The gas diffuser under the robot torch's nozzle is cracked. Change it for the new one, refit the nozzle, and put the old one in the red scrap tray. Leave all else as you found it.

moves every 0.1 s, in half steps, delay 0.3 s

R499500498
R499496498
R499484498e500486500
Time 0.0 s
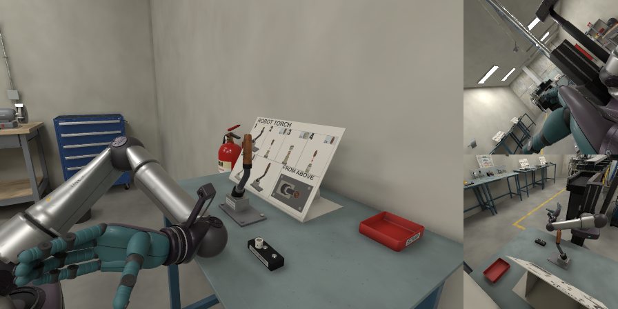C514 R454548304487489401406469516096t515488623i521606624m504606625r487607622l472604602e424538405

R499468498e500468500
R499450498e500452500
R499438498e497442499
R499434498e497440499
R499436498e497440499
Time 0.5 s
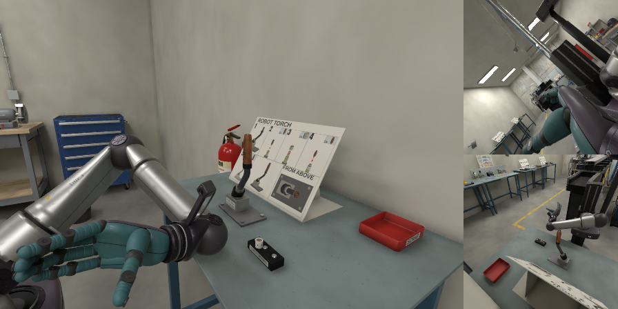C514 R454546304487489401406469516096t515488623i521606624m504606625r487607622l472604602e424536405

R499442498e500444500
R499444498e500444500
R499444498e500446500
R499448498e500448500
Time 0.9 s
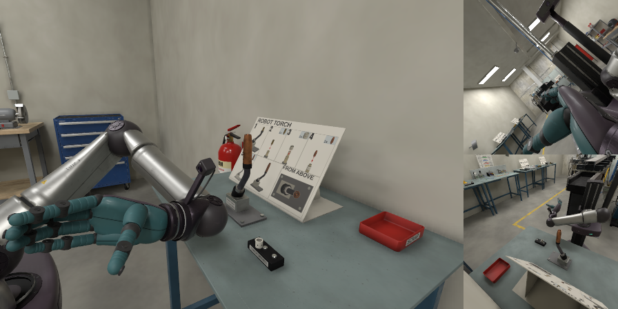C514 R454536304487489401406469516096t515488623i521606624m504606625r487607622l472604602e423526405

R499450498e500450500
R499452498e501452502
R498456497e504452502
R498468497e505462501
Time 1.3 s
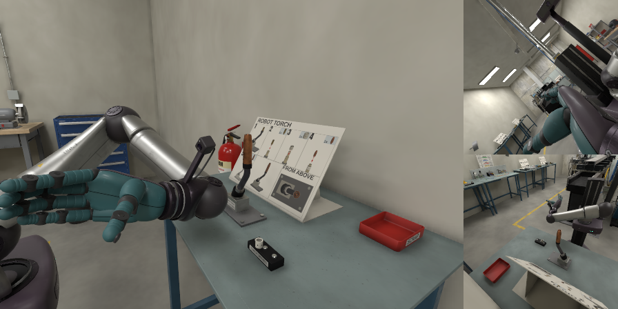C514 R454526304487489401406469516096t515488623i521606624m504606625r487607622l472604602e423517405

hold
R499494498
hold
hold
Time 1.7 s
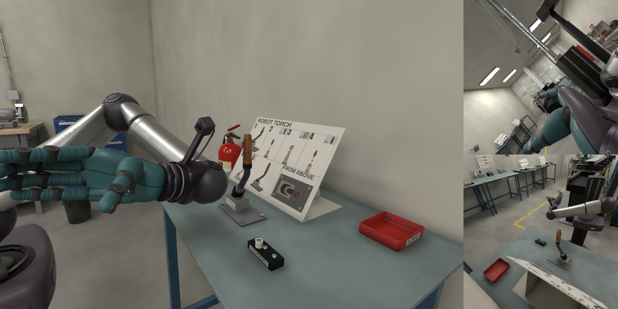C514 R454519304487489401406469516096t515488623i521606624m504606625r487607622l472604602e424509405

B500499501
B498497506
B496493514
B493489523
B491484531
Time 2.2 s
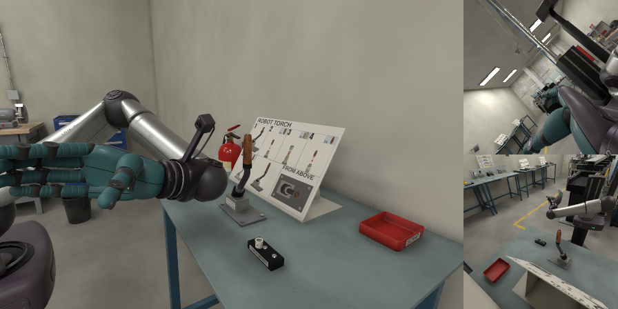C514 R454518304487489401406469516096t515488623i521606624m504606625r487607622l472604602e424508405

B488480539
B486475547
B485472554
B483468561
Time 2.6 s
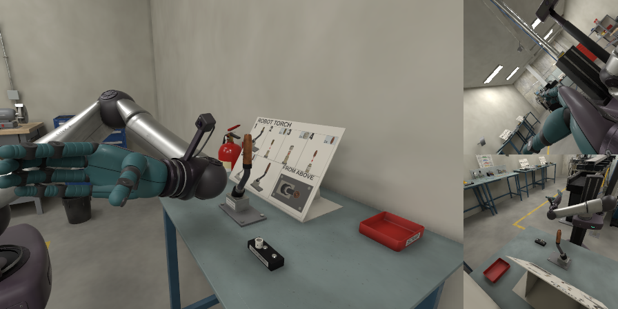C514 R456518304493489401406469510096t515488623i521606624m504606625r487607622l472604602e421508403

B482466567
B480463572
B480460576
B479458580
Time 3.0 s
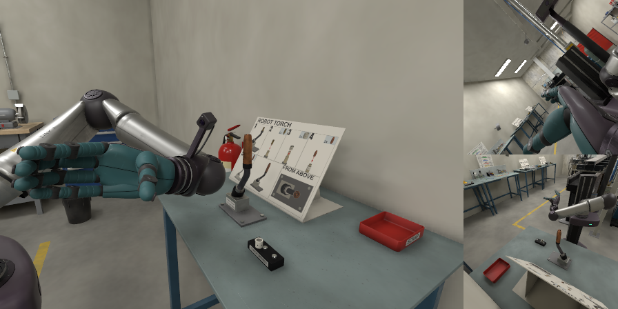C514 R463518305508489401405469496096t515488623i521606624m504606625r487607622l472604602e413508398

B478457583
B477456585
B477455586
B477454587
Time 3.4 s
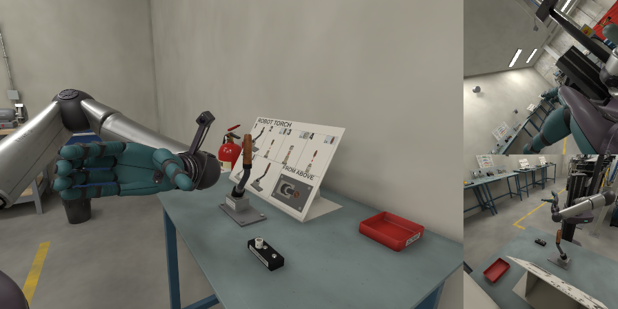C514 R472518309529489405408469476096t515488623i521606624m504606625r487607622l472604602e403508388

B477455586
B478456585
B478457582
B479459579
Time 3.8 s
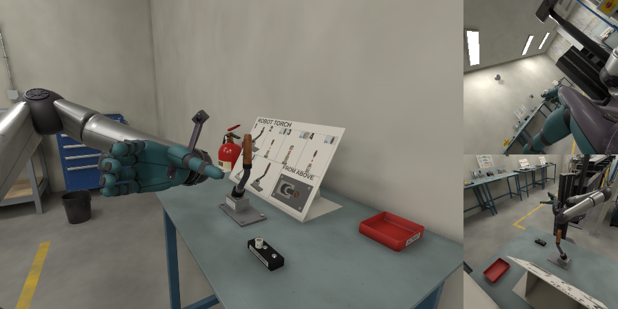C514 R481518315552489415417469454096t515488623i521606624m504606625r487607622l472604602e394508375

B480461574
B481464570
B482467564
B484470558
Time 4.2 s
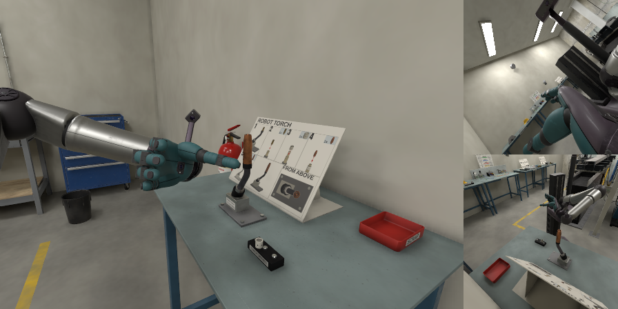C514 R488518323570489430431469435096t515488623i521606624m504606625r487607622l472604602e389508361

B486474551
B488477545
B490482537
B492486528
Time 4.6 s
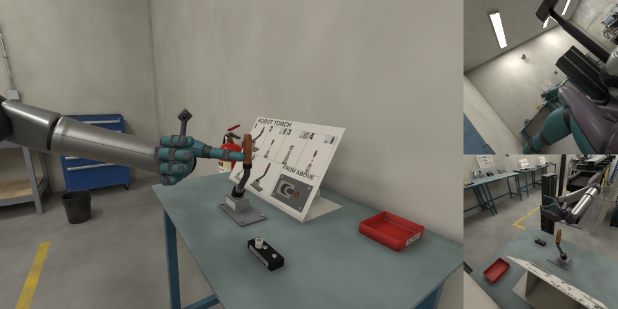C514 R492518331582489444444469423096t515488623i521606624m504606625r487607622l472604602e388508349

B494490519
B496494511
hold
hold
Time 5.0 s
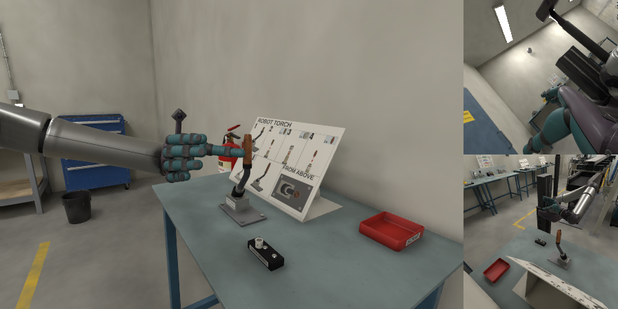C514 R493518336588489454453469418096t515488623i521606624m504606625r487607622l472604602e388508342

hold
hold
hold
hold
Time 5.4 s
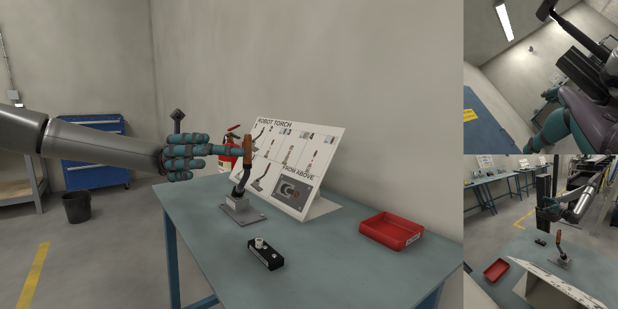C514 R493518336589489456455469417096t515488623i521606624m504606625r487607622l472604602e388508341

Ri501500500r500494501l500499500
Ri502500500m501500500r500467498l502482507
Rm502500500r502438474l505451500
Ri502500500m502500500r502444453l507437475
Rr503467451l505454453
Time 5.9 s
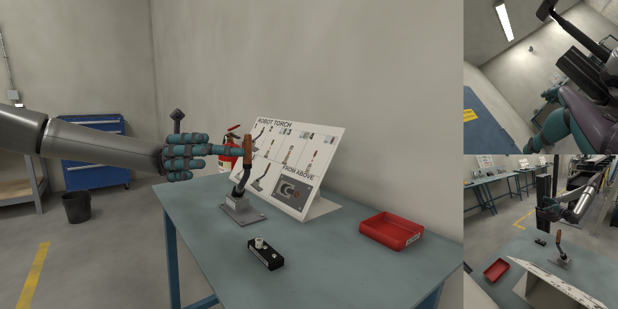C514 R493518336589489456455469417096t515488623i522605624m504606625r487603622l472603603e388508341

Rr502492471l503482460
Rl500499479
Rl501500496
R503498505499496505500t500510501i500486501m500489500r500501496l501501496
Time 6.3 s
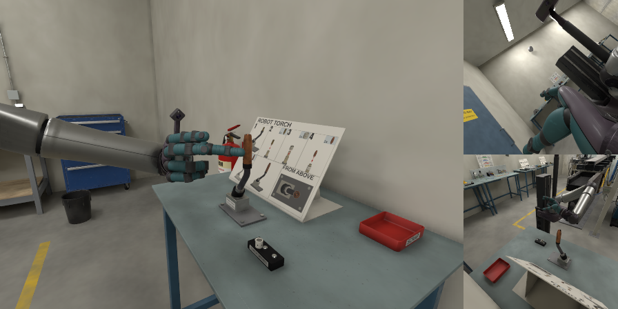C514 R493518336589489456455469417096t515488623i524605624m506606625r490540575l478537572e388508341

R506496517498486515500t500512501i500485501m500488500
R507494531497474525500t500513501i500487500m500488500l500501498
R508492537495468531500t500512500i500489500m500488500
R510490540495466534500t500513500i500489500m500488500
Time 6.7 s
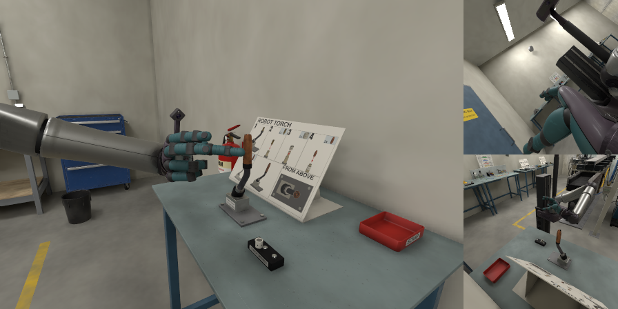C514 R494518337590490457456468416091t515493624i524597626m506601625r490540568l479539561e388508341

R513490541492466533500t500512500i500495500m500488500
R513490541492466533500t500505500i500496500m500495500
R513490541492466533500t500503500i500498500m500496500
R513490541493466535500t500506500i500495500m500497500r500500499l500500499
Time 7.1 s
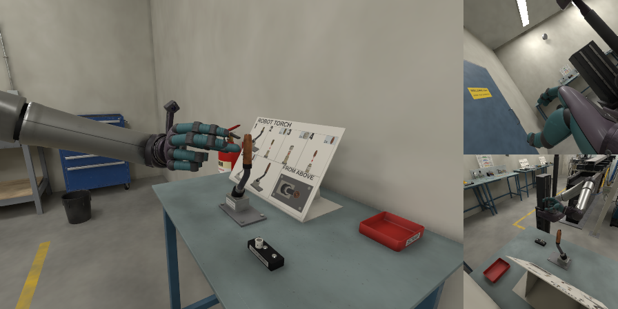C514 R495517344596505473477460411060t515509624i524582626m506585625r490540567l479539560e387500333

R513490541495466534500t500502500i500499500m500498500l500499500
R515490540495466534500t500508499i500496499m500495499l500500499e525448441
R516490542495466534500t500498500i500501500m501500500l500500501
R516490542493466535500m500501500
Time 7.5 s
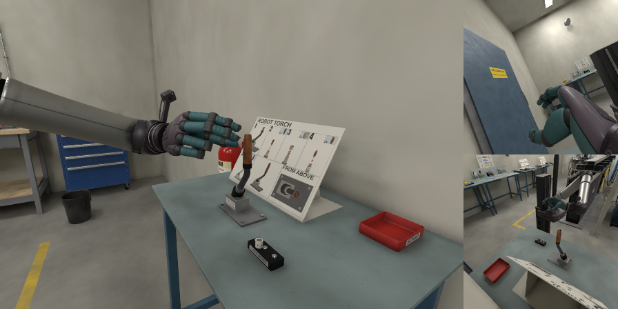C514 R497517352597524491503454411049t515515624i524579625m506580625r490540566l479539559e388490323

R516490542493466535500
R516492542495466534500
R516490542494466532500
R517492544495468534500
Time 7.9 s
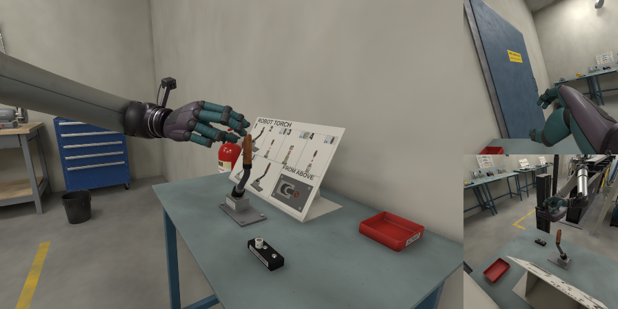C514 R499516360590542508529454416049t515515624i524579625m506579625r490540566l479539560e393481313

R519490542495468534500
R519490542495468534500
R519492542495466534500
R519492542495466534500
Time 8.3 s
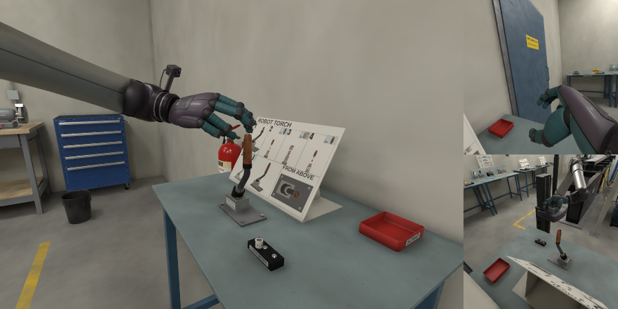C514 R501515368577559522553459426051t515514624i524579625m506580625r490540566l479539560e402473303

R519492542495466534500
R519490542495466534500
R520490544495466534500
R520490544495466534500
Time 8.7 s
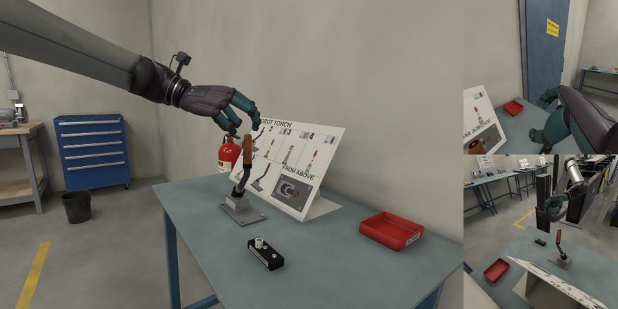C514 R504515376559574533573469439051t515514624i524579625m506580625r490540566l479539560e412469297

R520492544495466534500
R518492545495466534500
R519492547495466534500
R517492539496470528500
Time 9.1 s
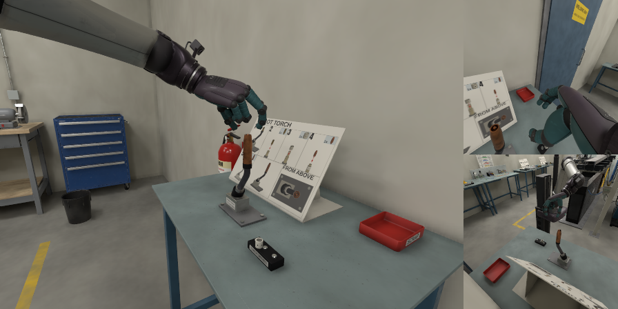C514 R506514383536585539588483455051t515514624i524579625m506580625r490540566l479539560e419467296

R512494523497480518500
hold
R501498502
hold
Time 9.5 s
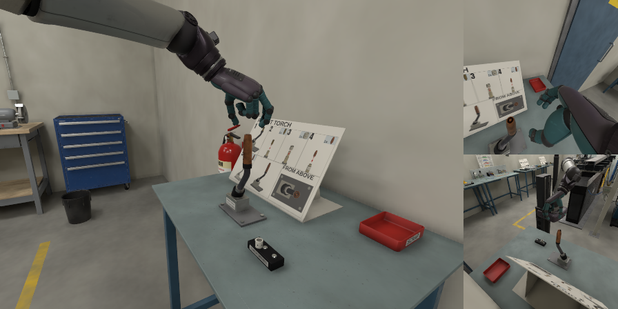C514 R508513391513590541596498473051t515514624i524579625m506580625r490540566l479539560e423468301

hold
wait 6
R500498496
hold
hold
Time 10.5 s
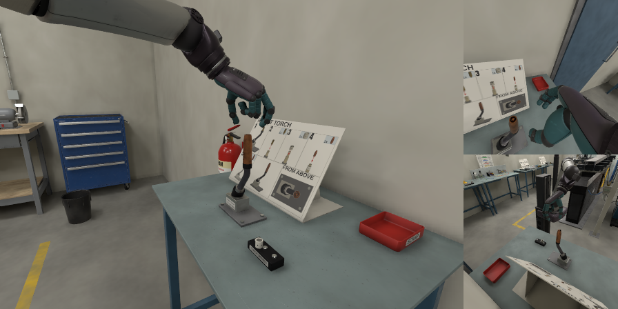C514 R508513392510591541597500475051t515514624i524579625m506580625r490540566l479539560e425468302

hold
R502536522e515504517
R502574550e524510539
R503606571e531518559
R503610575e534522564
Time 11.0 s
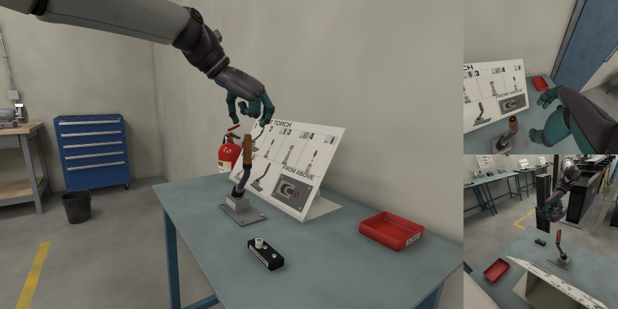C514 R508513392510591541597500475051t515514624i524579625m506580625r490540566l479539560e425468302

R503594559e532520553
R505570539e527516537
R504542519e517508520
hold
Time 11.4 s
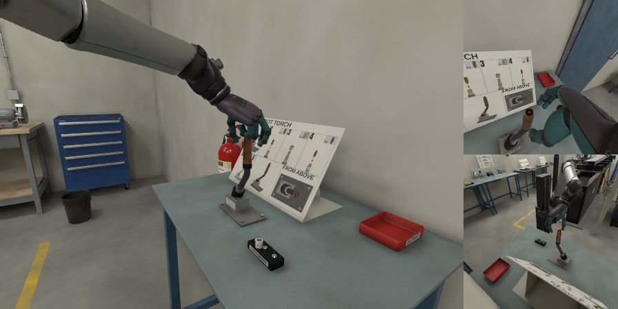C514 R508529403510591540597500475051t515514624i524579625m506580625r490540566l479539560e429470310

hold
hold
hold
hold
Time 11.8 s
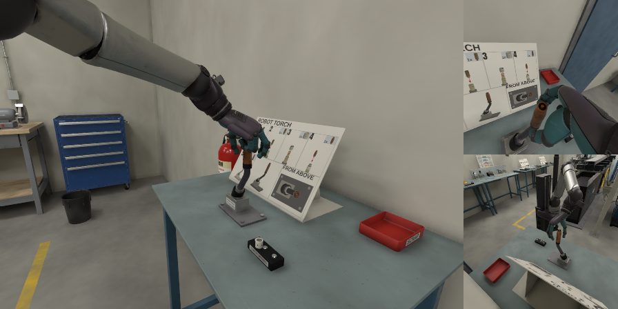C514 R509536407510591540597500475051t515514624i524579625m506580625r490540566l479539560e433472315

hold
R496494498t500504500i500498500m500498500l500500499
R495490499t501513499i499494500m500494499r500500498l500500498
Rt500505500i500495500m500495500r500500501l501500500e505498492
Rt500504500i500495500m500495500r500500501
Rt499502501i500495500m500496501l500500501
R501498497t500503500i500495500m500495500
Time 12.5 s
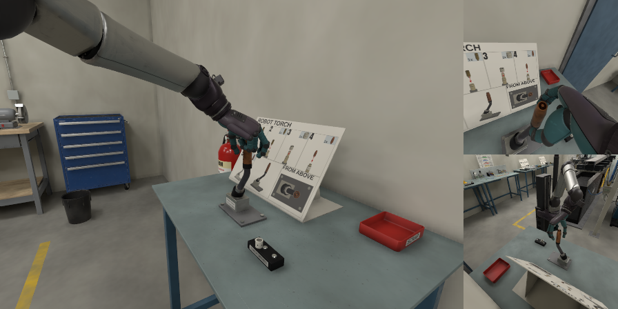C514 R508536407510591541597500475045t515518624i524577626m506578625r490540565l478539559e432472315

Rt500504500i500495500m500495500
Rt500505500i500495500m500495500
Ri500495500m500495500
Rt500504500i500494500m500495500
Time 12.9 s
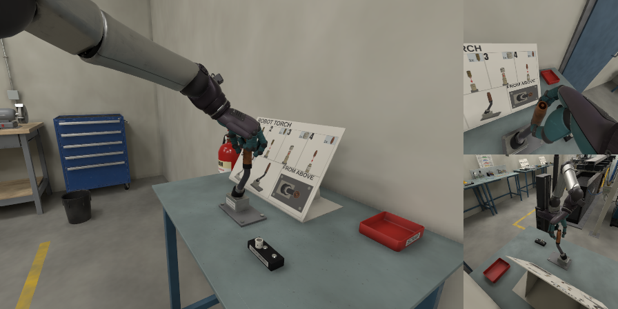C514 R508535407510591541597500475033t515523625i523571626m506572625r490540566l479539560e433472314

Rt500505500i500494500m500495500
Rt500505500i500499500m500499500
Rt500508498i499496499m500497499r500500499
Rt502520493i498490496m500491496r500500497l501500498
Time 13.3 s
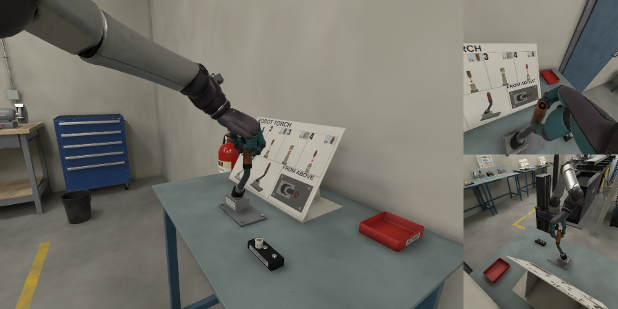C514 R508535407510591540597500475021t515528625i524564626m506565626r490540566l478539560e433472314

Rt503531487i498483494m500484493
Rt504532486i498482493m499484492r500500497l501500497
Rt504532486i497481494m499483493r500500497l501500497
hold
Ri497482493r500500497l500500498
Rr500500497l500500498
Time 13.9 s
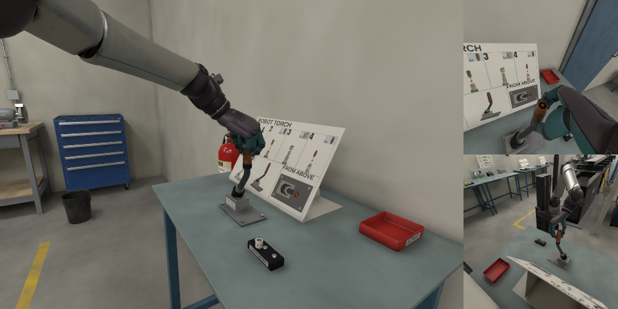C514 R508536407510591540597500475017t515531624i524563625m506564625r490540563l479539558e433472314

hold
Rr500501497l500501498
R501496497
R501492497
R501488497r499501499l500501498e509496492
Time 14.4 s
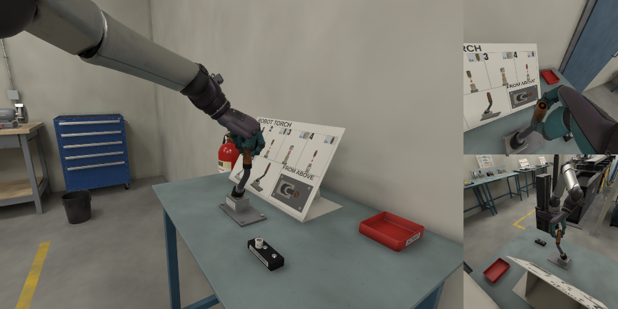C514 R508535407510591540597500475017t515531624i525562625m505563625r491541558l479540553e433472314

R501484497e513496490
R501480497e512496488
R500476496r500501499l500501499
R498472497
R500472496
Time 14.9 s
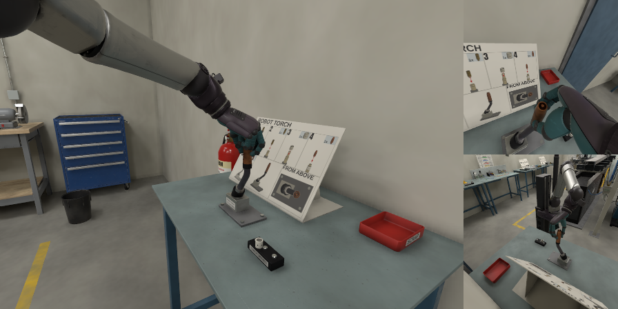C514 R508535407510591540597500475017t515531624i525562625m505563625r490542557l478541551e434472314

R500470496
R500466496
R500468496
R498484497
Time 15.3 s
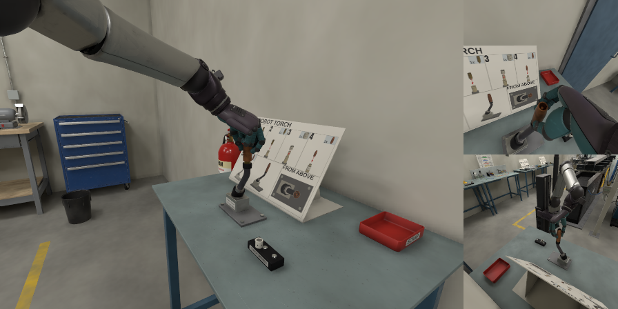C514 R508533407510591540597500475017t513531624i525562625m505564626r490542556l478542551e435472313

hold
hold
Rt506532485m500483491r500501500
hold
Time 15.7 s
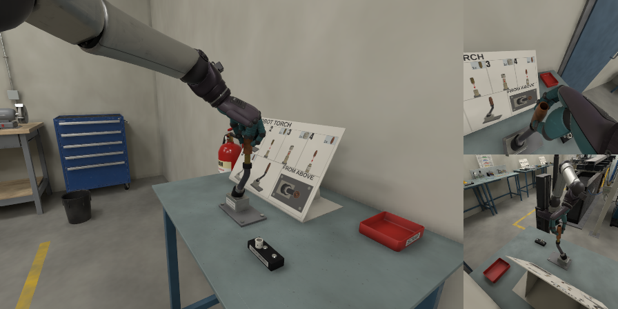C514 R508528407510591541597500475017t514531624i525562625m505563626r490542556l478542551e435471312

hold
hold
R501460497t505531487m500485493
R499420498t505528489i496485495m500486494
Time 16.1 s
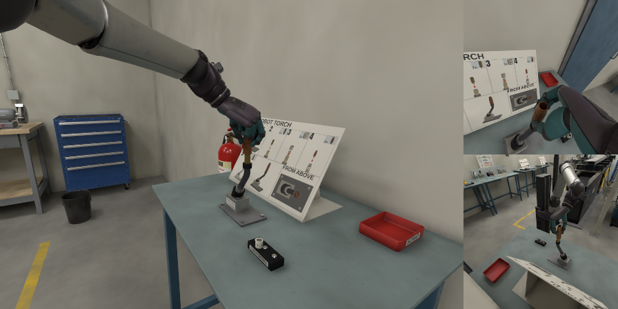C514 R508528407510591541597500475017t515531624i525562625m506563625r490543556l478542551e435471312

R497388499t505526490i496486495m500487494
R486386504t504525491m499488495
R453418523t503524491i497486495m499489495
R420460541
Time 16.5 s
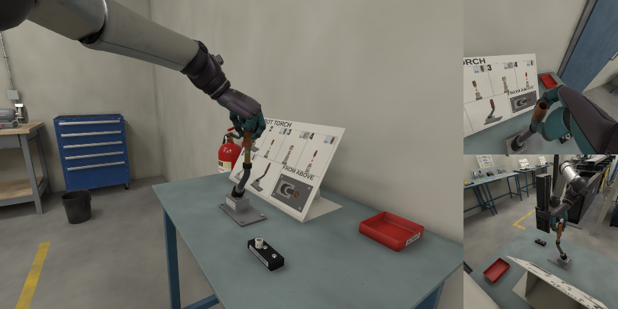C514 R508521407510591541597500475017t516530624i525562625m507563625r490543556l478542551e435471311

R399516554t502523492i498487495
R398558555t502522492
R407588551
R416604546
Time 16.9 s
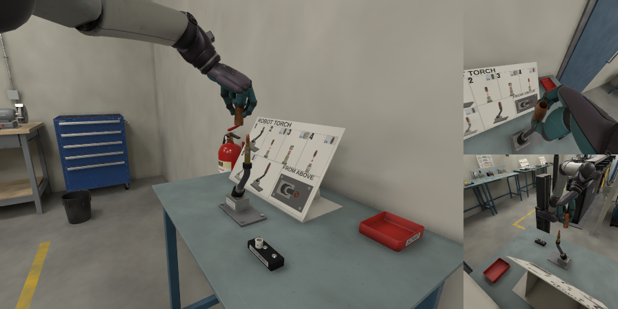C514 R500509411510591541597500475017t517530624i524563626m506563625r490543556l478542551e435471312

R423612542t502522493i497488496m500490496
R427616537
R435622535t501522493
R443628530m500491496
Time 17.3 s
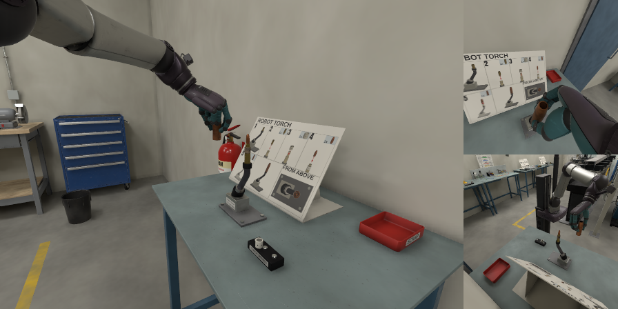C514 R484523420510591540597500475017t517530624i524562625m506563625r490543556l478542551e431473317

R453632523
R464636517
R476640510
R487636506
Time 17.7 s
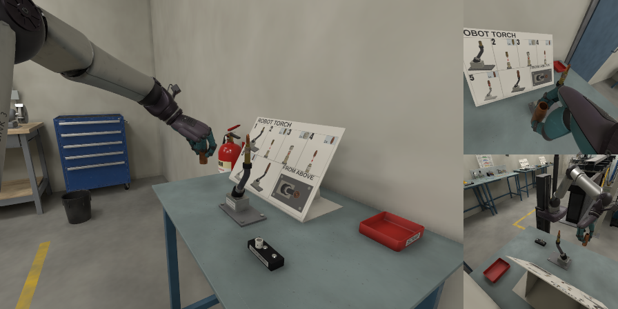C514 R474544426510591541597500475018t516530624i524562625m506563625r490543556l478542551e427477324

R494614501
R499580498
R500544496
R501518497
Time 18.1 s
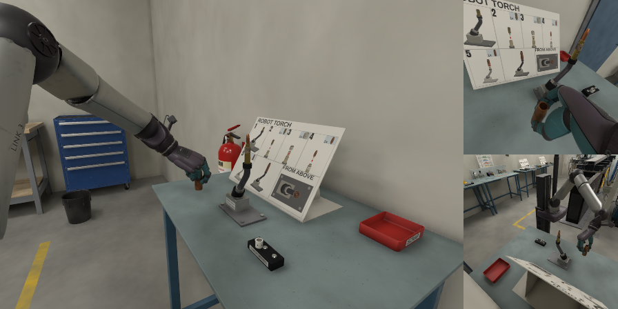C514 R469568429510591540597500475018t516530624i524562625m506563625r490543556l478542551e425483332

hold
hold
hold
hold
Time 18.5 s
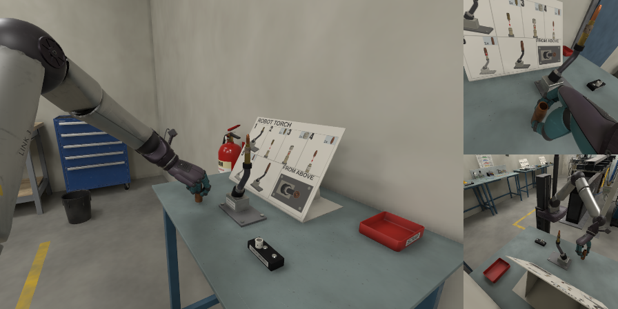C514 R469576429510591541597500475018t516530624i524562625m506563625r490543556l478542551e424486336

R501500497
R501504497496500500500
R499508498495500499500e493510511
R500510500
R499510498497500499500
R501510497
R501510497
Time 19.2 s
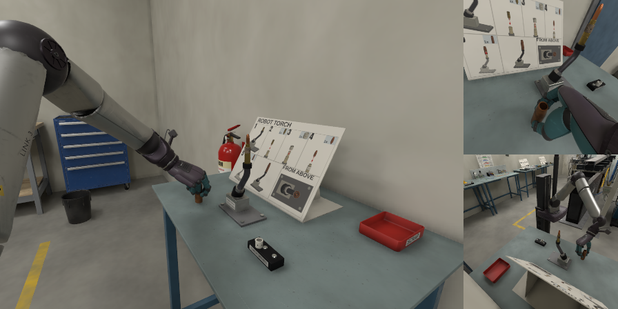C514 R469577429510591539597500475018t516530624i524562625m506563625r490543556l478542551e424487337

R501512497
R501498497
hold
hold
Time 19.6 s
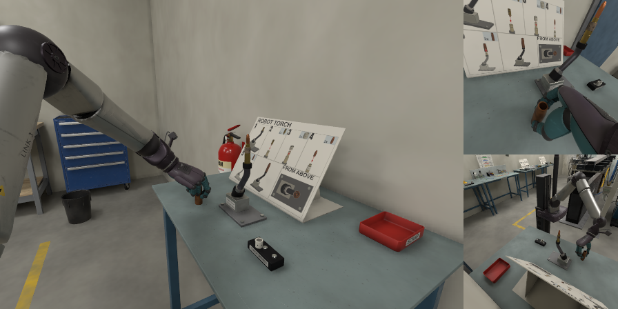C514 R469578429511592538597499475018t516530624i524562625m506563625r490543556l478542551e423488338

hold
hold
hold
Rt500516495i499492498m500493498
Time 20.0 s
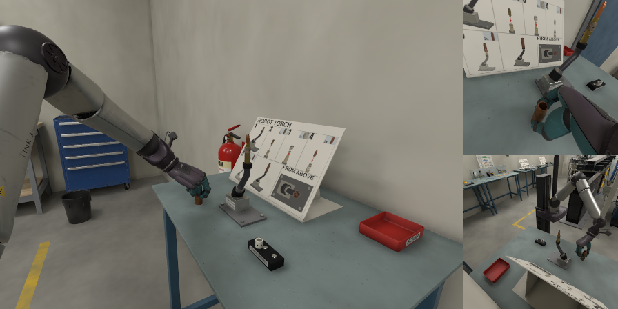C514 R469578429511592538597499475018t516530624i524562625m506563625r490543556l478542551e423488338

Rt500505499i500498499m500498499
Rt500499500i500501500m500501500
Rt500497500i499503500m500503500
Rt500495500i499505500m500505500
Rt500492500i500509500m500509500r500500503l500499501
Rt499494500i500506500m500506500r500499504l501498505
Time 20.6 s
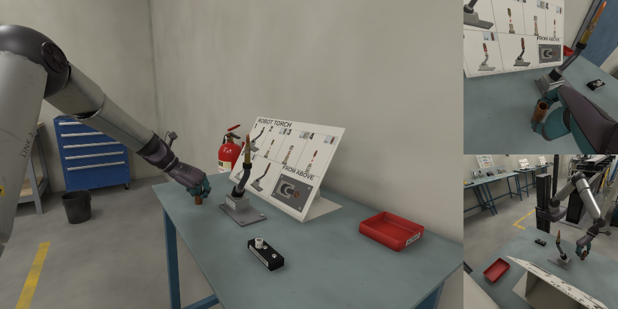C514 R469578429511592538597499475020t516529625i524563625m506564625r490543556l478542551e423488338

Rt499497500m500503500r500497507l500498504
Rt499500500r500499504l501499506
Rr499500503l500499504
R502488499t500498500i500503500m500503500r500500502l501500504
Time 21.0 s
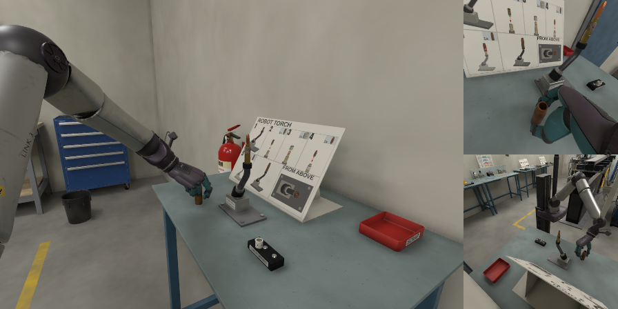C514 R469578429511592538597499475035t516522625i524571625m506572625r490543558l478541552e423488338

R502448499r500500502l500500502
R501404497
R507370491r500500502l500500501
R515364482r500499501
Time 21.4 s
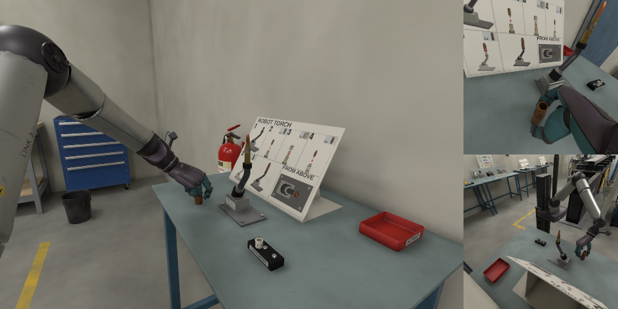C514 R469578429511592538597499475036t515521625i523572625m507572625r490541563l478539558e423488338

R535372465r500499501e517454439
R556390445502498499500e519454430
R575408427e521452422
R585426416503498501500e525456417
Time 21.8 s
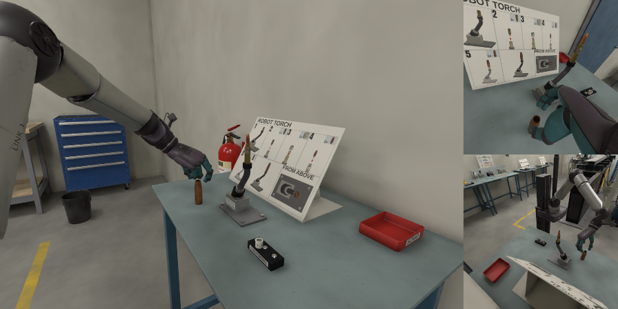C514 R470560428510592538597499475040t515519625i523575625m507575625r490541565l478539560e426482331

R592436409503498501500
R593440407503498501500
R593442407
R593446418502498499500
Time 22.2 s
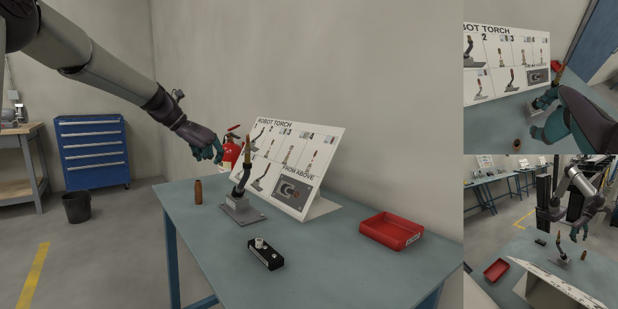C514 R481543418510591539597499476041t515519625i523575625m507575625r490540566l478539560e429474318

R591466457
R584486501502498499500t500501500i500499500m500499500
R561506531t500506499i500497500m500498500l500500499
R535514539t500504500i500496500m500496500l501500500
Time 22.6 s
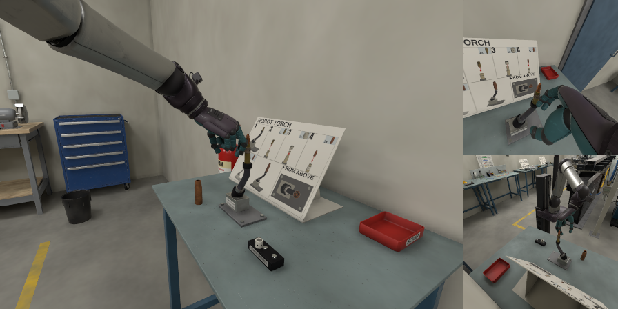C514 R496534403510591540597500477041t515519625i523575625m507575625r490540566l478539560e433469305

R514510527t500506499m500497499l500500499
Rt500499500i500499500m500499500l501500500
Rt500499500m500499500
R499498498t500503501i500495500m500496501l500500501
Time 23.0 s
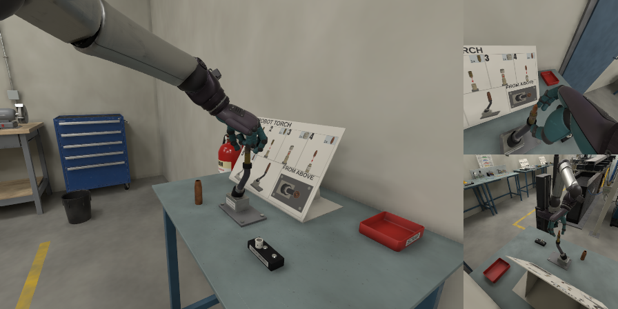C514 R508533405509591541598500478035t515523624i523572625m507573625r490540566l479539559e437470309

Rt500504500
Rt500505500i500495500m500495500
Rt500506500i500495500m500494500
Ri500495500m500494500
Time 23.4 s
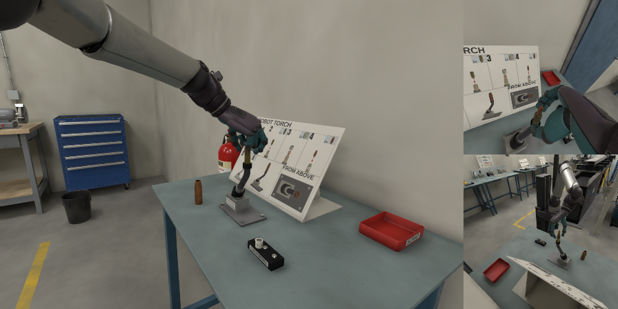C514 R508534407510591541598500478032t515524624i523570625m506571625r490540566l479539559e437471311

Rt500504500i500495500m500495500
Rt500505500i500494500m500494500
Rt500505500i500495500m500494500
Rt500501500i500498500m500499500
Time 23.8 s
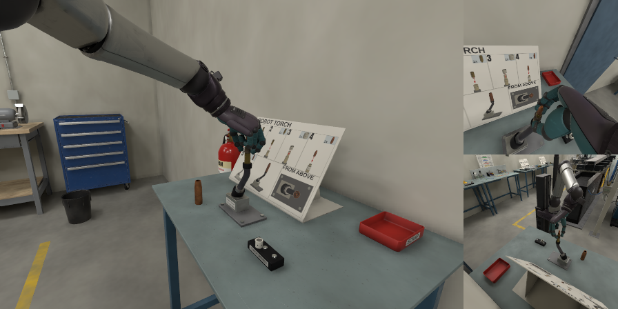C514 R508534407510591541598500478018t515530625i524563626m506564626r490540566l478539560e437471311

Rt500506498i499497499m500497498l500500499
Rt501512496i499495498m499495497r500500497l501500497
Rt501515494i499493497m499493496
Rt501514495r500500497
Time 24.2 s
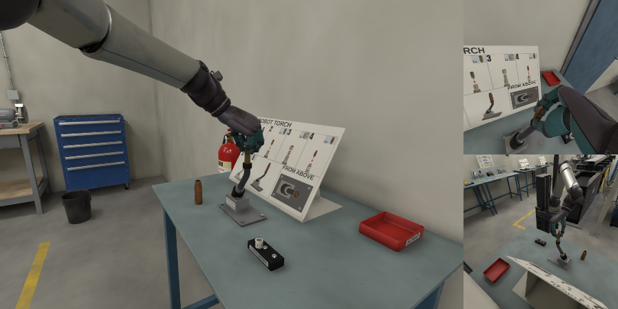C514 R508534407510591541598500478012t515532625i524560626m507560627r490540566l478539560e437471311

Rt501514495i499491497m500492497r500500497l501500497
Rt501514496
Rr500500497
Rr500500497l500500498
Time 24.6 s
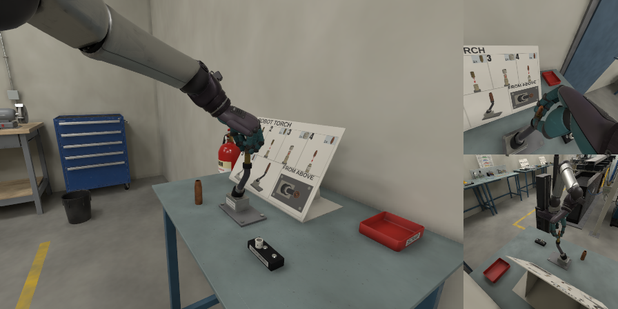C514 R508534407510591541598500478010t515534624i524559625m506559625r490540563l479539557e437471311

hold
Ri498493498r500501497l500500498
R501486497
R501468497
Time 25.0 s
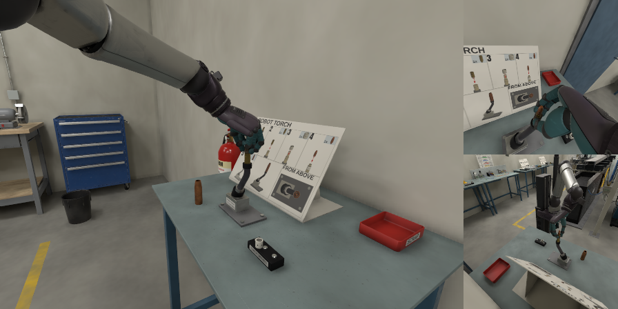C514 R508534407510591541598500478010t515534624i525558625m506559625r490540560l479539554e437471311

R501440497i498492497r499501499l500501499
R501416497
R519408493
R550416486502500499500r500502499l500501499
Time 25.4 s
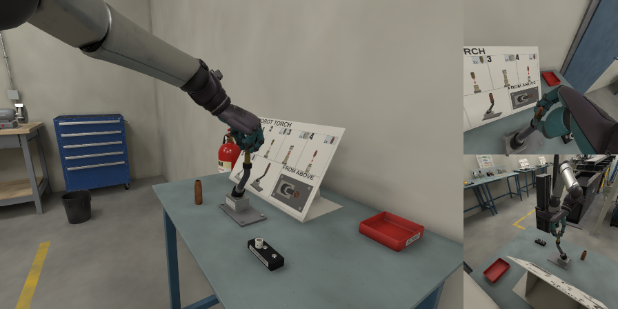C514 R508532407510591541598500478010t515534624i524559626m506559626r491541557l479539552e437471311

R586450476501498497500
R611492471
R623530468502498496500e554510505
R626552469502498496500e567512502
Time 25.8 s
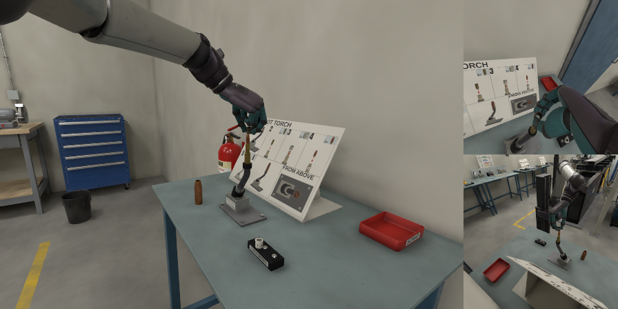C514 R511518406510591541598499478010t515534624i524558625m506559625r490542557l478541552e438470309

R623566468e573514501
R622568466502498496500e575518501
R620572467e580524501
R620570467502500496500e581530503
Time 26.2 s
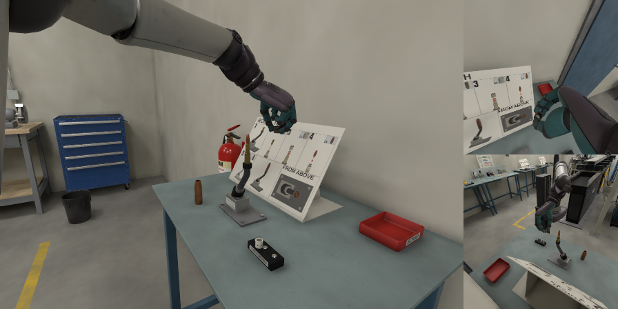C514 R530520402511590542598498479010t515534624i524558625m506559625r490543556l478541551e446472310

R620570467501500495500e585536502
R619570468501498495500e587540501
R619570468502498496500
R621570469502498496500
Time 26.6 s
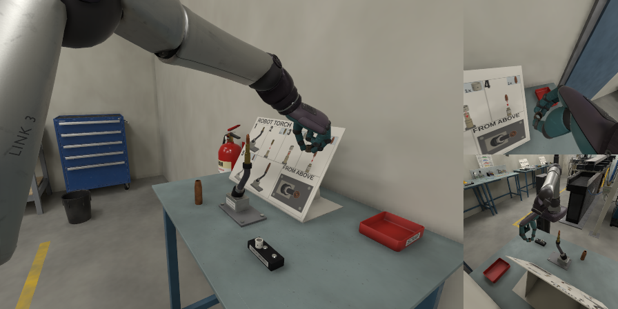C514 R550532397512590542598497480010t515534624i524558625m506559625r490543556l478541551e460476311

R621570469502498496500e591560499
R619572468502498496500e590566497
R619570468504500495500e588574496
R619572468503500493500e584582501
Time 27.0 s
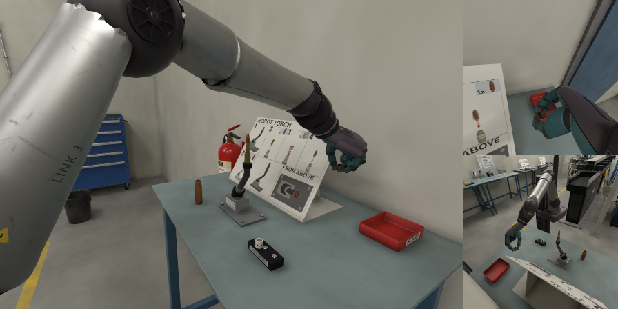C514 R571544392513589543598495481010t515534624i524558625m506559625r490543556l478541551e474483311

R605584472e582586497
R584600477
R553590484
R527556491
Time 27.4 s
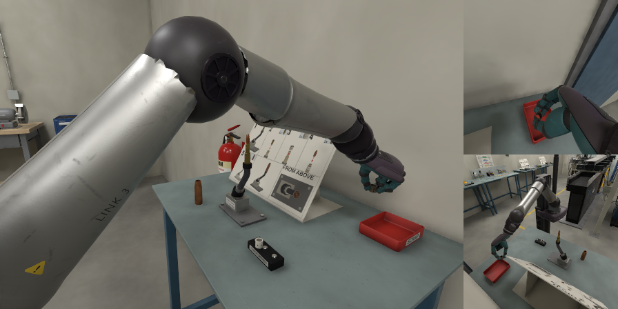C514 R591556387515589544598493482010t515534624i524558625m506559625r490543556l478541551e489495311

R509522495
hold
hold
hold
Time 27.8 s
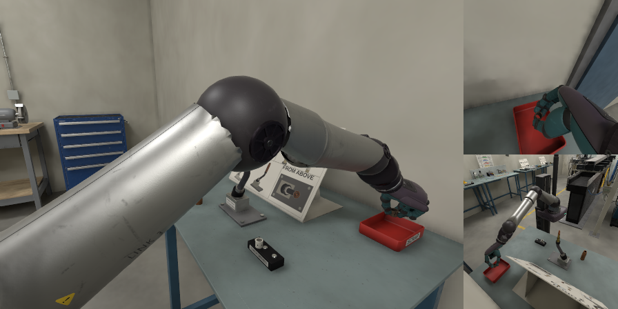C514 R603571384515588544598492482010t515534624i524558625m506559625r490543556l478541551e499506311

hold
hold
R497496499
R496496500
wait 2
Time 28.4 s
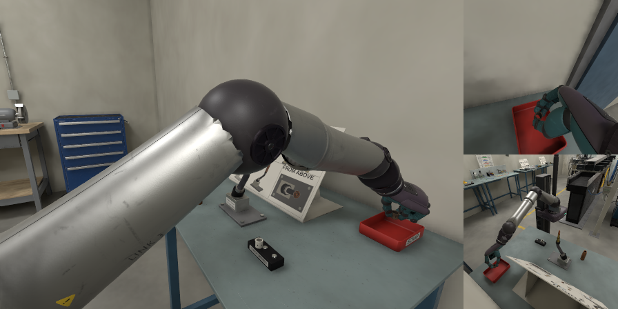C514 R603572384516588544598492482010t515534624i524558625m506559625r490543556l478541551e499507311

hold
R499502498
R496522500
R493546504
R491558505
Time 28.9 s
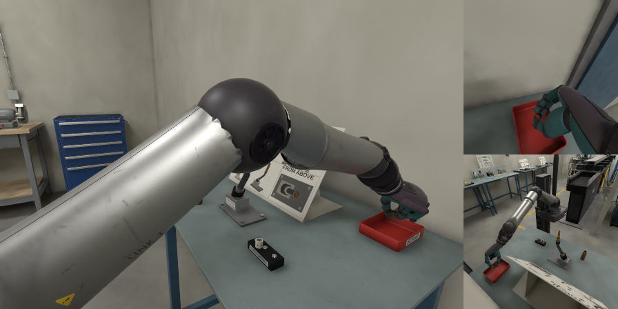C514 R603571384516588544598492482010t515534624i524558625m506559625r490543556l478541551e499507311

R495552503
R497534499
R497516499
hold
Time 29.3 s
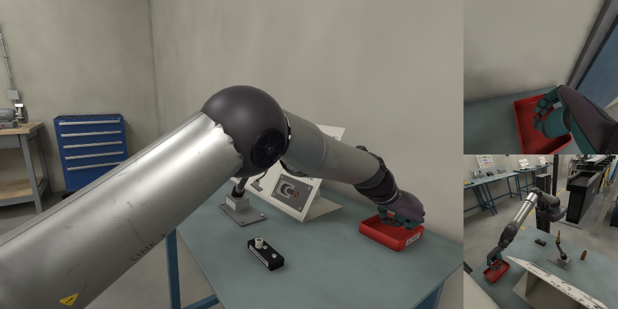C514 R602578385516588544598492482010t515534624i524558625m506559625r490543556l478541551e499508313

hold
hold
Rt502511497i499494498m500494498
Rt501504499i500498499m500498499
Rt500499500i500501500m500501500
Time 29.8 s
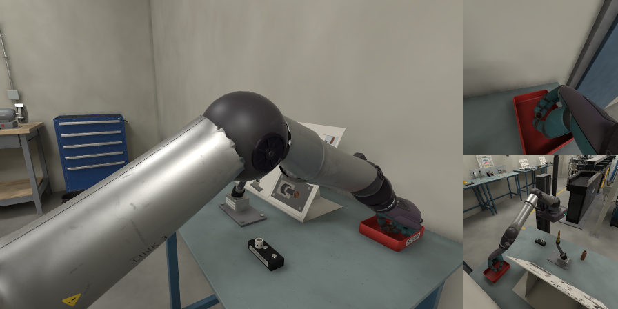C514 R602582385516588545598492482010t515534624i524558625m506559625r490543556l478541551e500510314

Rt499497500i500503500m500503500
Rt499495500i500505500m500505500
Rt500493500i500508500m500508500r500498504l500500503
Rt500496500m500506500r500499503l500499503
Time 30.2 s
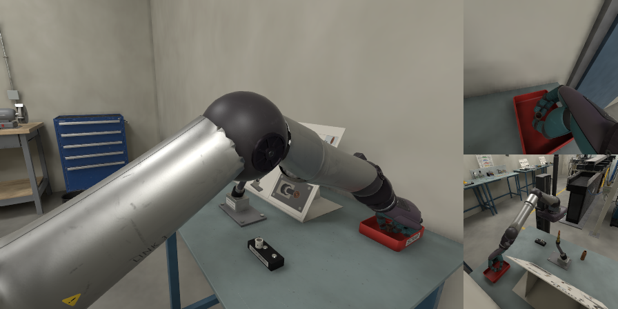C514 R602582385516588544598492482013t516532625i524559625m507560626r490543556l478541551e500510314

Ri499503500m500503500r500498507l501498506
Rr500500504l500499504
Rr500500504l500500503
R499490498t500495500i500505500m500505500r500500502l500500502
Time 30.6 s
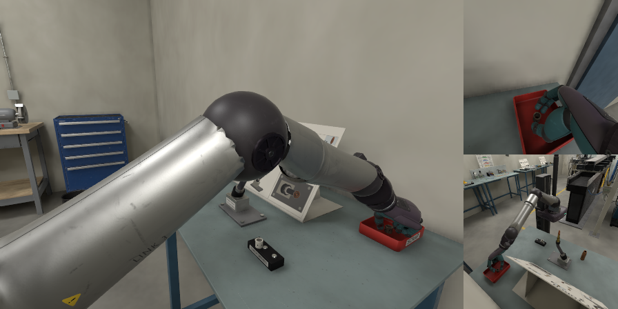C514 R602582385516588544598492482026t515526625i524567625m507567626r490542559l478541554e500510314

R496452498498500501500t500494500i500507500m500506500r500500502l501499502
R488408496494500501500l501499502
R460388491489502504500r500500502
R425396484484504508500r500499501e443420487
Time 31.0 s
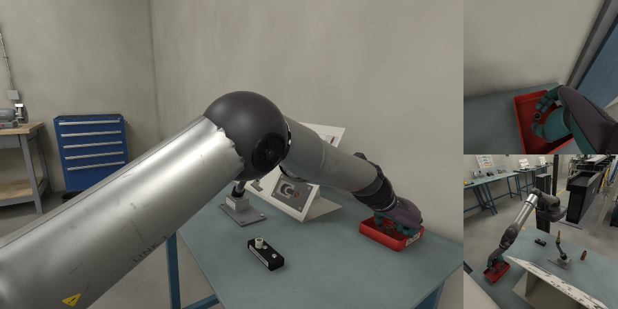C514 R602581385516588544598492482030t515524625i523569625m507570626r490541564l478540558e500510314

R391426477482504509500r500499501e423406488
R371450472482504509500e411404488
R362470469481504507500
R358478466481504507500
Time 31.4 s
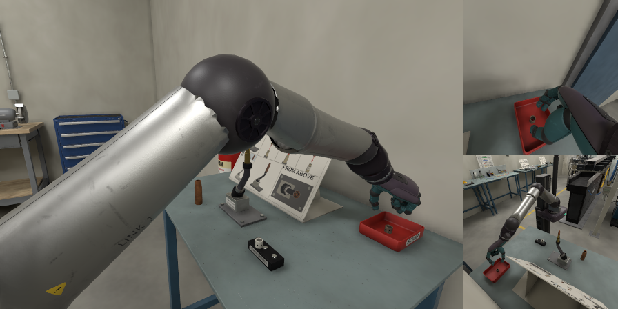C514 R595565383514591539598493481038t515521625i523574625m507573626r490541566l479539559e495501311

R357484467482504509500
R357490467480504510500
R357496467480504510500
R355504468480504510500
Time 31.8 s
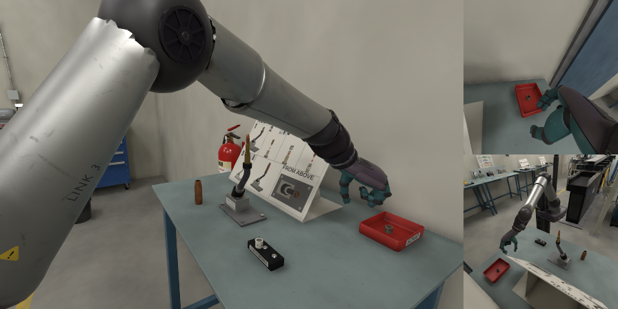C514 R572559378512595529598494479038t515520625i523574625m507573626r490540566l479539559e480486309

R355510468482504509500
R355516468482504509500
R358520469482504509500
R362526469480504510500
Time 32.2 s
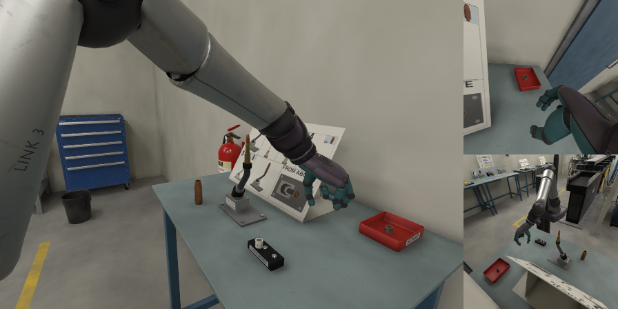C514 R548559373508598518597497477038t515520625i523574625m507573626r490540566l479539559e466476305

R373544471480504510500
R392558476480504510500
R430552484485502507500
R465530493
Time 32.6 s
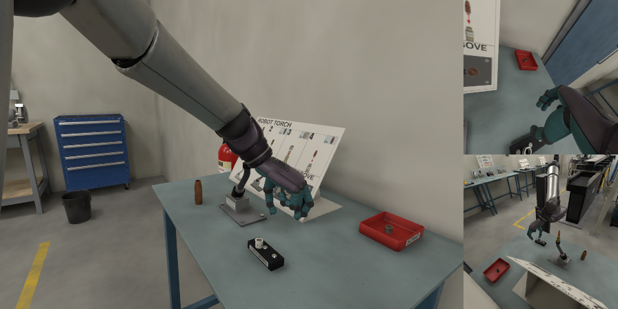C514 R525562367504600508597499475038t515520625i523574625m507573626r490540566l479539559e455471301

hold
hold
R499500498
hold
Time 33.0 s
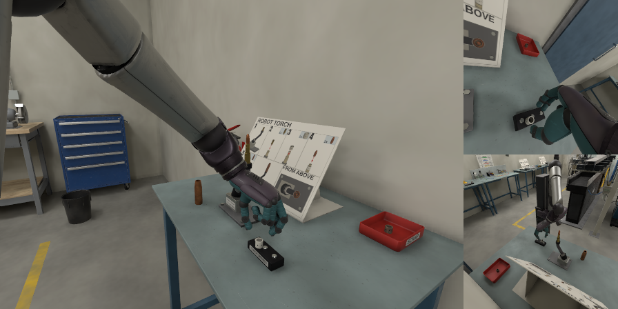C514 R513569365501600501597500474038t515520625i523574625m507573626r490540566l479539559e452470302

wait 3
R501500497
hold
hold
R500518500t500503500i500499500m500498500
R498534501t500508499i500496500m500496499r500500499l500500499
R497546502t500503500i500499500m500498500r499500500l500501500
R498542501t500507499i500496500m500496499r500500499l500500499
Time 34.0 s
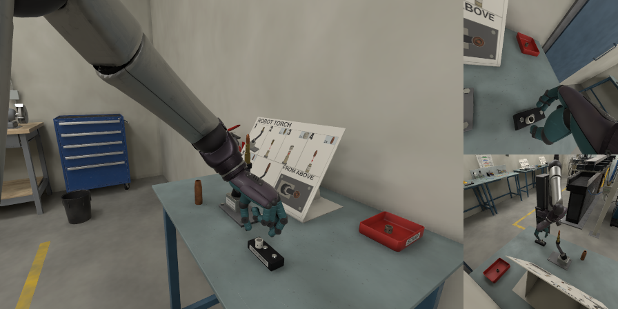C514 R513570365500600500597500474038t515520625i523574625m507573626r490540566l479539559e453470302

R498528501t500501500i500499500m500499500r500500501l500500501
Rt500507499i500496499m500496499r500500499l500500499
R499504498t500497500i500499500m500500501r500500501l500500501
Rt500503500i500495500m500496500
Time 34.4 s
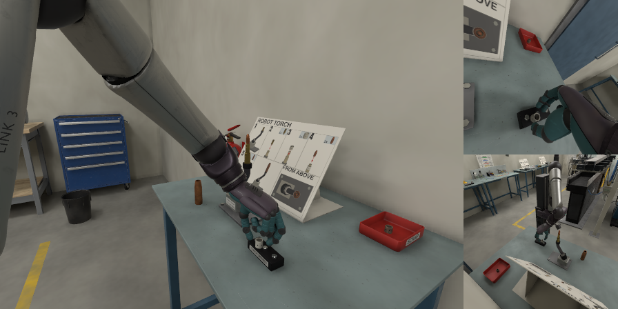C514 R513577365500600500597500474028t515527624i523571625m507569625r490540565l479539559e455472305

Rm500496501
Ri500495500m500495500
Rt500503500i500495500m500495500
Rt500503500i500495500m500494500
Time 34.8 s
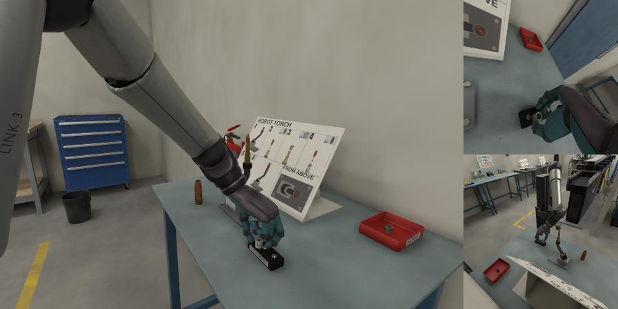C514 R513578365500600500597500474024t515528624i523567625m507567625r490540566l478539560e455472306

Ri500495500m500495500
Rt500503500i500495500m500495500
Rt500498500i500495500m500500499
Rt500501500i500499500m500499500
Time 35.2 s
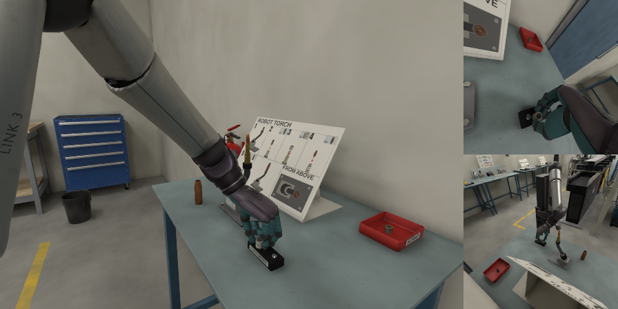C514 R513578365500600500597500474014t515532624i523561625m507560625r490540566l478539560e455472306

Rt500507498i500498499m499497498r500500499l501500499
Rt501514496i499497498m499494498r500500497l501500497
Rt501511497
Ri499495498r500500497
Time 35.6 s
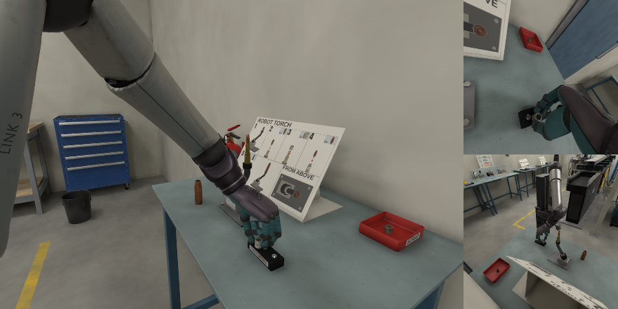C514 R513578365500600500597500474013t515530624i524558626m507559625r490540566l478539560e455472306

Rr500500497l501501497
hold
Rr500500497
Rt501510497r500500497l500500498
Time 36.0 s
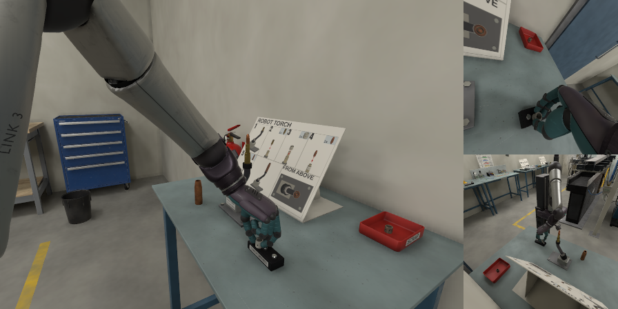C514 R513578365500600500597500474010t515533624i524558625m506558625r490540563l479539557e455472306

Rm500494498l500500498
Rt501511497r500501497l500500498
R499492498i499494498l500501498
R499480498
R500452500m500494497r499501499
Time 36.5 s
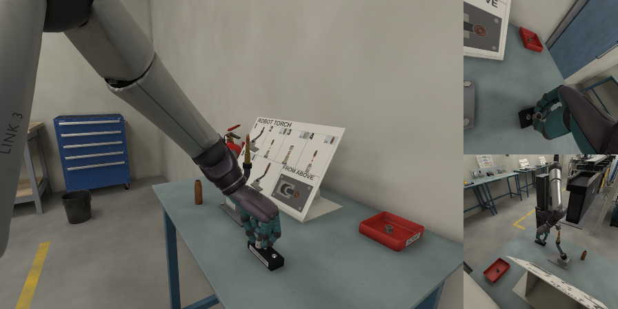C514 R513578365500600500597500474010t515533624i524558625m506558625r490540559l479540553e455472306

R499420503502496499500t500512496l500501499
R498390513504492500500r500501499
R496376524504490500500r500501499
R495374538506490499500i498494498m500493497r500502499
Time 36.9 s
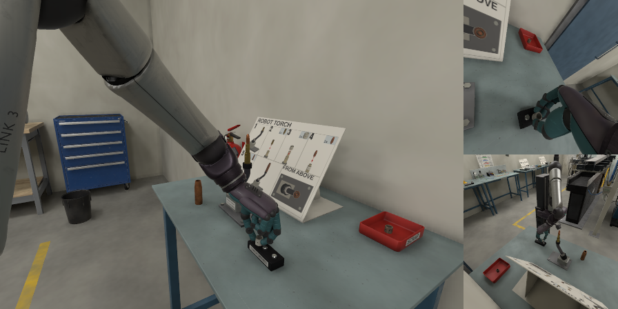C514 R513575365500600500597500474010t516533624i524558625m506558625r490541557l479541552e454472305

R492378552504490500500t501513496i498493498
R492380561506490499500
R491382566504490500500
R492384568506490499500
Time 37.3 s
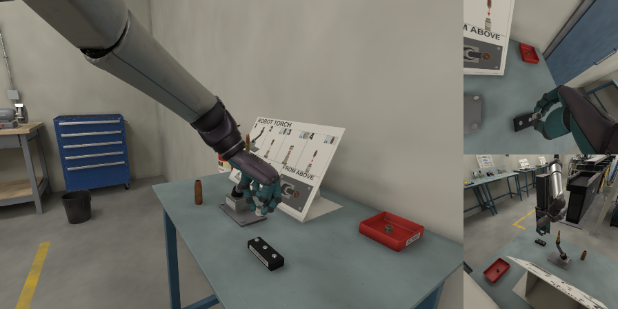C514 R513556369501600503598500479010t515533624i524558625m506558625r490542556l478542551e449469298

R490384569507490500500
R492386568507490500500
R492384568506490499500
R490400576506490499500
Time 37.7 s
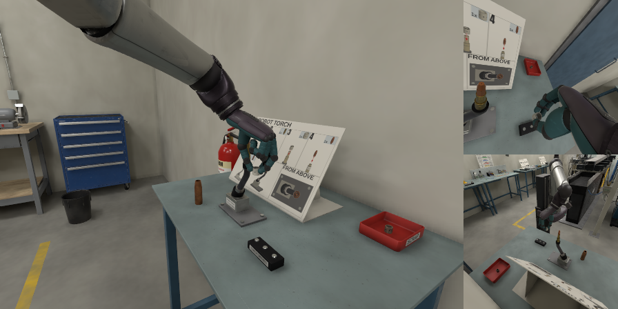C514 R511536380501600506599500484010t515533624i523558625m507558625r490543556l478542551e448469298

R489426593506490499500
R489470593504490500500
R491516578504492500500
R492536549
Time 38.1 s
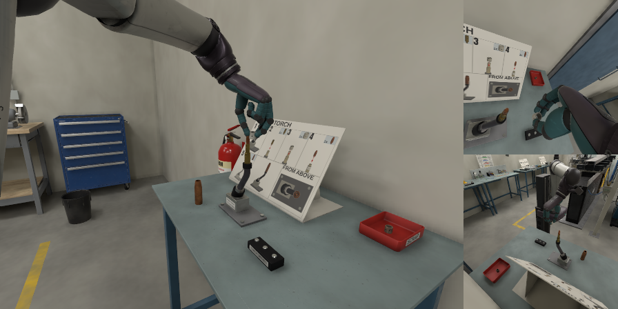C514 R510517392501600509600500490010t515533624i523558625m507558625r490543556l478542551e451471304

R497530523
hold
R499502498
hold
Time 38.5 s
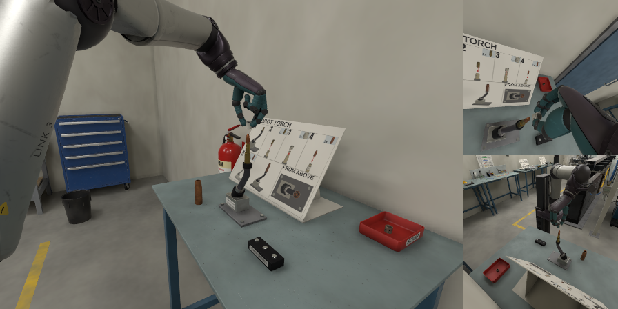C514 R508516406500599511600500495010t515533624i523558625m507558625r490543556l478542551e455475314

hold
hold
hold
hold
hold
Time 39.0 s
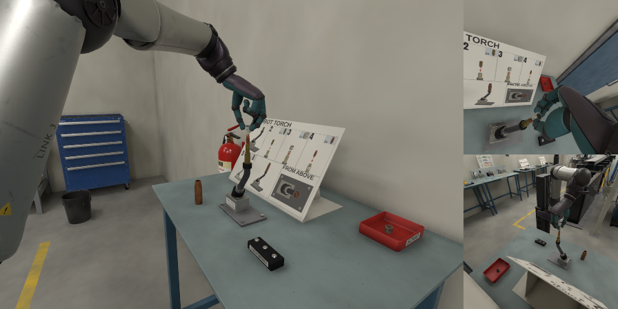C514 R508518407501599512600500495010t515533624i523558625m507558625r490543556l478542551e455476314

R500498496
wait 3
R501498497
R501502497
R501506497
R501510497
R498512497
R498512497
R498512497
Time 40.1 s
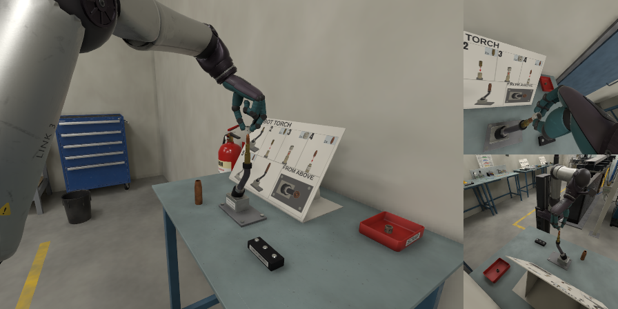C514 R508519407501599512600500495010t515533624i523558625m507558625r490543556l478542551e455476314

R501512497
R501512497
R501512497
R498512497
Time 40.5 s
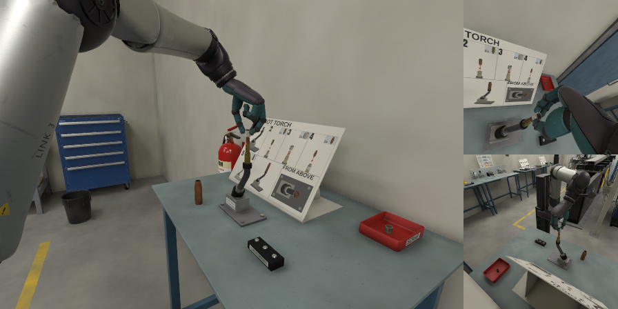C514 R508521406501599512600500495010t515533624i523558625m507558625r490543556l478542551e455475314

R498512497
R499512498
R501512497
R501514497
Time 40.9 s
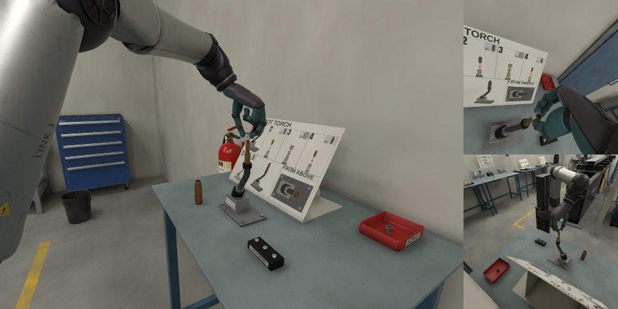C514 R508523406501599512600500495010t515533624i523558625m507558625r490543556l478542551e455475314

R500512496
R500512496
R500512496
R500514496
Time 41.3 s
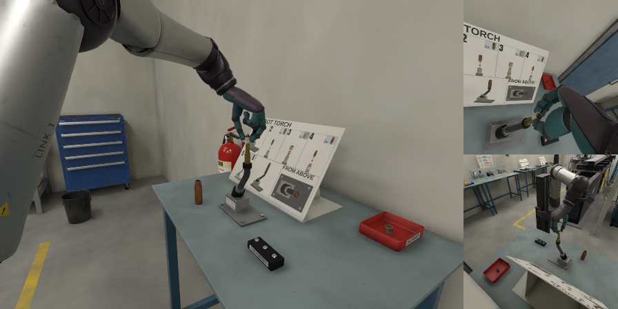C514 R508526407501599512600500495010t515533624i524558625m507558625r490543556l478542551e455475314

R500514496
R500514496
R500514496
R500514496
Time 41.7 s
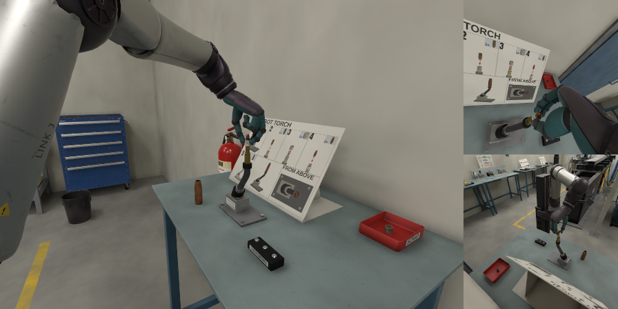C514 R508528407501599512600500495010t516533624i524558625m507558625r490543556l478542551e455475314

R500514496
R500516496
R500516496
R500514496
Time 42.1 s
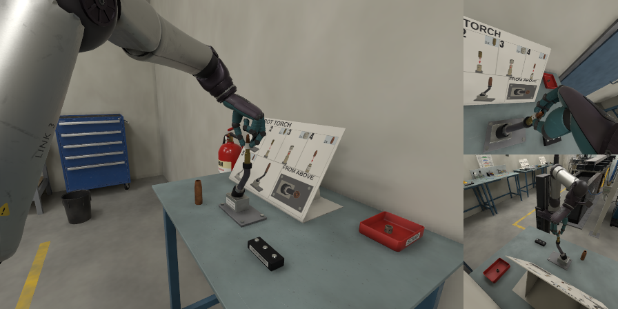C514 R508530407501599512600500495010t516533624i524558626m507558625r490543556l478542551e455475314

hold
hold
hold
R499498498
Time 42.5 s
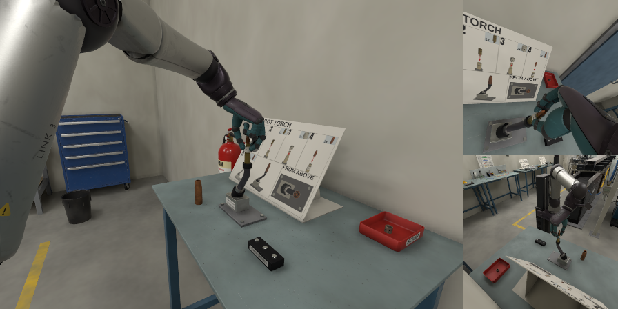C514 R508533407501599512600500495010t516533624i524558626m507558625r490543556l478542551e455476314

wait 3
Rt499511497i499494498m499494498
Rt500505499i500497499m500498499
Rt500499500i500501500m500501500
Rt500497500i500503500m500503500
Rt500495500i500505500m500505500
Rt500492500i500510500m500510500r500498504l500499503
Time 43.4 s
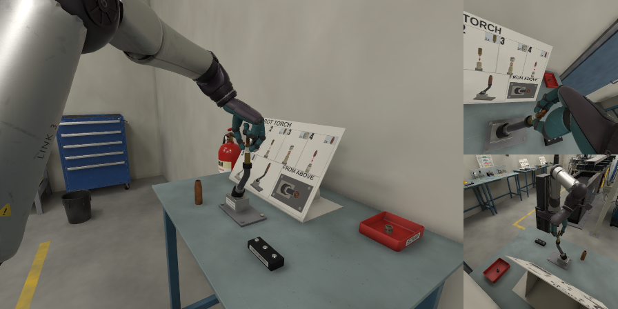C514 R508533407501599512600500495010t516533624i524558626m506558625r490543556l478542551e456476314

Rt500495500i500507500m500508500r500499503
Rr500498507l501498506
R500498496t499499500i500502500m500503500r500500504l500499504
R499488482t499490500i500511500m500511500r500500504l500500503
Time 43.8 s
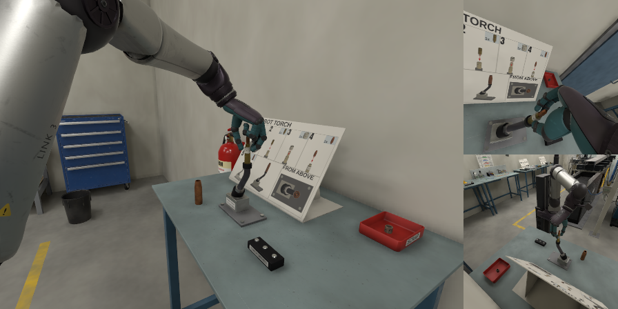C514 R508533407500599512600500495021t516528624i524564626m507563625r490543556l478541551e456476314

R497478467r500500502l500500502
R480474451497494499500r500500502
R459482448495486499500t500496500
R435502481493482500500r500500501l501500501
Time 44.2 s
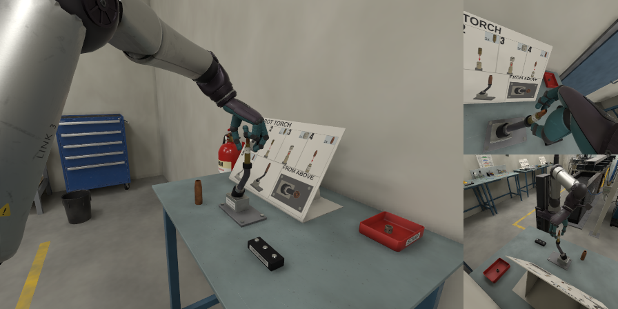C514 R508532406500599512600500495032t515523624i524571626m507571625r490542563l478540557e455475314

R418522526493482500500r500499501
R408538567493484500500l500500501
R404546588493484500500r500499501
R403548596495484499500
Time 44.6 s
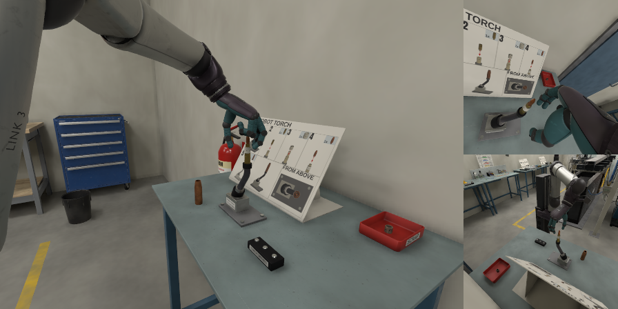C514 R503529399500599510600499501049t515515624i524579626m507579625r490542564l478540558e451471306

R406548592493486500500
R407552586493484500500
R410562582495484499500
R427584565496484500500
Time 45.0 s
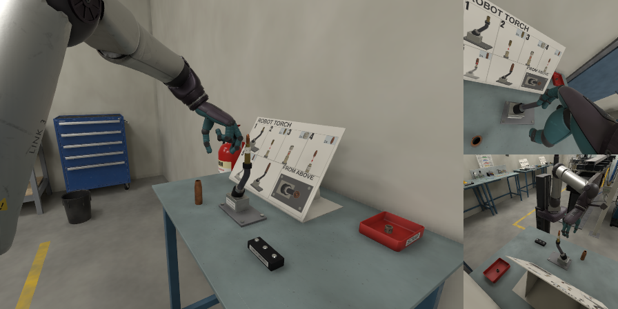C514 R488536412500600506600499510049t515515624i524579626m507579625r490540566l478540559e451475315

R448602545496484500500
R472586524496488500500
R489552509
hold
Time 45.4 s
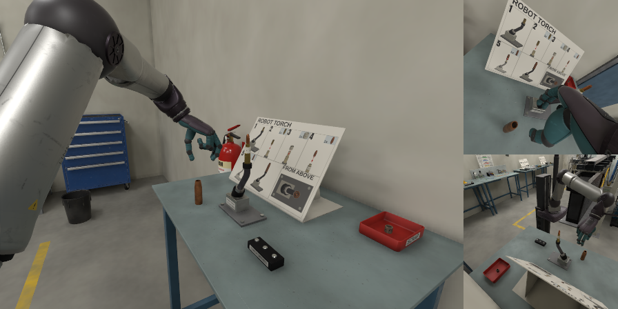C514 R473547426500600502598499519049t515515624i524579626m507579625r490540566l478540559e449483329

hold
hold
hold
hold
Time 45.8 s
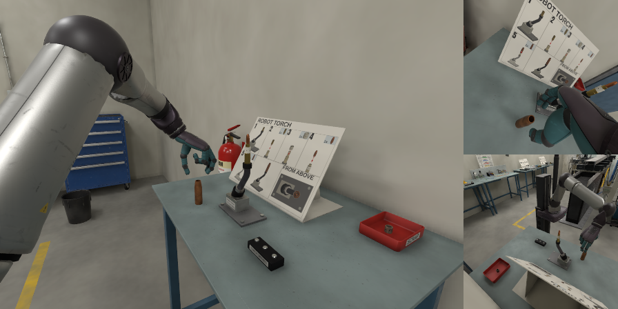C514 R469558429500600500597500524049t515515624i524579626m507579625r490540566l478540559e449486333

R499526498
R499556498t500505500i500495500m500495500
R499584498
R502590499t500503500i500499500m500499500
R501580497t501509499i499496499m500496499r500500499l501500499
R501560497t500503500i500497500m500498500r500500501l501499500
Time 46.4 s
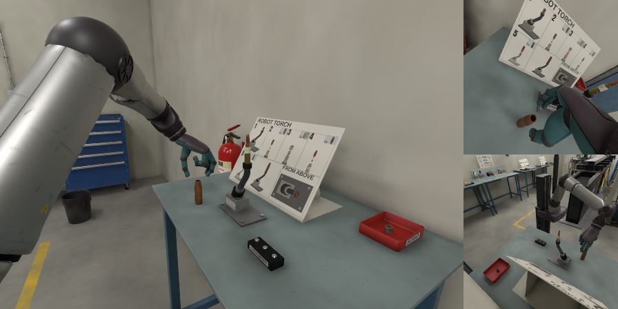C514 R469562429500600500597500524048t515515624i524578626m507578625r490540566l478540559e450487334

R499536498t501510499i499493499m500494499r500500498l501500499
Rt500497500i500501500m500500501r500500501l500500501
Rm500501500
Rt499502501i501497501m500496501
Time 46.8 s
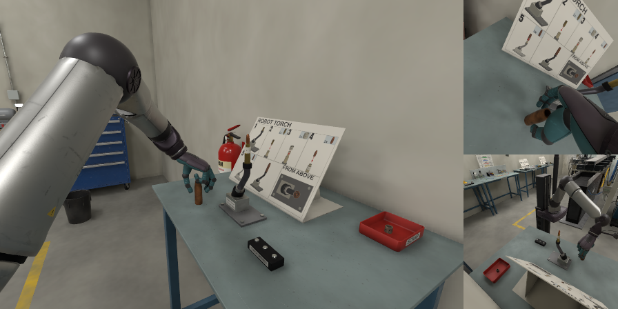C514 R469575429500600500597500524035t515523624i523573625m507573625r490540565l479539559e450490338

Rt500503501i500496501m500495500
R501498497t500504500
Rt500505500i500493500m500494500
Rt500505500i500493500m500495500
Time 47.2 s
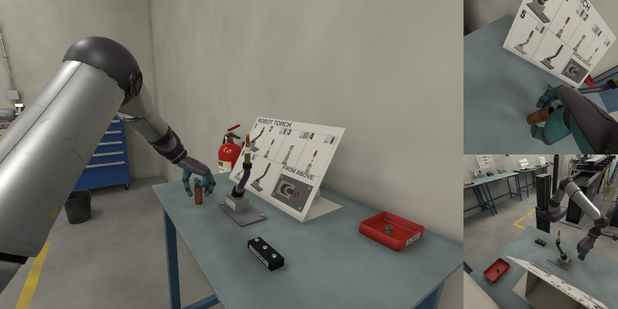C514 R469577429500600500597500524036t515522624i523573625m507572625r490540566l479539560e451491339

Ri500493499m500495500
Rt500499500i500493500m500499500
Rt500506499i500496499m500497499
Rt501515496i499493498m499493497r500500497l500500498
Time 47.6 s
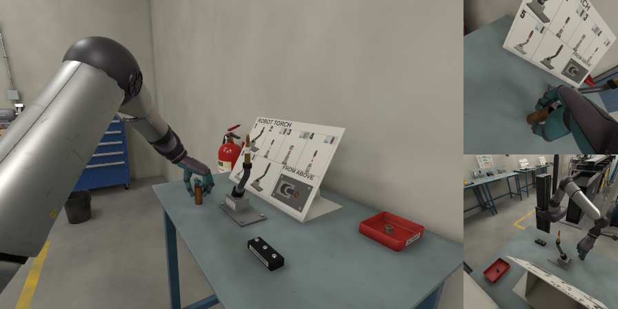C514 R469577429500600500597500524022t515528625i524564626m507565626r490540566l479539560e451491338

Rt502522493i498492496m499491496
Rt502517495i498493497m499493497r500500497l501500497
Rt502517495i498491497m500492497r500500497l501501497
Ri499490497m500491497r500500497
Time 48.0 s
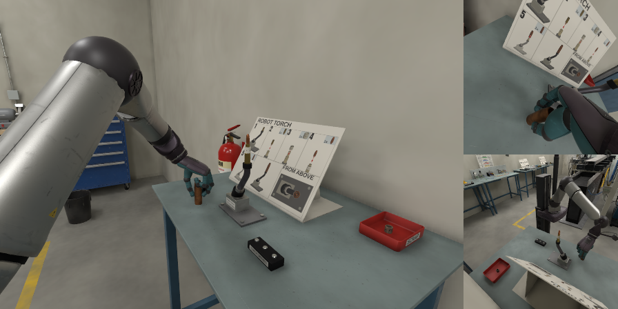C514 R469577429500600500597500524019t515528625i524562626m506563625r490540566l479539559e451491338

Rr500500497l500500498
Rt501518495r500500497l500500498
Rt501518494i498490497l500500498
Rt501519494r500501497l500501498
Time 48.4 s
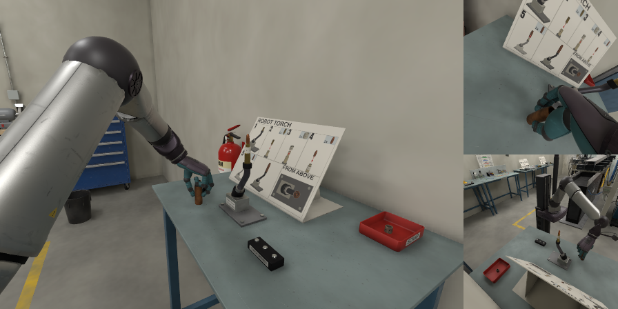C514 R469578429500600500597500524018t515530624i524562626m506563625r490540562l479540556e451491338

R499490498i498489497m500491496l500501498
R499476498t502520494m500490496l500501498
R501446497500502500500r500501499
R502408496500506500500t502521493l500501499
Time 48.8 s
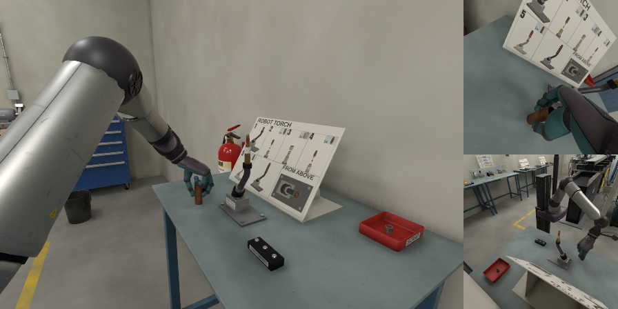C514 R469577429500600500597500524018t515530624i524562626m506563625r490540559l479540553e451491338

R506376494500510500500t503522493i497488496m499489496r499501499e486474476
R511360491500512500500t503523492r499501499
R520358486500512500500m499489495
R530360480500514500500r500501499
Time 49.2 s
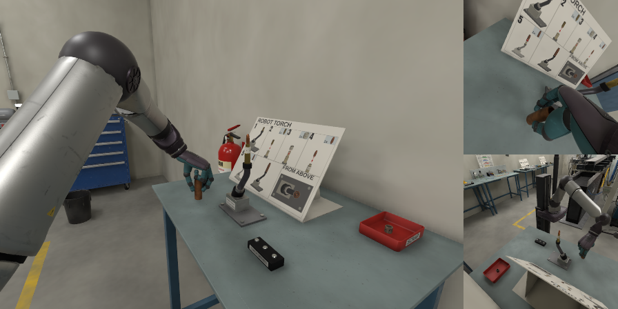C514 R469571429500600500597500523018t515530625i525561626m507563625r490542557l478542551e450489337

R543364474500514500500
R551370469500514500500
R562374463500512500500
R569380459500512500500
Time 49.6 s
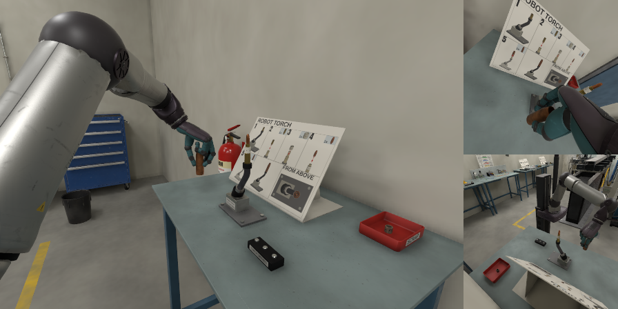C514 R472548428500600500599500516017t515530624i524562626m506562625r490542556l478542551e449485332

R574382456500514500500
R575386455500514500500
R584400449500514500500
R596422442500514500500
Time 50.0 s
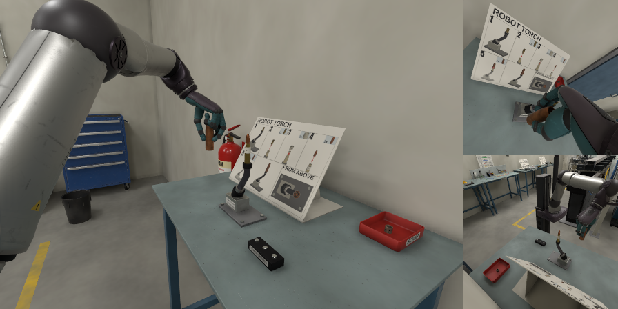C514 R482527422500600500600500508017t515530624i524562626m506562625r490543556l478542551e450483329

R599460440500512500500
R589506446500510500500
R565542461
R535556477500504500500
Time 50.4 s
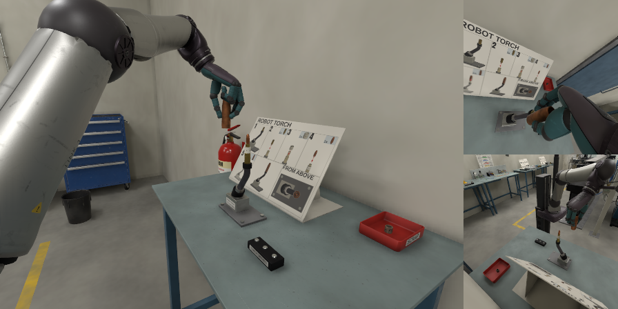C514 R495510415500600500600500500017t515530624i524562626m506562625r490543556l478542551e453483328

R513556490
R501552495
R500542496
R500526496
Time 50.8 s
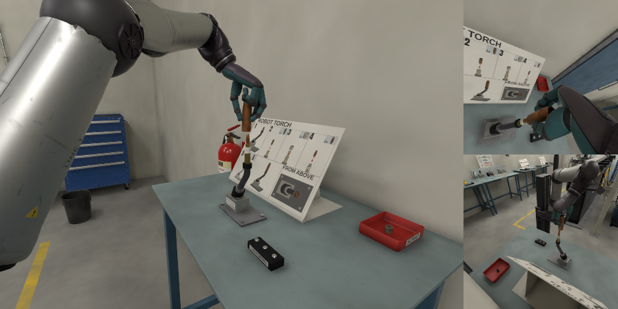C514 R508513408499600500600501496017t515530624i524562626m506562625r490543556l478542551e458481322

Rt501522492m500490496
hold
hold
R499496498
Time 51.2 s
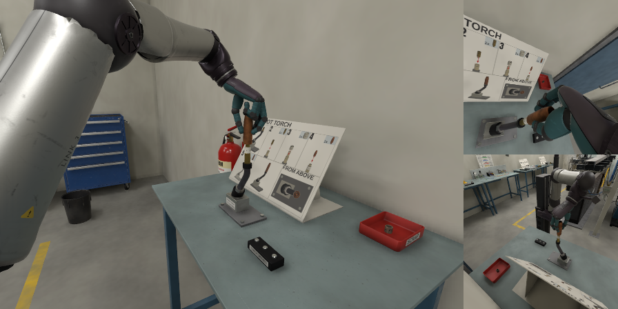C514 R508521407500600500600500495017t515530624i524562626m506562625r490543556l478542551e458480321

hold
hold
hold
hold
R500502496502500499500
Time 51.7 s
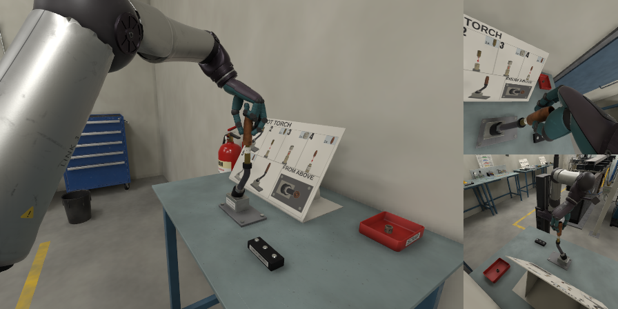C514 R508521407500600500600500495017t515530624i524562626m506562626r490543556l478542551e458480321

R501506497
R501510497
R501510497
R500510496
R500510496e493498500
R500510496
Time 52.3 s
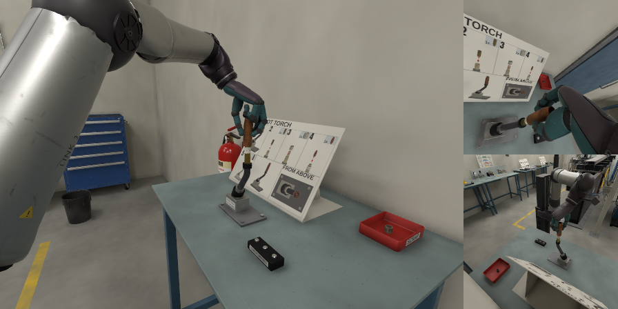C514 R508523408500600500600500495017t515530624i524562626m506562626r490543556l478542551e458480320

R499512498
R499512498
R500512496
R500512496
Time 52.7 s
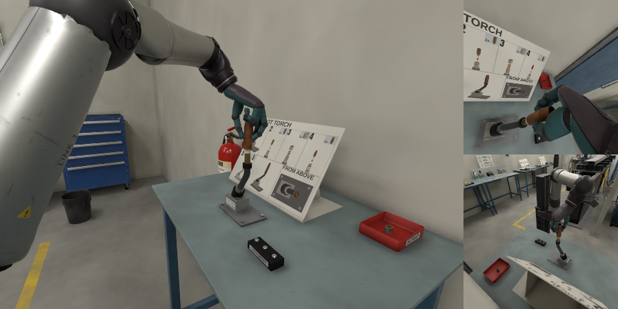C514 R509525407500600500600500495017t515530624i524562626m506562626r490543556l478542551e458480320

R500510496
R499510498
R499510498
R499508498
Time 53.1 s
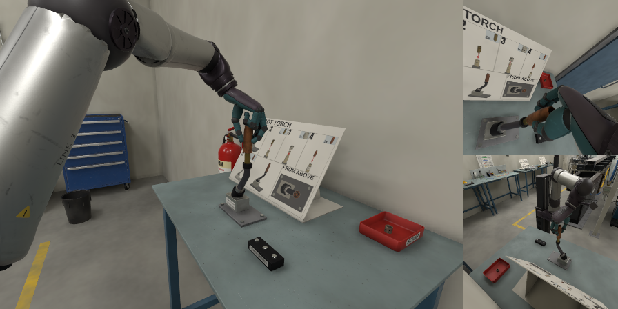C514 R509527407500600500600500495017t515530624i524562626m506562626r490543556l478542551e457479320

hold
hold
hold
hold
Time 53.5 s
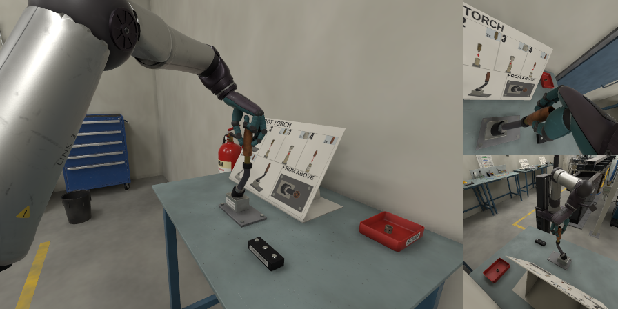C514 R509529407500600500600500495017t515530624i524562626m506562626r490543556l478542551e458479320

R500506496t504531488i497482493m500485493
R500514496t504533486i497481492m500484492
R500520496t504534485
R498524497
R499528498m498485493
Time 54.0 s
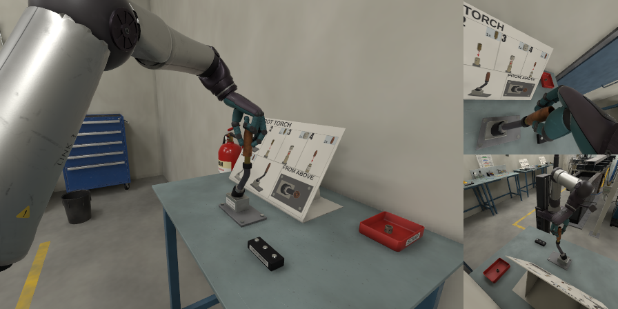C514 R509530408500600500600500495017t515530624i524561626m506562626r490543556l478542551e458479320

R499528498t505534486
R501532497
R501538497
R501534497
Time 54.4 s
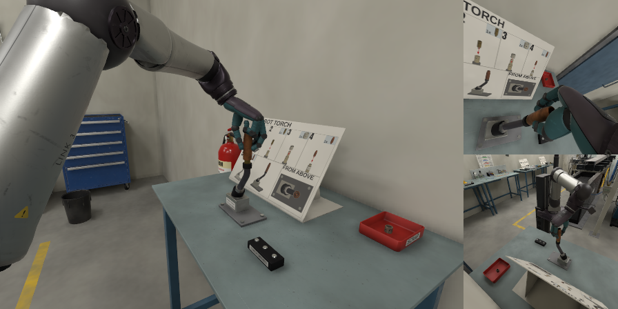C514 R509532407500600501600500495017t514530624i524561625m507562625r490543556l478542551e458479320

hold
hold
hold
R500504496
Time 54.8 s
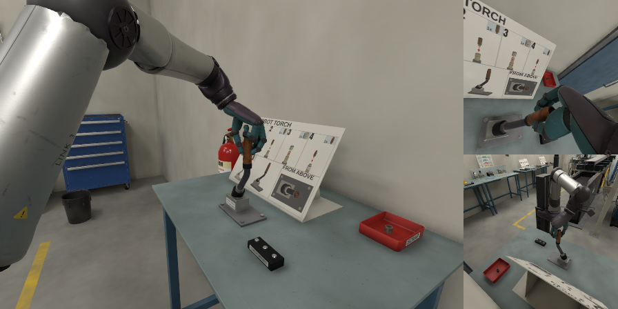C514 R509535407501600501600499495016t514530624i524560625m506562625r490543556l478542551e458479320

R500490496
R500488496
hold
hold
hold
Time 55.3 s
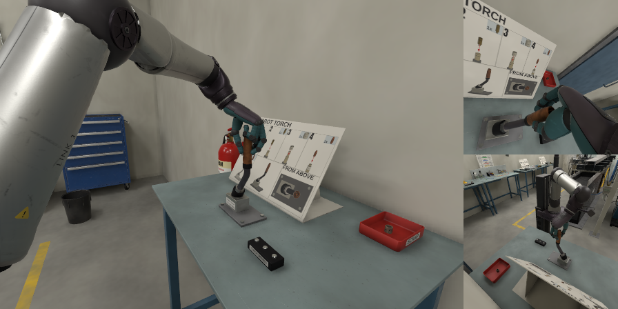C514 R508535407500600501600500495016t515530624i524561625m506562625r490543556l478542551e458479320

R498496497
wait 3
R500498496t503522493i498488496m500490496
Rt500504499i500498499m500498499
Rt500498500i500502500m500502500
R498498497t500497500i500504500m500504500
Rt500493500i500508500m500508500r500499501l500499501
Rt500492500i500511500m500509500r500499502l500500503
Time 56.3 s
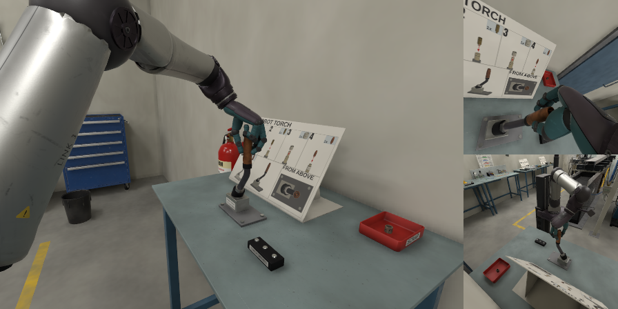C514 R509535407500600501600500495019t515528625i525562626m506563625r490543556l478542551e458479319

Rt500495500i499507500m500506500r500498506l500499504
Rt500499500r500499504l501498506
Ri499499500
Rr500498503l500499502
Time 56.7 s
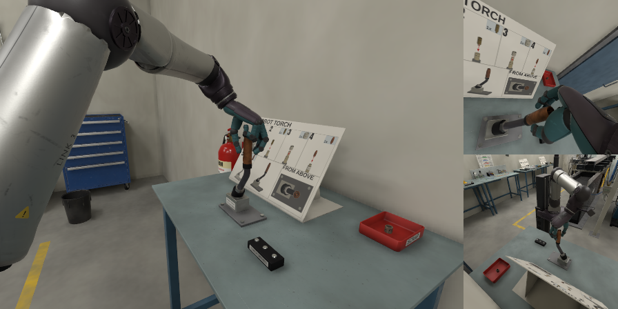C514 R508535407500600500600500495035t515521625i525571626m506571625r490542557l478542553e458479319

R499492491t500492500i500508500m501509500r500498503l500500502
R500480472t500479500i500521500m501520500r500499503
R499468452503502498500t500471499i500531499m500529500r500500502
R497464434514510496500t501475499i500526499m500526500
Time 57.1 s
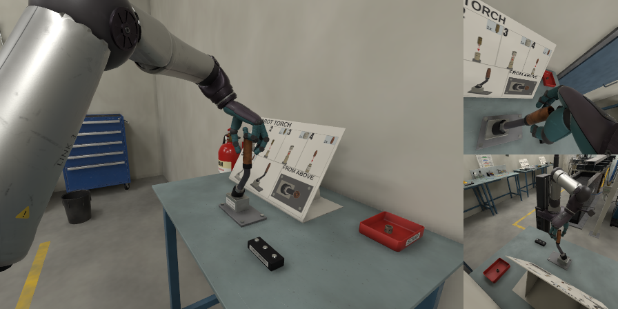C514 R508535407500600500600500495036t515521625i524572626m506572625r490540562l478540557e458479320

R496466428523516495500t500484498r500501501
R494468424532522495500r500501501l501499501
R494470424534524494500r500501501
R494470424535524493500t500499500
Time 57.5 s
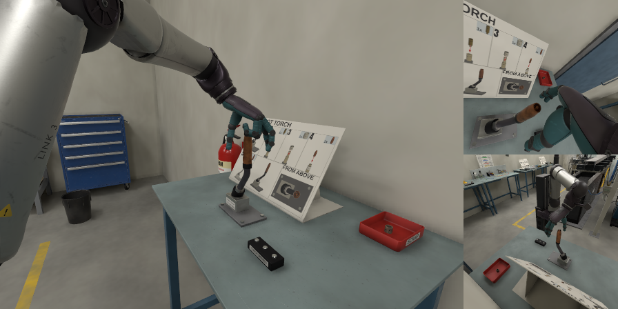C514 R508530400501600505600499493096t515492624i524604625m506603626r490539565l478540559e456476313

R494472424535524493500
R493472427536524494500
R494476436532522495500
R495484456
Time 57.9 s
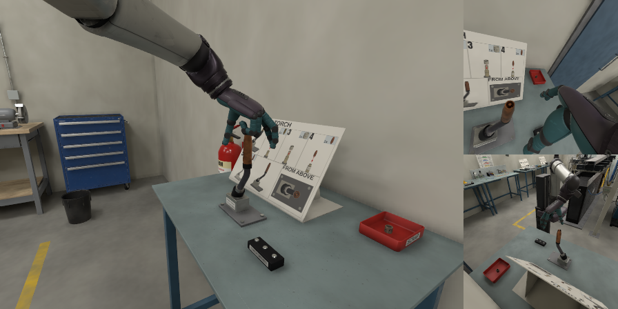C514 R508526389507597523598498479096t515488623i524604625m506606626r490540566l479539560e448469298

R498492478
hold
hold
hold
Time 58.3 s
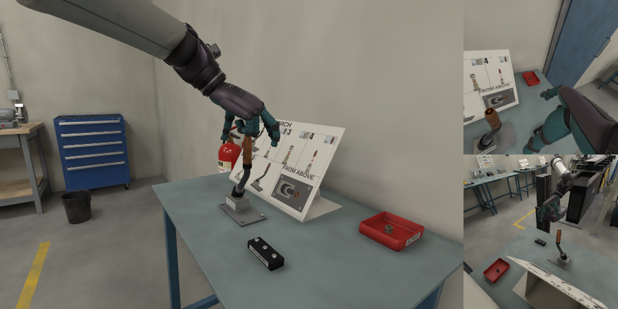C514 R507522380513592538595500468096t515488623i524604625m506606626r490540566l479539560e438465286

hold
hold
R500500500
R501500502
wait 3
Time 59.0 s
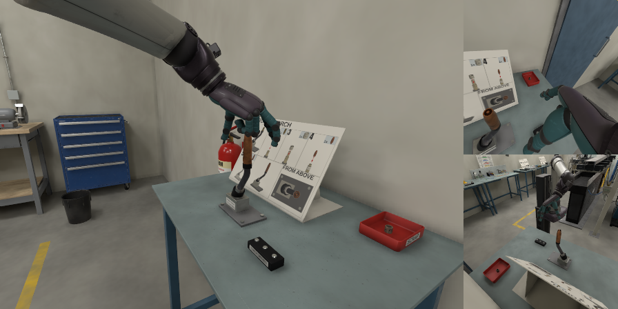C514 R507522379513592538595500468096t515488623i524604625m506606626r490540566l479539560e438465286

hold
hold
hold
hold
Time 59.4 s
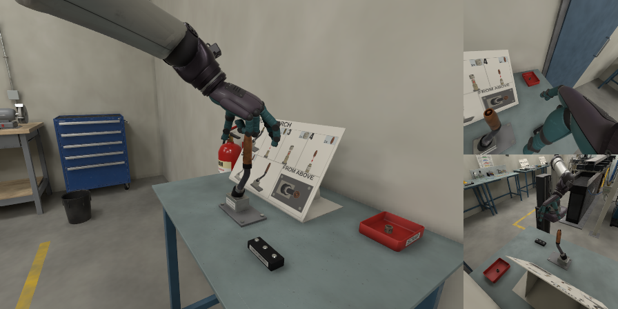C514 R507522380513592538595500468096t515488623i524604625m506606626r490540566l479539560e438465286

hold
hold
hold
hold
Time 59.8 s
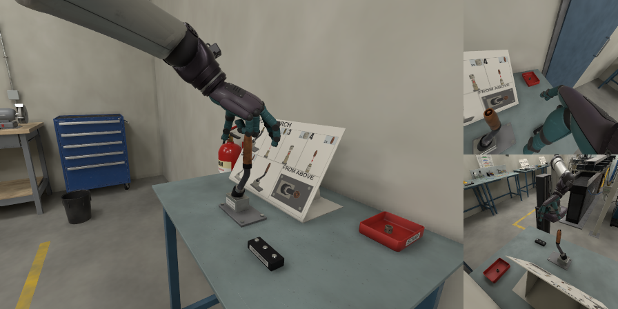C514 R507522380513592538595500468096t515488623i524604625m506606626r490540566l479539560e438465286

done
